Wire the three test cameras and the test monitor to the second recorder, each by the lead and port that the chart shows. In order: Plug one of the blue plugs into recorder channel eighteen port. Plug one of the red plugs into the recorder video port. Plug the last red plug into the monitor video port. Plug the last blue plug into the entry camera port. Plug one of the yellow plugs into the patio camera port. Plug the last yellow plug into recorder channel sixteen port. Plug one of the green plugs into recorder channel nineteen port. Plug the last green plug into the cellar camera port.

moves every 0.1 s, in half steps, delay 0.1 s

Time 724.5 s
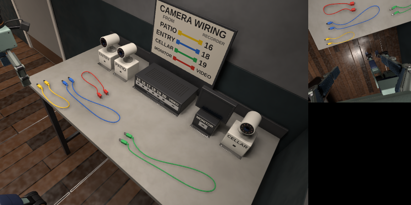C547 R385627384503600504575500434138e380530302

hold
B504501500
B516502500
B531504500
B544507500
B553508500
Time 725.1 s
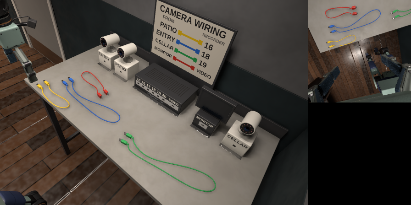C547 R390627392503600504575500434138e384530307

B556509500
B555508500
B548507500
B539506500
B524504500
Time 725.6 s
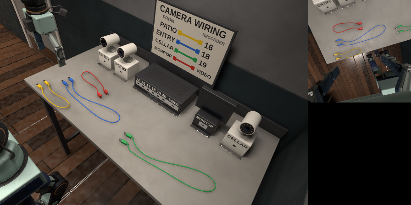C547 R406627417503600503575500434138e400530332

B509501500
hold
hold
hold
hold
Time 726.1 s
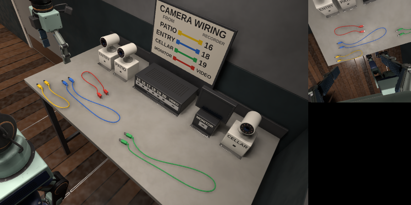C547 R408627420503600504575500434138e403530337

hold
R491526518504488505460
R484554536509474509460
R484562541515460513460
R486558535521448517460
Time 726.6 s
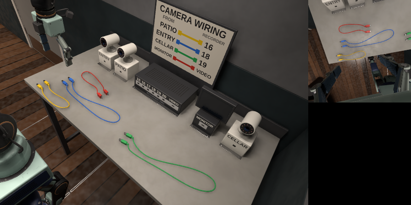C547 R406635425497600508583506445125e404531341

R486554531525444517460
R486554531529444515460
R486554531530444512460
R486556531534442511460
R487556533537444509467
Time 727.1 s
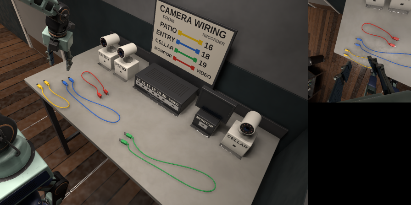C547 R403650432475594525597526499054e410533348

R488556532539446508500
R488554532540448506500
R488556532542450505500
R488560532545452501500
R490560531547454500500
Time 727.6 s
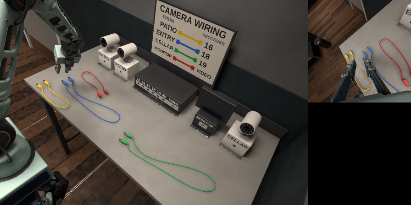C547 R401667441454580539581520555028e428541359

R488564530542462500500
R486566531535472499500
R486560526522484499500
R491548519509494500500
R495530509
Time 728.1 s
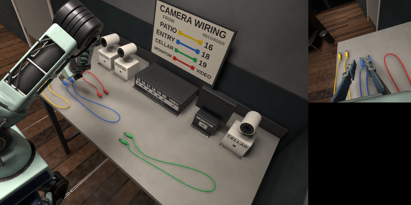C547 R399685449443568546563500578028e457565366

R500514504
R501504502
hold
hold
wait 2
R496516500
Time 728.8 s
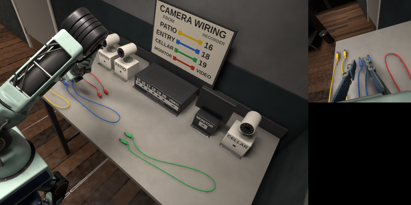C547 R398688450443567547563500578028e460570368

R493530499
R496534500
R498528501
R500522500
R500518500
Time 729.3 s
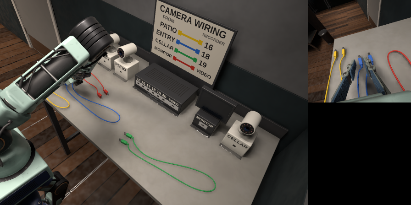C547 R397695450443567547563500578028e464577370

R500510500
hold
hold
R500500500499502498472
hold
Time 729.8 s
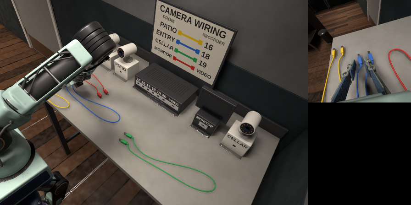C547 R397697450443567547563500577028e465580370

R500500500500500500500
hold
hold
hold
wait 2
R502468499
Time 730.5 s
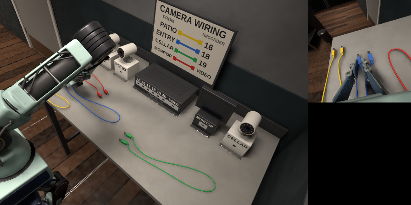C547 R397697450443568547564500577012e465579370

R507434497498502501500
R532424487497510503500
R560430481497520508500e491434438
R582450473496532515500e519462423
R589472468494542520500e548496414
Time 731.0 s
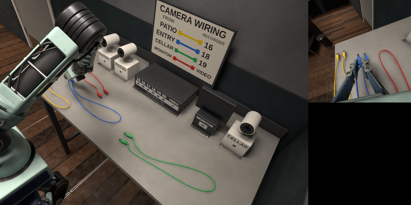C547 R406680447447566552572504569012e460565361

R587488468493546523500e570526404
R585496469494548525500e574544399
R583500470497546528500e570558395
R583500470498544529500
R581500471500544533500
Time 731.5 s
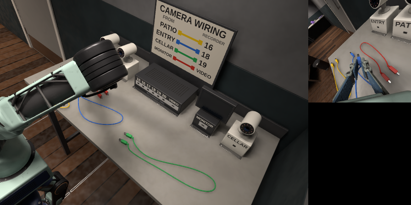C547 R428678438459558570591526532012e477571335

R583500470501544535500
R581500471503540534500
R581500471503538536500
R581500471505538540500e503530435
R583502470506536541500e498518448
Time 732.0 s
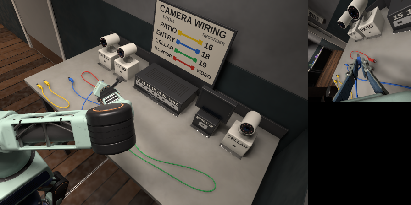C547 R452677430473543586580560495012e485589304

R584504472506534541500e498516461
R585502474509532542500
R585502474509530544500
R585504474510526546500
R583506475512524545500
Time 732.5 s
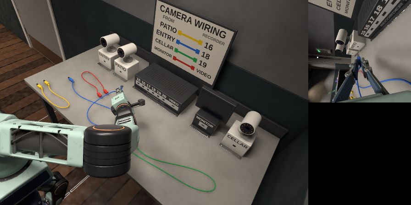C547 R475676423485527595545588482012e485593296

R586508476513524547500
R592514479513522547500
R592524488513516542500
R578542512511512533500
R559554532507508519500
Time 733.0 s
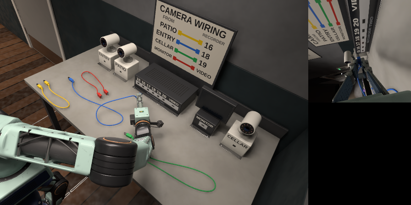C547 R497679418493512599507599489012e487603296

R539544537502506510500
R525526530
R516512521
R511506515
R506504508
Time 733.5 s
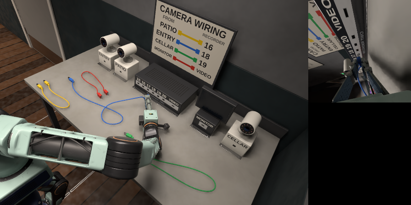C547 R506688426495509599499600491012e490616305

R504502505
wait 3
R500500500
hold
R502500504
R505500506502502499500
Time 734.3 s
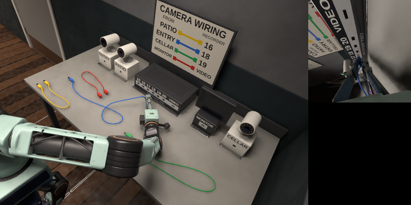C547 R507688427495510599500600490012e490616306

R506500508
R506500508499504498500
R506498508
R506498508
R506500508
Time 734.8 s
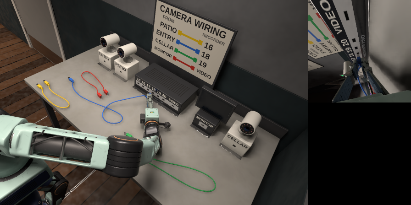C547 R508688429498509600501600491012e491617307

R507500510
R507500510
R507498510
R510498513
R511498515
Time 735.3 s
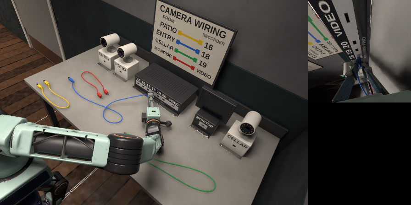C547 R510688431497510599500600490012e491618309

R511498515
R512498516502502499500
R514498520
R517498523
R517498523
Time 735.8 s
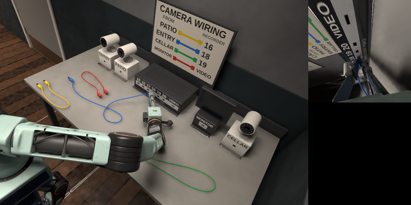C547 R511688432496509599500600491012e491619311

R501502502500500500500
R501500502500502500500
hold
hold
hold
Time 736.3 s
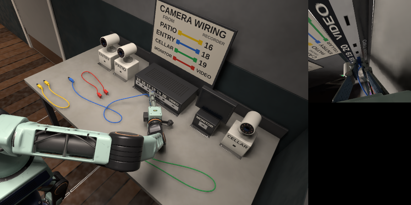C547 R511688433496509600501600491012e491619311

hold
R501496502500502500500
hold
R500496500500502500500
hold
hold
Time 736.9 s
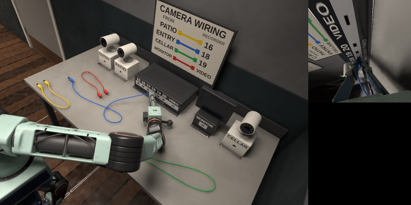C547 R511688433497509600500600491012e491619311

R500500500500500500500
hold
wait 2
R500500500500500500516
hold
hold
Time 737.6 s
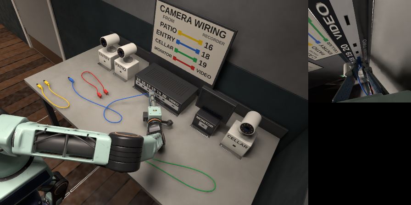C547 R511688433497509600501600491014e491619311

hold
R499500498
R501492473
R502482442
R498456435486504502500
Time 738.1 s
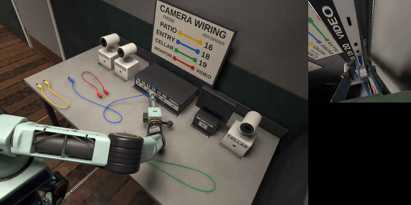C547 R511687429497509600501600491028e491618309

R490430450469506504500
R474430472452508505500
R463450495441510505500
R457468511436510505500
R457478516438512504500
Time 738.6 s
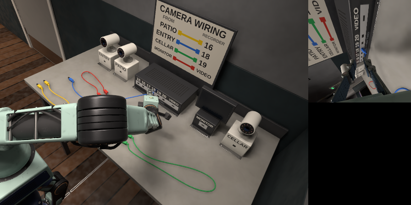C547 R505672421504547588494588454028e482580305

R464484517446514503500
R467488515454512501500e407410618
R468492517457512502500e406434616
R466494518460512503500e405452613
R465494520463514502500e406468606
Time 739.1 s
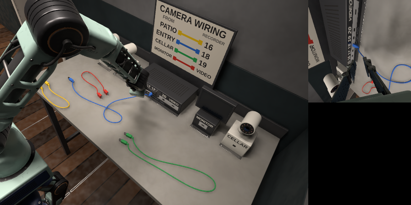C547 R496670426510581558484559421028e458550336

R465496520463516502500e409480598
R459500521462518500500e412492591
R446504525463524497500e408500587
R436504528464528495500e408508582
R428506531464530490500e404516582
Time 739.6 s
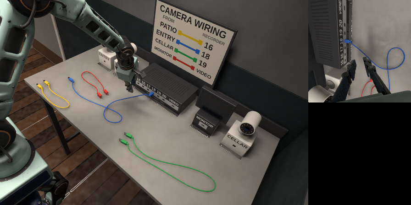C547 R484670432517595526467530410028e434545361

R426508530463534482500e399528582
R424510531461534472500e391546588
R429510533458532467500
R434512533456530463500
R436518532454528462500
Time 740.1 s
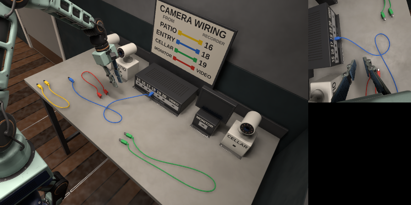C547 R466673441538591484444509417028e408555383

R437528529457526465500
R437540527464520470500
R443548520474514481500
R459550510487508491500
R476544505
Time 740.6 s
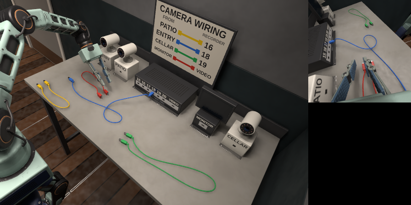C547 R451683449553568449430500428028e392589404

R487526501498500501500
R496512500
hold
R500502500
hold
hold
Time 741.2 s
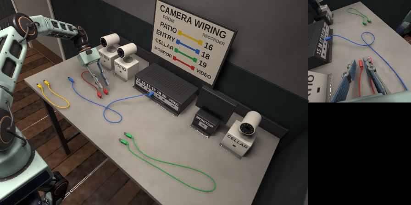C547 R449687449553567448430500429028e392595406

R501518502500506500500
R502534504500510500500
R503538503500508500500
R501532502500506500500
R500526500
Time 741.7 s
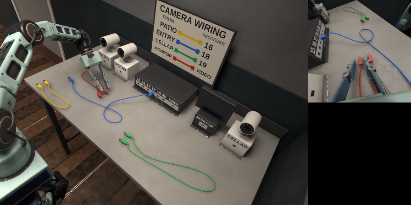C547 R449694449550567445426500433028e394602408

R500520500
R500510500
hold
hold
R500502500501500502490
R500502500501500502490
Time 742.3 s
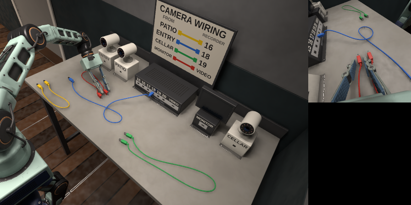C547 R449697449549567445426500433028e395606409

R500502500500500500490
R500500500500500500481
hold
R500500500
hold
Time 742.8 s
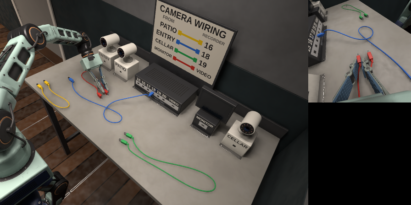C547 R449697450549568445426500433012e395605409

hold
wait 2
R502468499
R507436497503498501500
R526420484510494508500
R547426469520488515500
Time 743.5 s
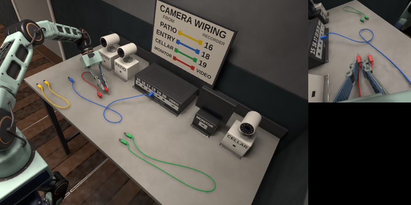C547 R450690449549568446426500433012e394599408

R558442460531482523500
R561462456535478528500
R560478454538476529500
R559488457538476529500
R565492454537472527500
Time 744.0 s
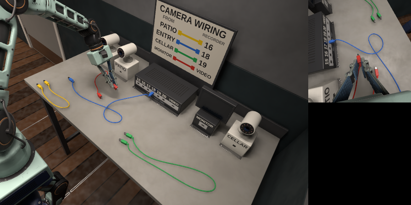C547 R464676439539589477439507421012e402561389

R568494453536470525500
R571494454533472520500e595454414
R571494454531474514500e587472422
R567496455529474511500e588484424
R565498459529474506500e586492420
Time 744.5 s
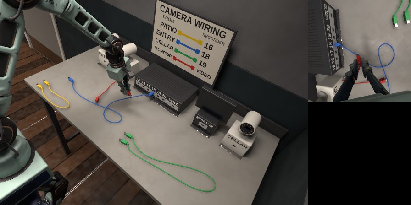C547 R482673426521596516458524412012e427545365

R561498461530474504500e587502417
R557500462532476503500e589508412
R552502465533480500500e587518407
R547504467535482499500e585528403
R547504467541480498500e587542398
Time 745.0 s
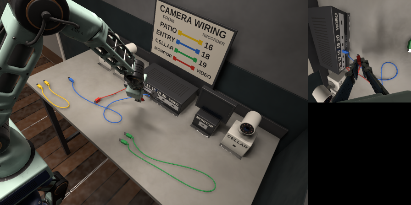C547 R497673415512588546476548415012e450545342

R552504465549480497500e595562385
R553506467554482497500
R552508469554484497500
R551510472556486496500
R549514473556488496500
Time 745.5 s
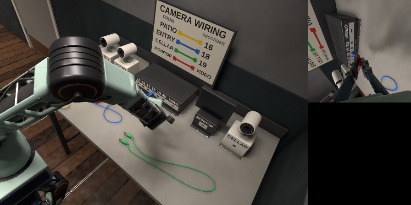C547 R510673405504559580490580441012e472563313

R555522477555488494500
R561532485552490493500
R557546504541492494500
R547558525529496495500
R532548536514500498500
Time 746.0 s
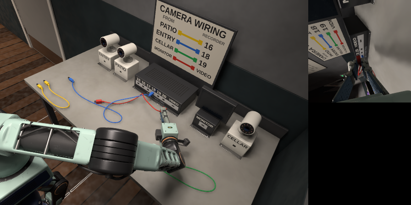C547 R526680399495516599499599484012e488603299

R521530532
R515514522
R509506515
R507502510
R503502505
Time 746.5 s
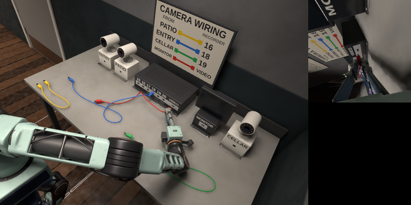C547 R532687405495509599501600491012e490617306

hold
R501500502
hold
hold
hold
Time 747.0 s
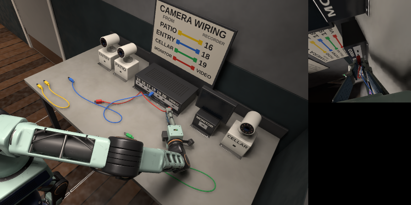C547 R533687406495510599501600491012e491618306

R501500502
R503502505
R503504507501500502500
R506504508
R506502508
R506500508500502500500
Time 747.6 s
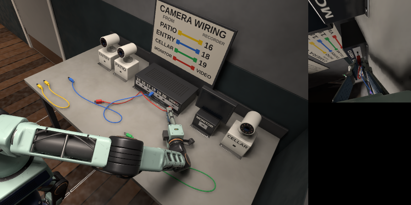C547 R534688408495509599500600491012e491619308

R506500508
R506500508
R509500509
R509500509
R509500509
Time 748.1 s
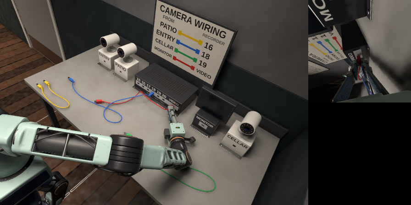C547 R536688410496509599500600491012e491620310

R510500511
R511500515
R515500517
R516500519
R516500521
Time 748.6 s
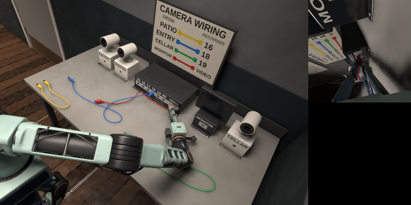C547 R536688411494509599500600491012e491622312

R516500521
R501502502500500500500
R501500502500502500500
hold
hold
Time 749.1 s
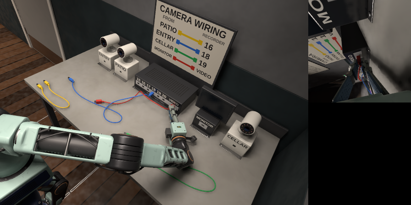C547 R537688411495509599500600491012e491622312

hold
hold
R501498502500502500500
hold
hold
R501498502500500500516
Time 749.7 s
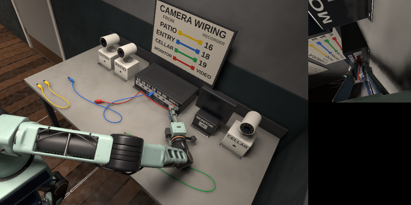C547 R537688411495509599500600491012e491622312

hold
hold
hold
R499500494
R502492466
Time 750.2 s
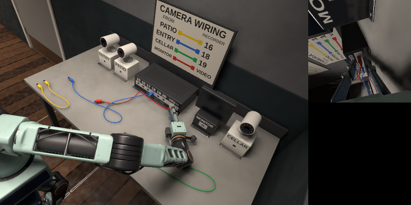C547 R537688412495509599500600491028e491622312

R502480437498500496500
R496450434495498485500
R480428452489492472500
R460436476482486457500
R446456498480480448500
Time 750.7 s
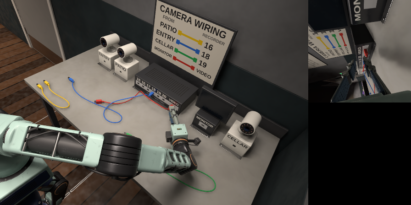C547 R534677398494516599515598485028e489607302

R443474511479474446500
R444484513479472446500
R445490515480470448500
R444492517481466449500
R445496519483462453500
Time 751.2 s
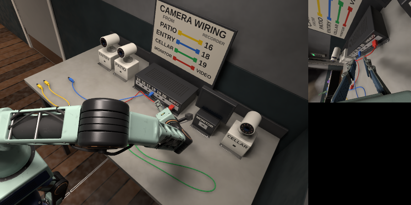C547 R518673401486540591565573478028e483582304

R445498519485460454500
R445500519486458456500
R445500519485456458500
R445500519486452460500
R445500519489450461500
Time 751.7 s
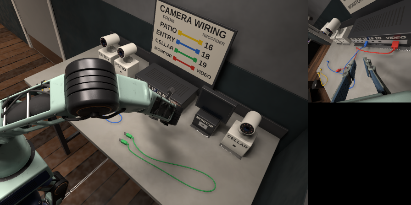C547 R502674405473563573594533507028e475566316

R445498519490448465500
R447498518490448469500
R445500519492444473500
R443502520493442475500
R445504519493442479500
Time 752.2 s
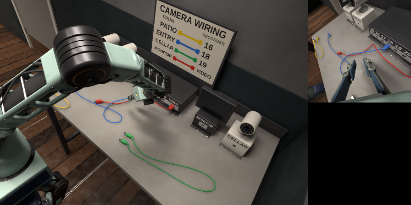C547 R490674409462576552587509549028e470561326

R445502519494440483500
R446502521497438484500
R446502521497438488500
R444502522498438492500
R444506522500438496500
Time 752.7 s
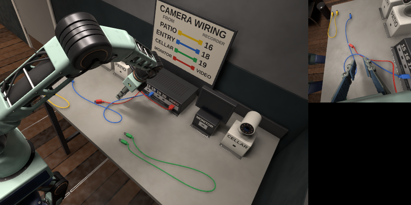C547 R477674415452585524546501589028e468561340

R439510522500438500500
R433516522500440504500
R430528521502452504500
R433540518502466504500
R449544513502482504500
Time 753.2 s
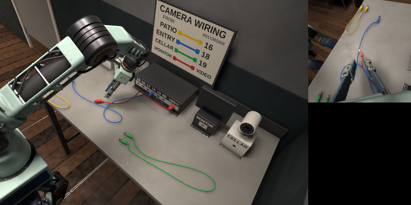C547 R460680422446584497495500600028e468569355

R471542509501494502500
R488528503
R496512500
R500502500
R500500500
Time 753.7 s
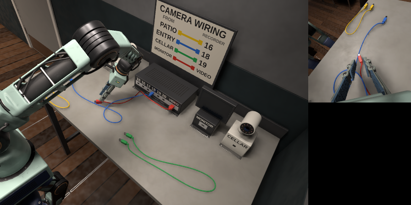C547 R455687423445583495490500600028e469574360

hold
hold
R495514503500494500500
R488530503500490500500
R490534502500492500500
R496528502500496500500
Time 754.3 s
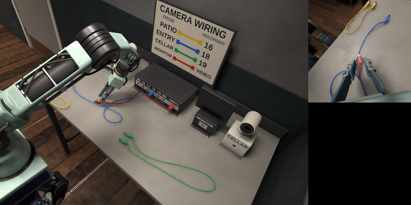C547 R453692424445583492486500599028e469576362

R500522500500498500500
R500518500
R499510498
hold
R502500499
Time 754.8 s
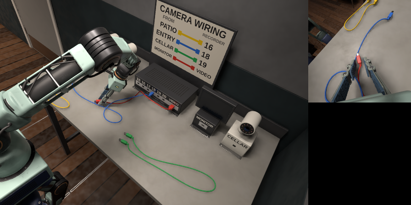C547 R453696424445583491484500599028e470580364

hold
hold
hold
R500500500500500500472
hold
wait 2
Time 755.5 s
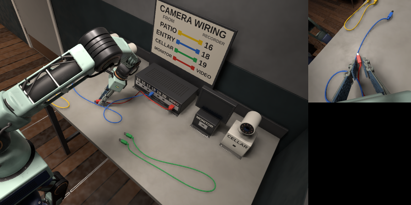C547 R453696424445583491484500599015e470580364

hold
hold
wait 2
R502468499
R505434497499500498500
R522414490497504493500e471436480
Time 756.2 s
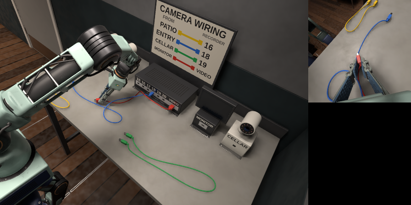C547 R454691424446584491484500599012e470578363

R538412482493510485500e464428475
R556426474488518475500e457430474
R568442466487524467500e450434479
R571454467486528460500
R564466468488530459500
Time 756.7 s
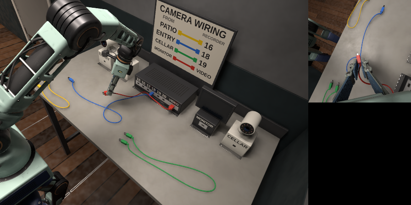C547 R467671416464593492501510600012e459559356

R564470468491532458500
R564472466493534457500
R565472465496534458500
R568472466498534459500
R574474464504536461500
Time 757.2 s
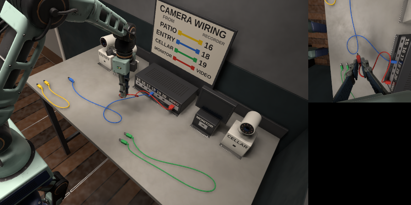C547 R484662406500600491537509593012e444546352

R577478462506536460500
R578484459506536460500
R577492462508536461500
R577500462510536460500
R577506462512534459500
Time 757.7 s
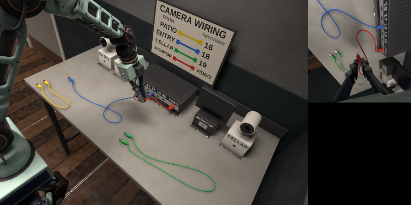C547 R504657395533594491566484574012e435541351

R574512465514532458500
R571520467515530456500
R563524469515526456500
R559526470517522455500
R554526473516518457500e471548590
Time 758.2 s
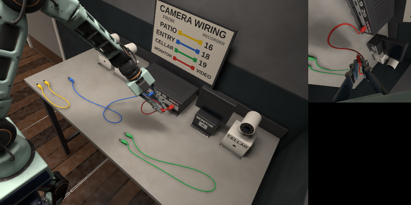C547 R523662385564576489570448549012e431544361

R550524475516516459500e482556585
R552524474518516458500e508562569
R557528471520514453500e531574563
R561530474522512452500e548588560
R562532478524510451500
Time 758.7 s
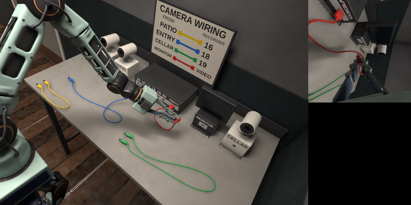C547 R539670376589543488545414526012e433564384

R569538477525508453500
R578548477524504458500
R574558492522502466500
R563568517515500475500
R546562532508500488500
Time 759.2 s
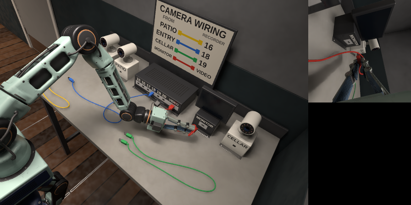C547 R559684374599511489512401505012e450597393

R532544531
R521522521
R514510516500498500500
R510506511
R505504506
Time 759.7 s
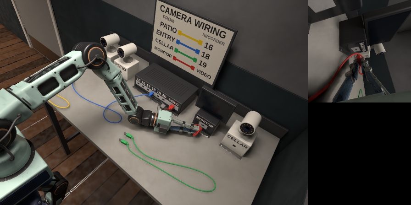C547 R564691380599510489510401504012e453605392

hold
R501500502
hold
hold
hold
R503502501
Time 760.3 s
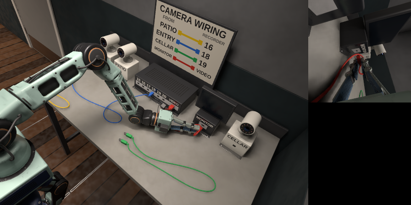C547 R565691381599510489510401504012e453606392

R503504503
R504504505500498500500
R507502506502496499500
R507502506
R508502507
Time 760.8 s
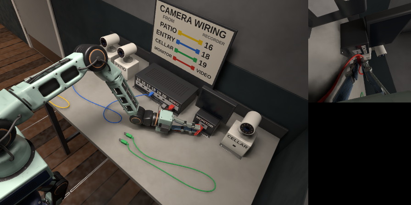C547 R566692382599509491510401504012e454607392

R506500508
R506500508
R507502510
R508502512
R510502513
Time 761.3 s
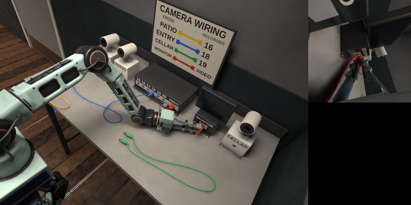C547 R568692383599509490509401504012e454608392

R514502516
R515502517
R516502519
R518502520
R519502522
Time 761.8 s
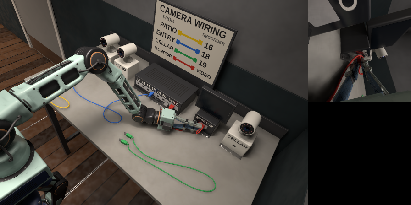C547 R569692385599509489509401504012e454609392

R521500526
R503502501501498502500
hold
hold
R503502503498498501500
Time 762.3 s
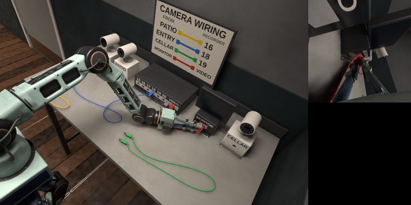C547 R569692385599509489510401503012e455609392

hold
hold
R501500502499496503500
hold
hold
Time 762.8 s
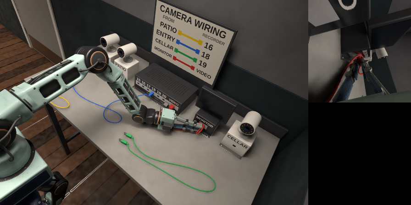C547 R569692385599510491510401504012e454609392

R501500502500500500516
hold
hold
hold
R496498500
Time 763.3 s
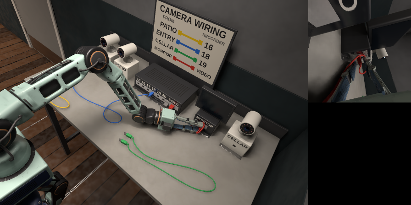C547 R569692385599510491510401504028e454609392

R468490502
R440478504
R432448496500500504500
R435424493500500509500
R424432507498498514500
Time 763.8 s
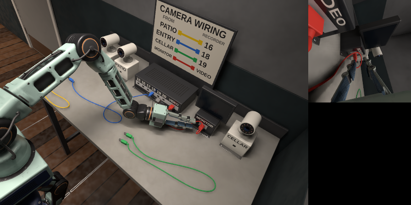C547 R557684385599512492513401504028e448599394

R409454527495496522500
R400474540495494531500
R396488546496492539500
R393494550496488544500
R393494550495486546500
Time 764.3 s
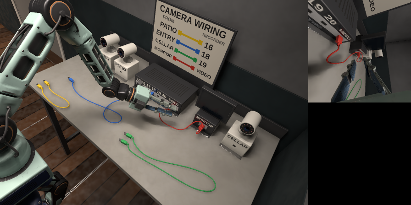C547 R530674394592539498539408509028e433569388

R394496552496482548500
R395498553499480549500
R394500552499480549500
R392500552500478548500
R392500552504476547500
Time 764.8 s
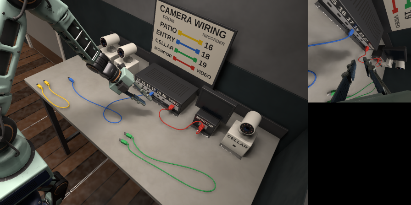C547 R501673408566575511572434521028e423548372

R394500552504474547500
R393498554507472548500
R392498557510472546500
R394500556512470545500
R394502556514470544500
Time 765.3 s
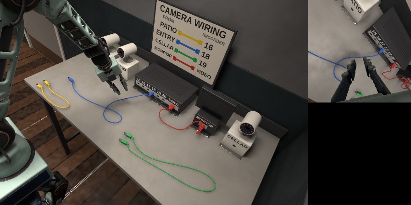C547 R472672422526593528586465537028e430540356

R394504556517470545500
R394504556518470544500
R392506557521470545500
R393506554524472542500
R394506556526474541500
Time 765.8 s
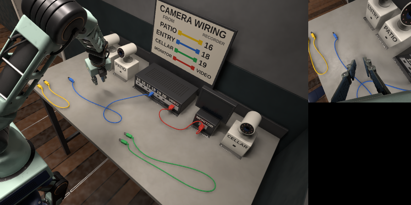C547 R443674437480588543581491557028e454550347

R394506556524476537500
R396508555521482530500
R398512552517488523500
R406526544514492516500
R424538535509494509500
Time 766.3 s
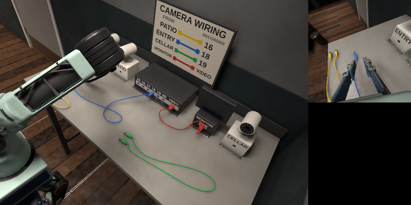C547 R415678452450570551571500570028e473573351

R451544523
R471544513
R486528509
R495510504
hold
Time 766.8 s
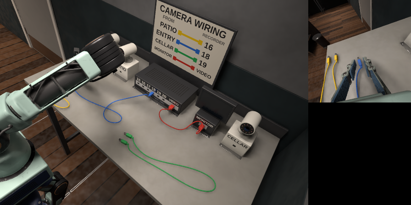C547 R405688457448568552570500571028e472583362

R500502500
R500502500
hold
hold
R496516500500492500500
R492530502500484500500
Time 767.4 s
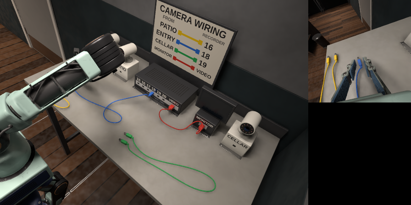C547 R405688457447568552570500572028e472583363

R493534503501484502500
R496530502500490500500
R500526500
R500518500
R500510500
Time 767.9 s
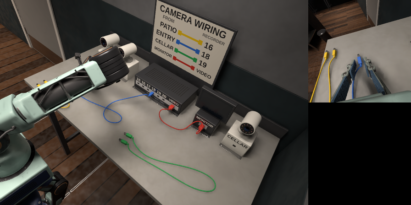C547 R404696458442568546562500578028e475593365

R500504500
hold
hold
R500502500500500500490
R500502500500500500490
R500502500500500500490
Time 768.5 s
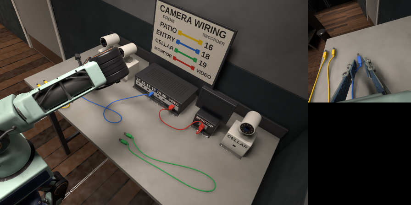C547 R404697458442567546562500578024e475594366

R500500500500500500480
hold
hold
hold
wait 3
R500468500
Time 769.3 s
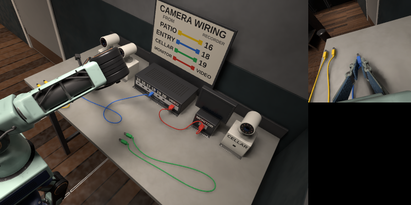C547 R404697458443567546562500578012e475594366

R503436501498504501500
R504420500494520505500
R506420504488536508500
R508434507481544507500
R507450510478546504500
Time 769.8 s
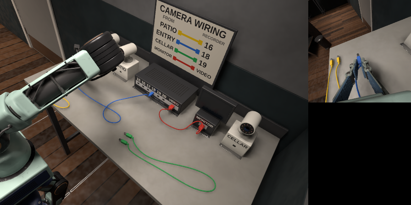C547 R405681458448568552574505568012e470578361

R507458515474546501500
R509460515471544498500
R511460519468544497500
R511460519471544498500
R515462522473546499500
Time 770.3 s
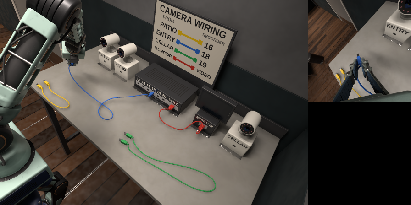C547 R406669461469581550594519528012e443553366

R517466523475546503500
R523474525481548507500
R528484527489550510500
R531498523499548516500
R530512521509546520500
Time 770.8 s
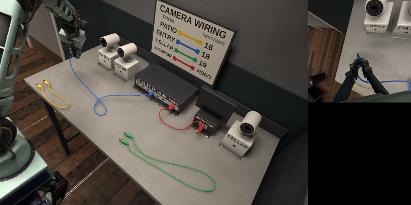C547 R411660469485589543595525479012e424547370

R526524519519544522500
R519530513525540526500
R518532509531534528500
R519530507533530529500
R516530506536528530500e653588473
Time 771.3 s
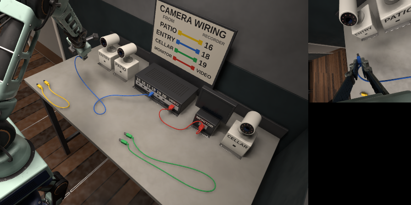C547 R417666475487574566569554452012e444554367

R515528508538526529500e658620471
R511526510541524532500e656656465
R513524509541520532500
R511526510540518534500e605688460
R512530512541518536500e574696461
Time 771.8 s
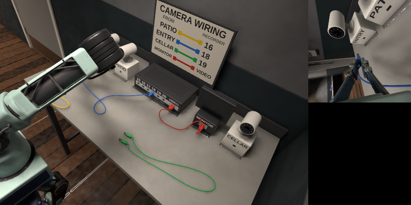C547 R421673477489547587542582461012e474585361

R514536516539516537500e546692466
R516540519535516537500e522690461
R521548526527512534500e498672468
R526550532517508527500e485636476
R525542530509504514500e484580490
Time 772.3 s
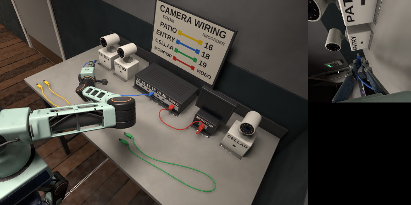C547 R426681482494513599507599487012e484633351

R518526525e488534503
R512512516500500500500
R507506510
R505502506
hold
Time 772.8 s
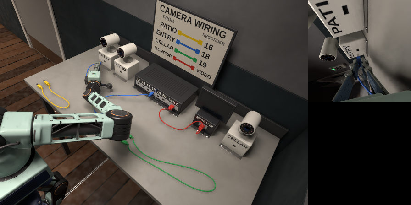C547 R431688488495509599500600491012e481645351

R501502502
hold
hold
hold
R501500502498500501500
R503500503
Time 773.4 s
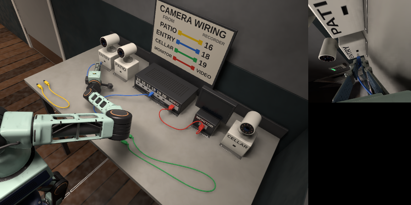C547 R431688489495509599500600491012e481645351

R506500504
R507500506
R508502507
R506502508
R506500508
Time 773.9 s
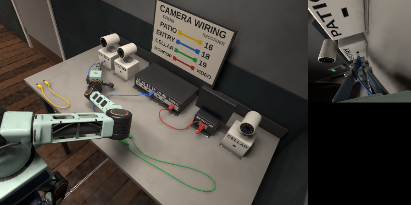C547 R433688490495510599500600490012e481645352

R506500508
R506500508
R506500508e499488512
R509500509e500484513
R510500511e499482516
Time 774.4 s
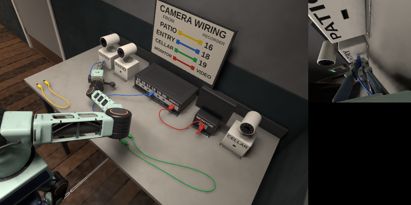C547 R434688492494510599500600490012e481644353

R512500512500502500500e498486514
R513500514
R513500514
R515500517
R517500518
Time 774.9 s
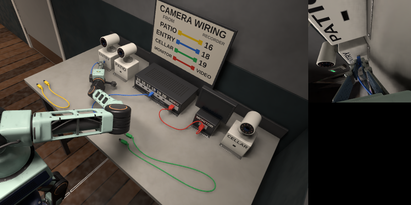C547 R435688494494510599500600490012e480642355

R518500520
R518498520
R522498523
hold
R501504502500502500500
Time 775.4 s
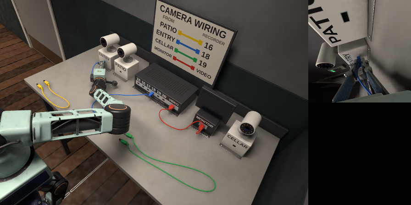C547 R436688495493510599500600490012e480642355

hold
hold
hold
hold
hold
R500500500500500500500
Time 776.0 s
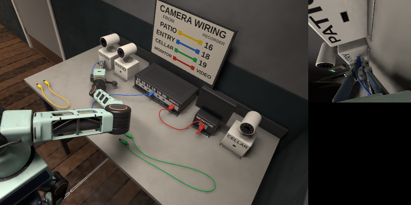C547 R436688495493509599500600491012e480643355

hold
hold
hold
R500500500500500500516
hold
hold
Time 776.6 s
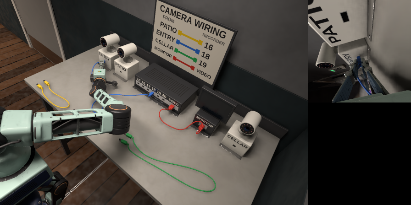C547 R436689495493509599500600491015e480643355

hold
R500498491498500501500
R504490461
R504474437498500496500
R492442435494494483500
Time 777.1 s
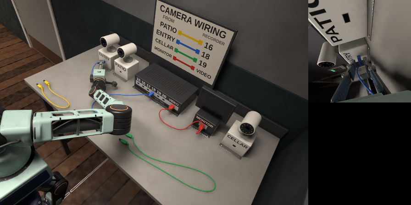C547 R436688491493510599500600490028e482641352

R475424446490488469500
R457440454486482456500
R441462459485476445500
R436478461486472442500
R434488462486468442500
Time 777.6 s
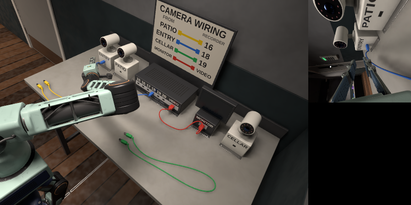C547 R427674476486523596533593483028e485606352

R434494462487464444500
R434496462491462447500
R436500461492460451500
R437502463493456452500
R437500463496454453500
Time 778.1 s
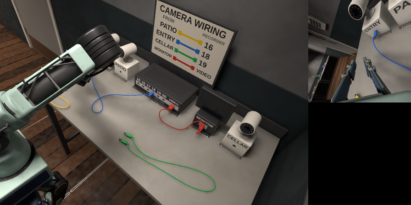C547 R410674464472543586578562495028e469575361

R435500464498452457500
R435502464499448461500
R437502465502446462500
R436502466504444465500
R433504465505444469500
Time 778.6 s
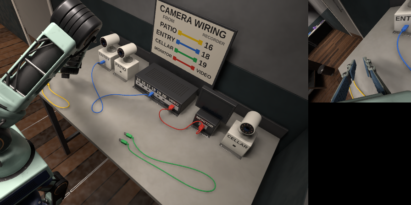C547 R393675453456558568590526536028e457562364

R434508462507442472500
R433514461508444479500
R434526462508456485500
R437538463507470490500
R452546472503486497500
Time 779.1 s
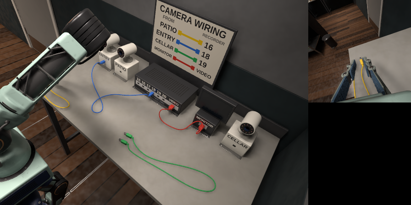C547 R377679443442567546564503577028e461569367

R475540485
R492524493
R499508498
R500502500
hold
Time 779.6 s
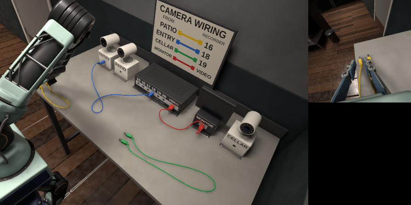C547 R370687439440567544559501581028e450567376

hold
hold
R494516501
R490532502501504497500
R493536503
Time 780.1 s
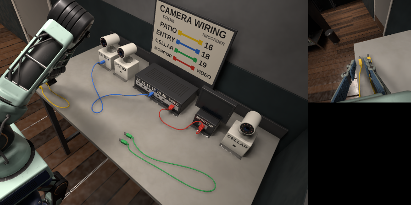C547 R369689439440567544560501580028e449567377

R496530502
R502526499
R500520500
R498510501
hold
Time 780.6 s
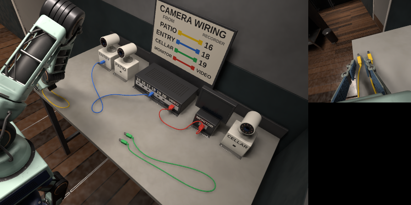C547 R368697439442568545561500579028e442569384

hold
R500502500500500500490
R500502500500500500490
R500502500500500500490
R500500500500500500479
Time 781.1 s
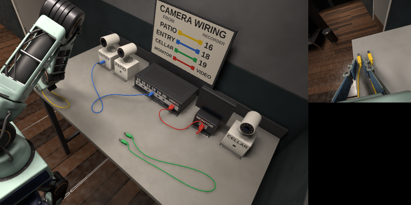C547 R368697439442568545561500579019e441569384

hold
hold
hold
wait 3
R503468501
R508434503499502498500
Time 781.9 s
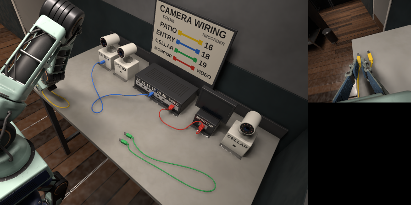C547 R368697439442568545561500579012e441569384

R531418505494508487500
R553424510489514476500
R567446515484520466500
R570470518483524459500
R568484519483528455500
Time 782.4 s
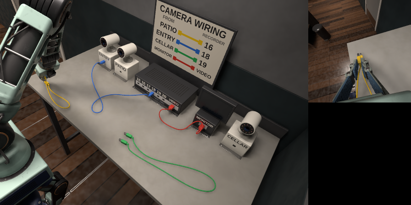C547 R379679441458579544568495573012e438552369

R568490517487530453500e379458497
R568490519490532454500e391478507
R569492521493532452500e405494518
R568496519495530452500e419510529
R568498519497530451500e429524537
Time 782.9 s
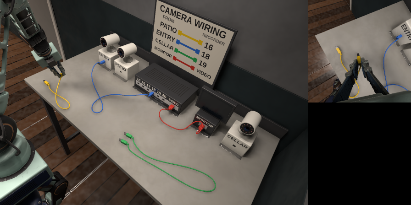C547 R397676445506592538579472554012e411543369

R568500519499530450500
R570502518502530448500
R570504518505528449500
R570504518507526448500
R570504518509524447500
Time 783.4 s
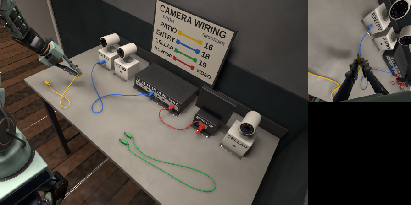C547 R416675450555578529571438533012e395553382

R570508518511522448500
R571512520513520448500
R572516522513518448500
R576524526515516447500
R578534530514512449500
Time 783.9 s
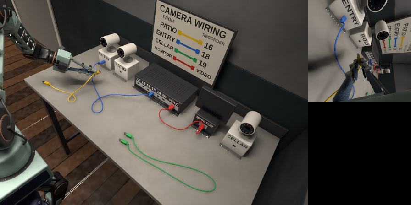C547 R436678455590541518539409513012e381577397

R569548539511508462500
R551556543508502474500
R537546538
R525528530500498496500
R516514521500498500500
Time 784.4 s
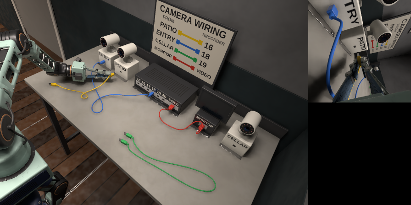C547 R452689465599510512510400503012e381612407

R510508513
R506502508
R504502505
hold
hold
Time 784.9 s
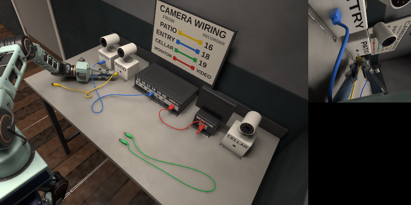C547 R455691468599510513509400503012e383616408

hold
R501502502
R503502505
R505502506
R506502508500498500500
R506502508
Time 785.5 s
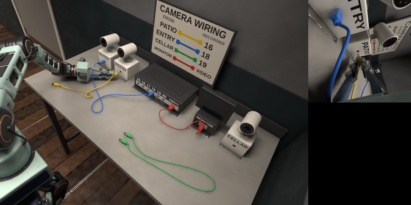C547 R456692469599510513509400503012e384617408

R506500508
R506500508
R506500508
R506500508
R508500507
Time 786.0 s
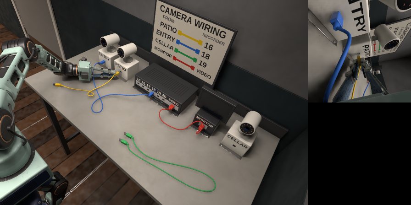C547 R457692472599510514509401503012e385619408

R507498510
R508502512
R509500514
R509500515
R509500515
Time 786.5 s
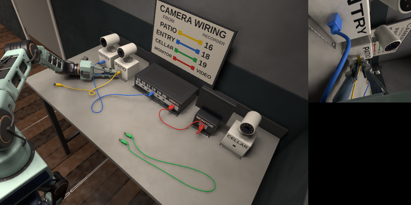C547 R459692473599509513509400503012e386621409

R513500518
R514500520
R515500522
R515500522
R518500525
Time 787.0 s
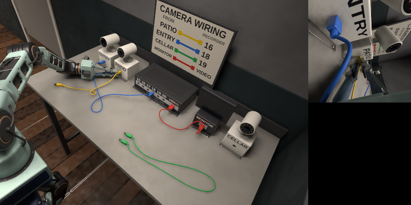C547 R460692474599510512509400503012e388623409

R501500502500496500500
R500500500
hold
hold
hold
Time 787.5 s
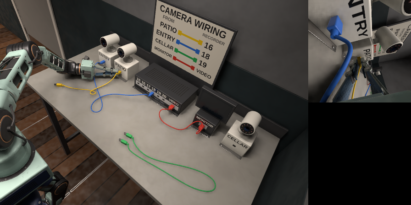C547 R460692475599510513509400503012e387622409

hold
R500498500500498500516
hold
hold
hold
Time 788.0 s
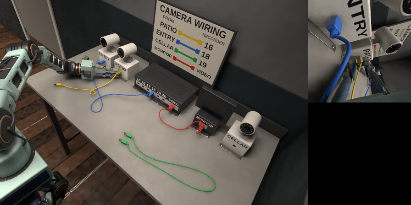C547 R460692475599510514509400503028e387621409

R486496498
R455486494
R438468489496500506500
R442442480485498520500
R454430477475496531500
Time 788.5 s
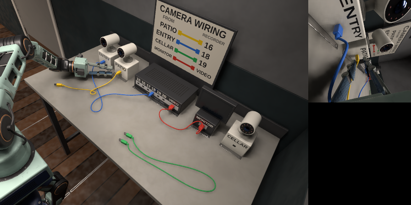C547 R450687473598514514513401506028e382616408

R460440475468492541500
R463460477463490548500
R464472479464486550500
R462480480465482549500
R459486479466480551500
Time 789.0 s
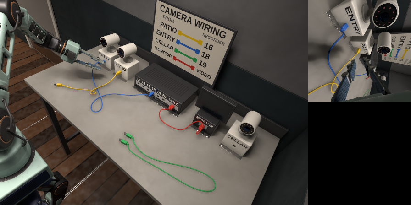C547 R439673467582556514548421538028e389578399

R458490482468478550500
R461494483473474550500
R461498483475472551500
R463500482478470552500
R463502482480468551500
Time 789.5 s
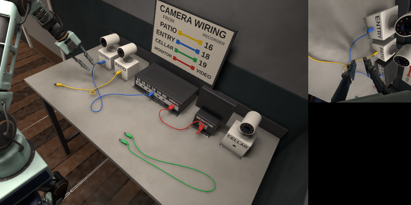C547 R428671461544589511562461568028e407560389

R464500484484466551500e593494472
R464502484488464554500
R466504483491464553500
R464506484494464554500
R461506483497464554500
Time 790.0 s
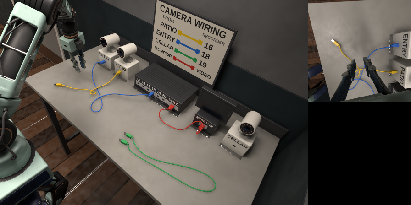C547 R418671457495600506545497589028e430559381

R466508483501466555500
R466510483506466555500
R463514482510468555500
R461516483513470556500
R456524481513472551500
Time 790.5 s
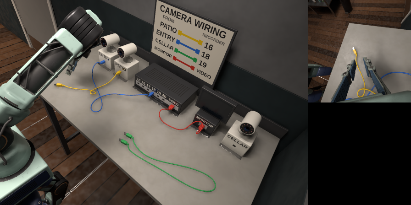C547 R408675452447585501512507599028e455574377

R450536479512478541500
R451546481509488529500
R465546487504496514500
R481538493502498504500
R492522497
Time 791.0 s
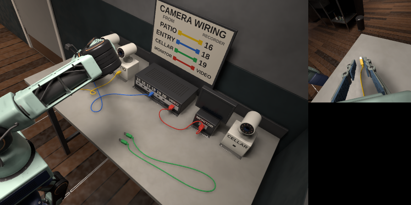C547 R396686449426567498497499600028e468595376

hold
R502502499
hold
hold
R500500500
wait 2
R495516503500502500500
R492530506498504501500
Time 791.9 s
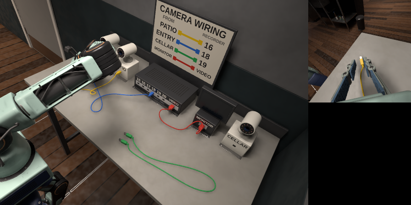C547 R396688448426567498497499600028e468597376

R494532505
R497528503
R499524503
R500520500
R500512500
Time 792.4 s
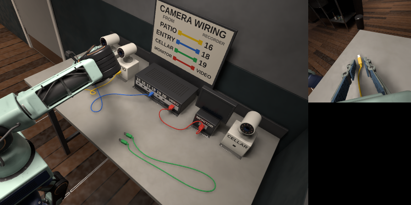C547 R394696449426567499498500600028e467602379

hold
hold
R500500500500500500472
hold
hold
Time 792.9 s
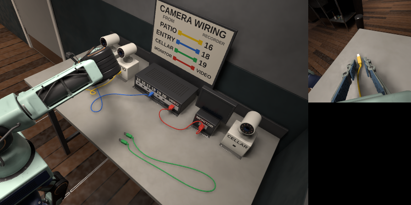C547 R394697449426567499499500600025e467603379

hold
hold
hold
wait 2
R502468499
R506434499498502496500
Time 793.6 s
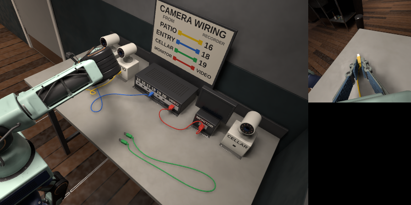C547 R394695449426567499499500600012e467601378

R528420494496506486500
R550424490491512476500
R564442486488518466500
R566466485487522458500
R562482487488526455500
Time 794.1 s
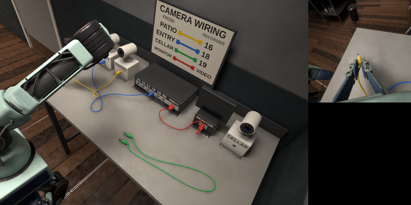C547 R406678446442581502511505599012e463580373

R558490488490528454500e434418491
R556494487492528455500
R558496486494530454500
R558498486499530454500
R556498487500530453500
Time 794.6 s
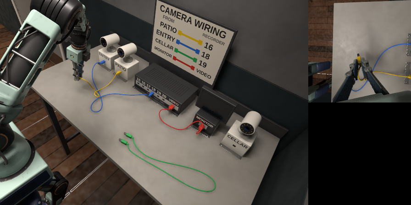C547 R422674442481598506540502592012e445558370

R556498487503530454500
R557496489505530454500
R557498489508530455500
R558500486510530456500
R556502487515528456500
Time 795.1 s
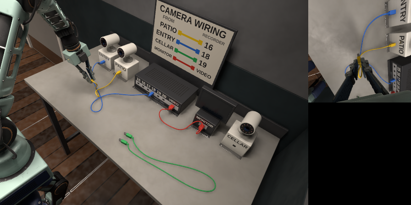C547 R439673438529595510562474574012e420547372

R556502487517526455500
R556504487517526455500
R558506488519526456500
R558506488521524455500
R560508487525522455500
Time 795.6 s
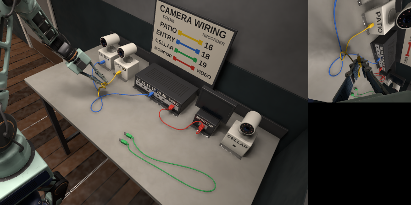C547 R452674434564576512561441553012e408550378

R560508487525518455500e461552553
R558508488526516457500
R561512489530516455500
R563514493531514457500
R570522498531510457500
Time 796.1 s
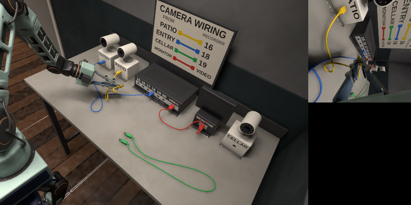C547 R469677431591540514536410525012e397565393

R577532504530506460500
R565546521523504469500
R548554533515502480500
R533544533
R523530527
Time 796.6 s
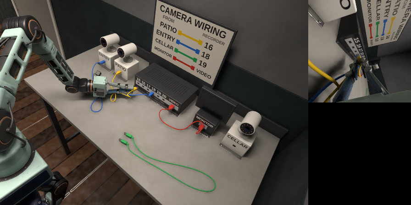C547 R486688437599509514509400503012e396596407

R517516517
R511508510500500500500
R505502506
R503502505
hold
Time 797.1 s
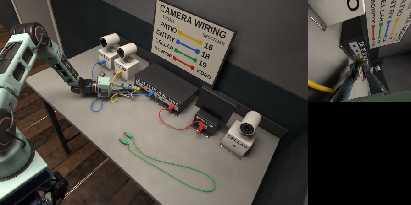C547 R489691441599509514509400503012e398602408

hold
hold
R502500499
R503502503
R507504506
R508504507501498502500
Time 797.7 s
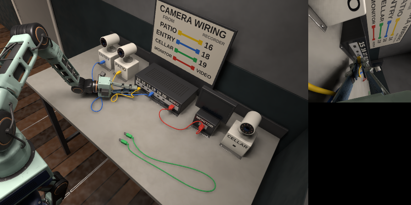C547 R490691441599509514509400503012e399603408

R508504507
R506502508
R507500510
R509498509
R508500507
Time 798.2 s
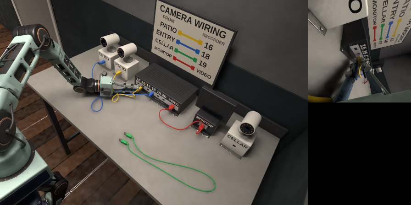C547 R492692443598510515510400503012e400604409

R506500508
R506502508
R508502512
R511502515
R512502516
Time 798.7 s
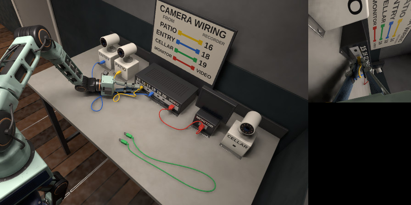C547 R493692445599509514509400503012e401605409

R512500516
R516500519
R516500521
R517500523
R517500523
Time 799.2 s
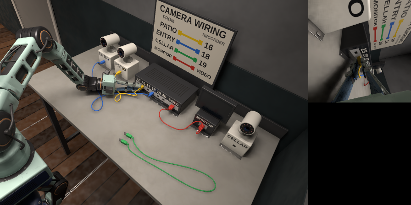C547 R494692446599510513509400503012e402606409

R501502502500498500500
R501500502
hold
hold
hold
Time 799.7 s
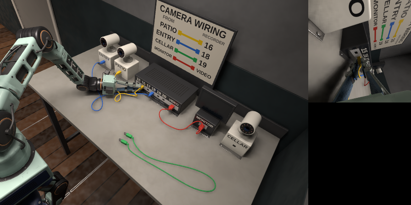C547 R494692446599510513509400503012e402606409

hold
R501498502500496500500
R500498500
hold
R498498501500500500500
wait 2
R498498501500500500516
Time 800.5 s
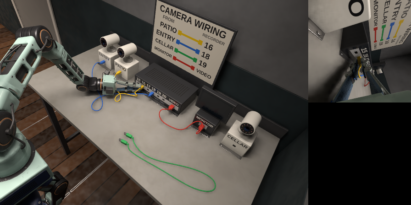C547 R494692446598510514510401503012e402605409

hold
hold
hold
hold
hold
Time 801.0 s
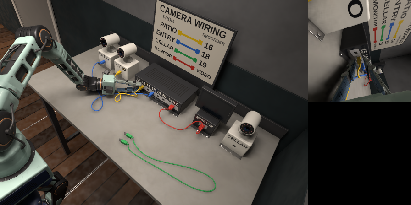C547 R494692446598510515510401503028e402605409

R483496497
R452488491
R436466486498498505500
R446436479493498519500
R468426469487496535500
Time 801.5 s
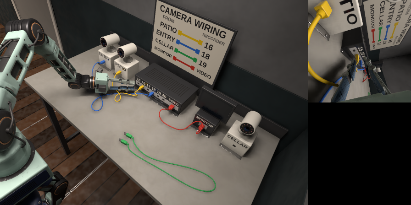C547 R484687444598514516513401505028e397599408

R486440456481492549500
R500460447479490554500
R506472446479488558500
R509482447479486560500
R509488447480486558500
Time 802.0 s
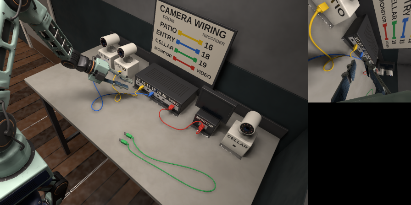C547 R481673431578560518555420524028e406558387

R510492451482484552500
R510494456487484548500
R511496457489484543500
R513498452488480541500
R514500445490476540500
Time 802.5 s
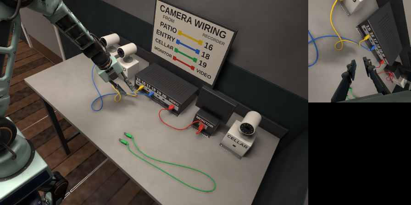C547 R483671418542589517578455543028e424542363

R513500439491474537500e571494425
R511502429496470535500e558498427
R510504418501466535500e557500418
R514504412506464537500e559510418
R514508412510464541500e570522413
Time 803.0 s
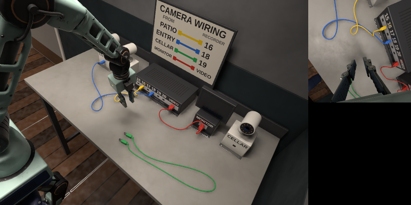C547 R486672398505598519573483566028e442540342

R512508417517466545500e585542408
R515508423521468550500e598562406
R515510427523470553500
R515516429523472553500
R515524427521474550500
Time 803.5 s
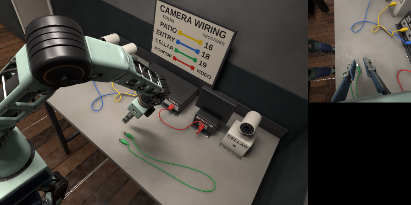C547 R489675378456585530553498585028e464553318

R511536424518480538500
R506546433511488524500
R502548453505494511500
R502542475
R499524489
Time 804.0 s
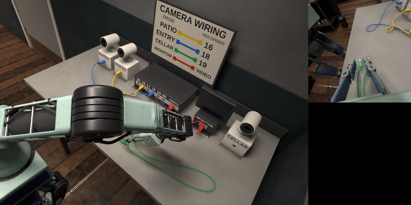C547 R491686362433567532542499591028e480576306

R499510494
hold
hold
hold
R496516502498506501500
R493532503498512501500
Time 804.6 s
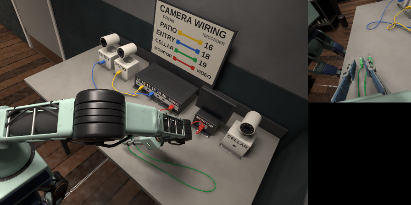C547 R491688361433568531542499591028e481578305

R493536503500510500500
R496530502
R498524501500502500500
R500518500
R500512500
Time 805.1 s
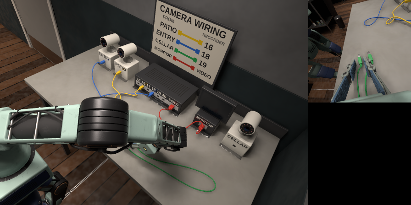C547 R489696361435567535548500588028e482582304

hold
hold
R500502500500500500490
R500502500500500500490
R500502500500500500490
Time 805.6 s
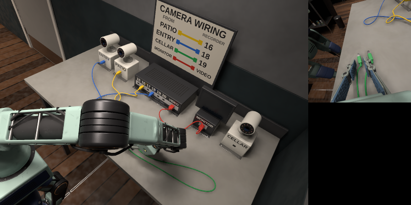C547 R489697361435567536548500588027e483583304

R499502498500500500480
hold
hold
hold
hold
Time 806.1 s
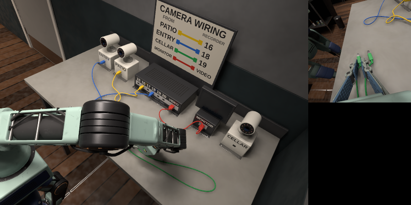C547 R489697361435567536548500588012e483583304

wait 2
R501468502
R503436505498504501500
R507426519493520503500
R513434533491538509500
R516454539492546515500
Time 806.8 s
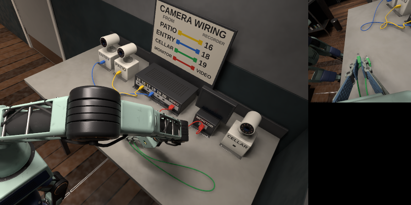C547 R490685364438568540557503582012e479575303

R515472537491550518500
R515484537491550519500
R514488540494550520500
R514494540495550522500
R514496540496548524500
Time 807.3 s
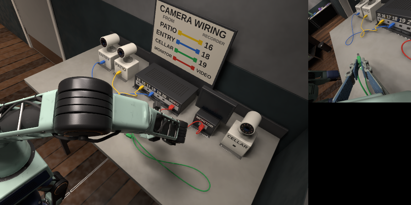C547 R493678375451562561586522547012e475570302

R516498539497546528500
R513498538498544529500
R515500537501544530500
R514500540502542532500
R514500540503540536500
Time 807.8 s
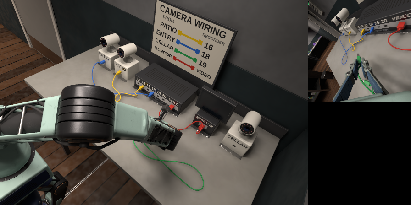C547 R496677386465551578588548508012e476572300

R517500541504540538500
R517502541507538539500
R517504541508534540500
R517506541509532542500
R516508539510530541500
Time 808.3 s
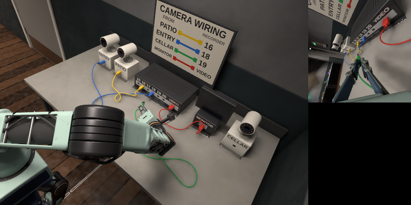C547 R500677399478536591562577484012e481580298

R516510539511528543500
R519512540512526545500
R519518542513524547500
R521526541514522544500
R526538541513518538500
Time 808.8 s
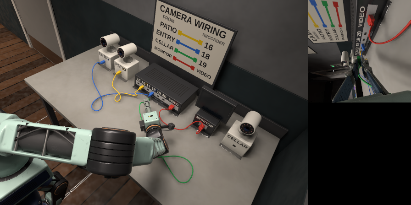C547 R505679411490518598519597484012e486596298

R528548542512512530500
R525538535506506517500
R521522526
R514508516
R508504512
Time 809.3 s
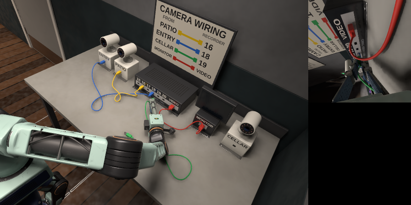C547 R512687420494510599500600490012e490614304

R505502506
R503502503
hold
hold
hold
R503500501500502500500
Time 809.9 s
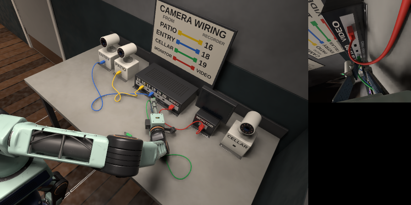C547 R513688421495510599500600490012e490615306

R504500505502502499500
R505500506502504499500
R506500508
R508500507500504500500
R508500507
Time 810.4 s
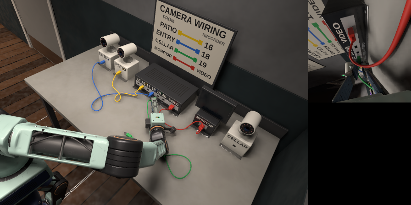C547 R515688423497509600500600491012e490616306

R506500508
R506498508
R506500508
R506500508
R509500509
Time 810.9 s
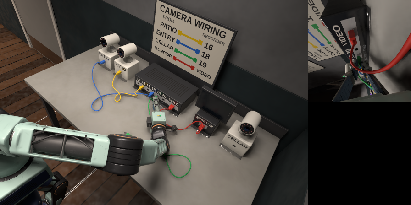C547 R516688425498509600500600491012e491617308

R510500513
R511500515
R511500515
R514500516
R516498519
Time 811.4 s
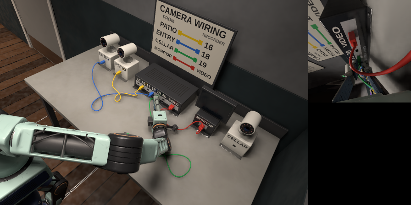C547 R517688426497509600500600491012e491618309

R516498521
R516498521
R517498523
R501502502500502500500
R501500502
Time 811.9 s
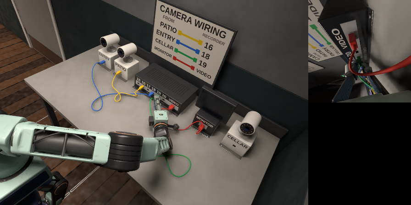C547 R518688427496509599500600491012e491618311

hold
hold
hold
hold
R501496502500502500500
R500496500
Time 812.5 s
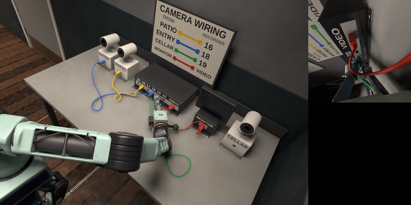C547 R518688427497509600500600491012e491618310

hold
hold
R500500500500500500500
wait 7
R500500500500500500516
hold
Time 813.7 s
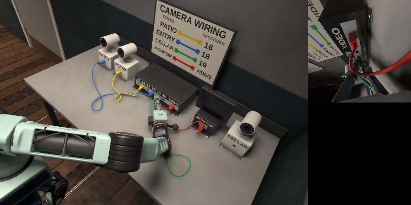C547 R518688427497510600500600490012e491618310

hold
hold
R500498491
R500488462
R501474436500500496500
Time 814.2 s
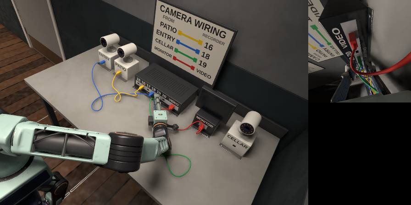C547 R518688426497510600500600490028e491617310

R496450435494494478500
R489434448488486459500
R482442457484480448500
R478460462483474444500
R475476461482470442500
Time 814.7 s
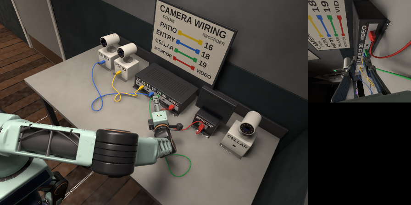C547 R515676411493519598527595484028e487598299

R473484457485468443500
R474490453487464444500
R476494454489462448500
R474498455492458449500
R473500455492456451500
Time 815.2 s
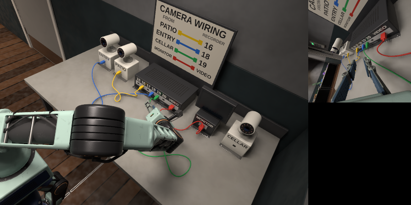C547 R508674398480539590576565488028e480579299

R474502455493452452500
R474504455495450456500
R475506456497448460500
R476506458499448461500
R474508459501444464500
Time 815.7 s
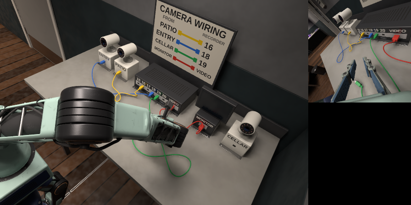C547 R502676384464556575593526525028e476572300

R473514457503444468500
R472528454503450474500
R473538451504460480500
R479544464502478490500
R485544478
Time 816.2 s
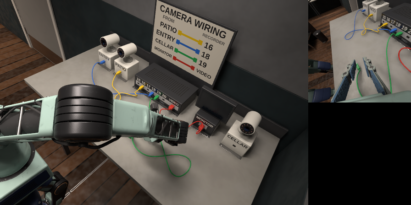C547 R496683370450567555574499567028e476572299

R492530488500498500500
hold
R500502500
hold
hold
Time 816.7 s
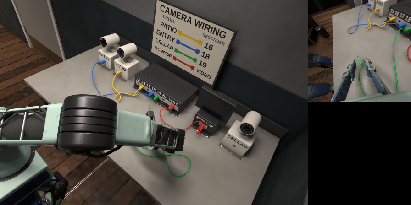C547 R494688368450567555573499569028e477575298

hold
R498506505498490501500
R496514511497478499500
R497518512497474499500
R497518508498474501500
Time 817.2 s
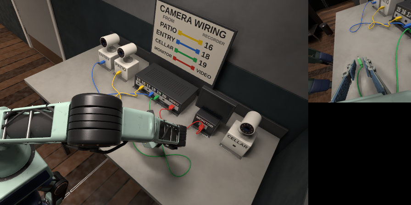C547 R494690370444568548565499576028e479577301

R498520505500480500500
R498524505500488500500
R497522503500494500500
R500520500
hold
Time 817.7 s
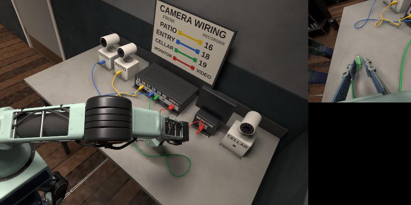C547 R494696371438567540554500584028e484584307

R500504500
hold
hold
R500500500500500500472
hold
hold
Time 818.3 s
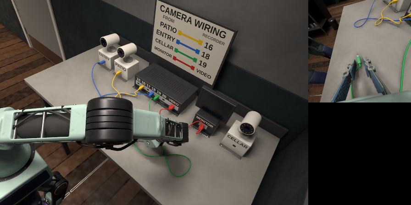C547 R494697371438568540555500584022e484585308

hold
hold
hold
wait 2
R500468500
R504434498499500498500
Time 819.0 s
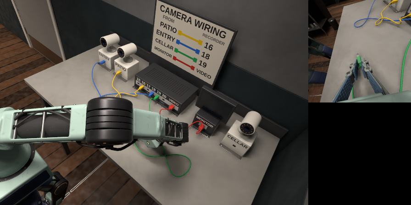C547 R494696371438567540555500584012e484585308

R526420490496504491500
R554424484492510482500
R574442479487518473500
R579464476485522463500
R579480475485526458500
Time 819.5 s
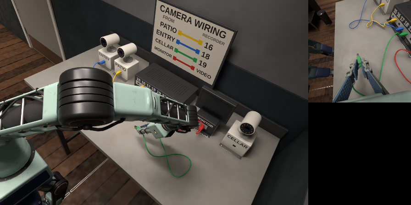C547 R507678367455580540563496578012e475568307

R574490474486528456500
R573494477488528455500
R575496476491530456500
R573496477494530454500
R573498477496528453500
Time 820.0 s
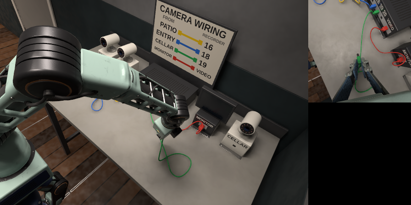C547 R529675359507593535576472558012e461551310

R571498478499528454500
R574500479500530453500
R576502478502528453500
R574504479505526454500
R576504478507526453500e527524529
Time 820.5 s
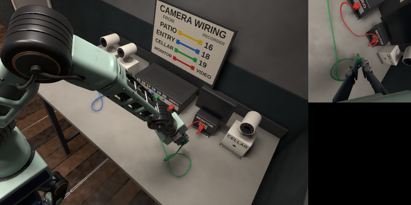C547 R549675353554579528570439538012e460549317

R576506478509526452500e542538520
R574508479511524453500e556554511
R577510480513522452500e564572505
R577512482515518451500
R580516483515516451500
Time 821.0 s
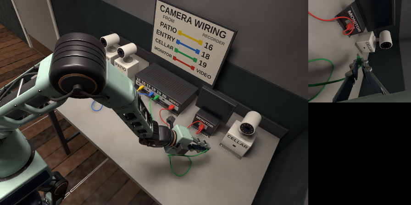C547 R568676347585549521545413519012e471560319

R584524487516514453500
R587536497515512456500
R573552515512508468500e551636516
R552562531507504481500e534618522
R534548535503502492500e518580525
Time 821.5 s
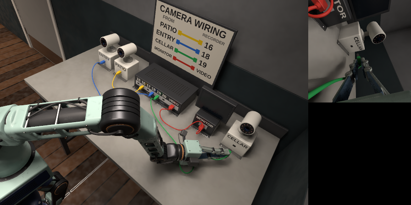C547 R590685347598512514511401504012e488593321

R521530530501502497500e507544519
R515516522
R511510515
R506506508
R502502504
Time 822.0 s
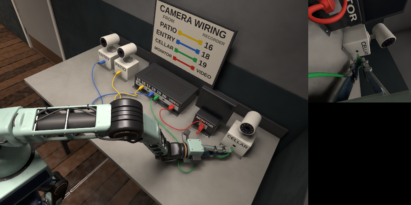C547 R595691353599509513509400503012e490606326

R501500502
R503500501
hold
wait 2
R501502502
R503504503
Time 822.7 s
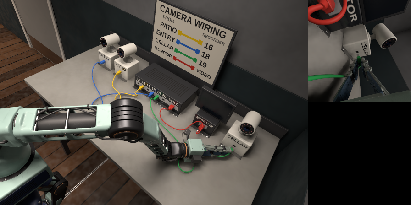C547 R596691353599509513509400503012e490606326

R504504505
R505504506
R508504507
R508502507
R506500508501500502500
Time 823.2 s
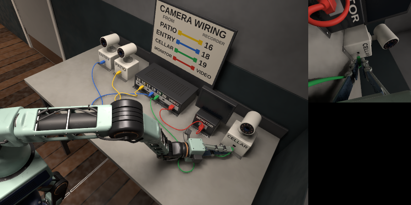C547 R597692355599509513509400503012e491608327

R506500508
R506500508
R505500511
R509500514
R509502515
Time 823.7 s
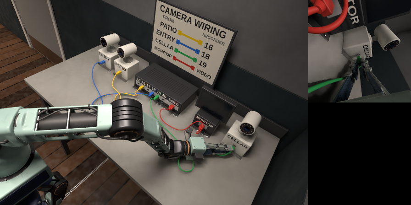C547 R599692356599510513509400503012e491608328

R512502516
R512502516
R513502518
R515502522
R515502524
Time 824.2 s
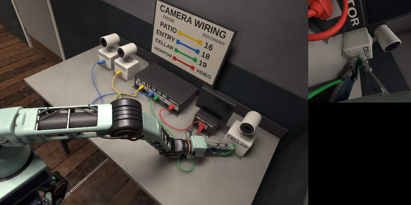C547 R600692357599510512509400503012e490610329

R516500526
R516500526
R503504501500500500500
R501502502500496500500
hold
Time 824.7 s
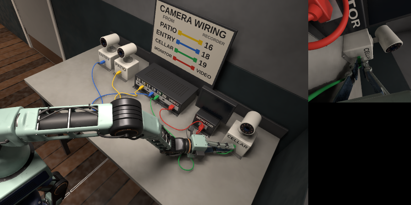C547 R601692358599510511509400502012e490610331

hold
hold
hold
R498500505498496501500
R497498503
hold
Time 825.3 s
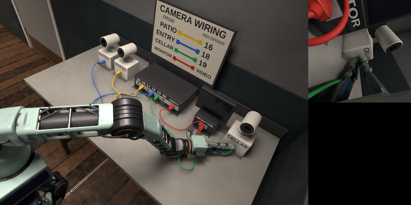C547 R601692358599510513509400503012e490609330

hold
R497500503500498500516
hold
hold
hold
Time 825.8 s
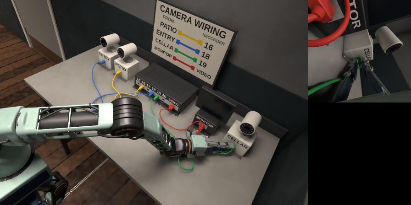C547 R600692359599510513510401503024e490609330

R482496495
R454488491
R439472487505500506500
R438454480516500521500e483400459
R447444476526502532500e471382443
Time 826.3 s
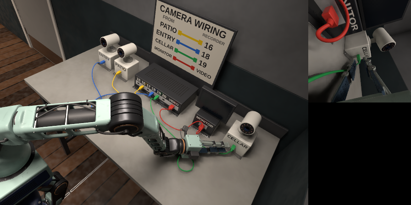C547 R592689357598512514512401502028e489601328

R460444475531504538500e460382442
R468444478533504542500e450386444
R470444479533506542500e442394452
R472446478532510545500e438404461
R473446480530512546500
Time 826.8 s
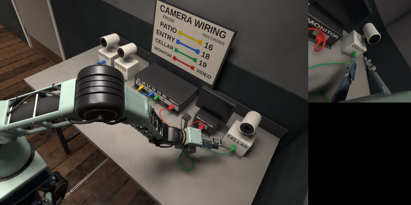C547 R579674351590540518544414474028e478570314

R473446480528512542500
R475452483524512537500
R478454481519510531500
R478456486513508523500
R483466486507506515500
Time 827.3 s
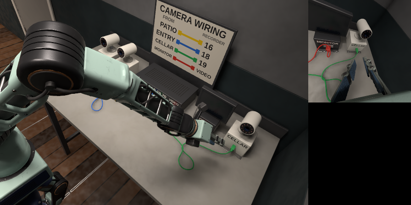C547 R571661347573565522565443450028e462552313

R493482494
R499498498501500502500
hold
hold
hold
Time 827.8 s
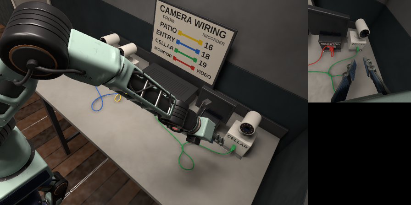C547 R569657345569569522568449446028e458548316

hold
hold
hold
hold
hold
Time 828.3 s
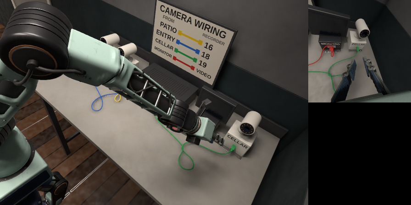C547 R569657345569569522568449446028e458548316

hold
hold
hold
hold
hold
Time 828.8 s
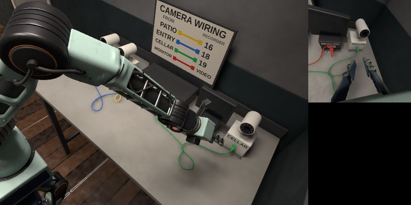C547 R569657345569569522568449446028e458548316

done
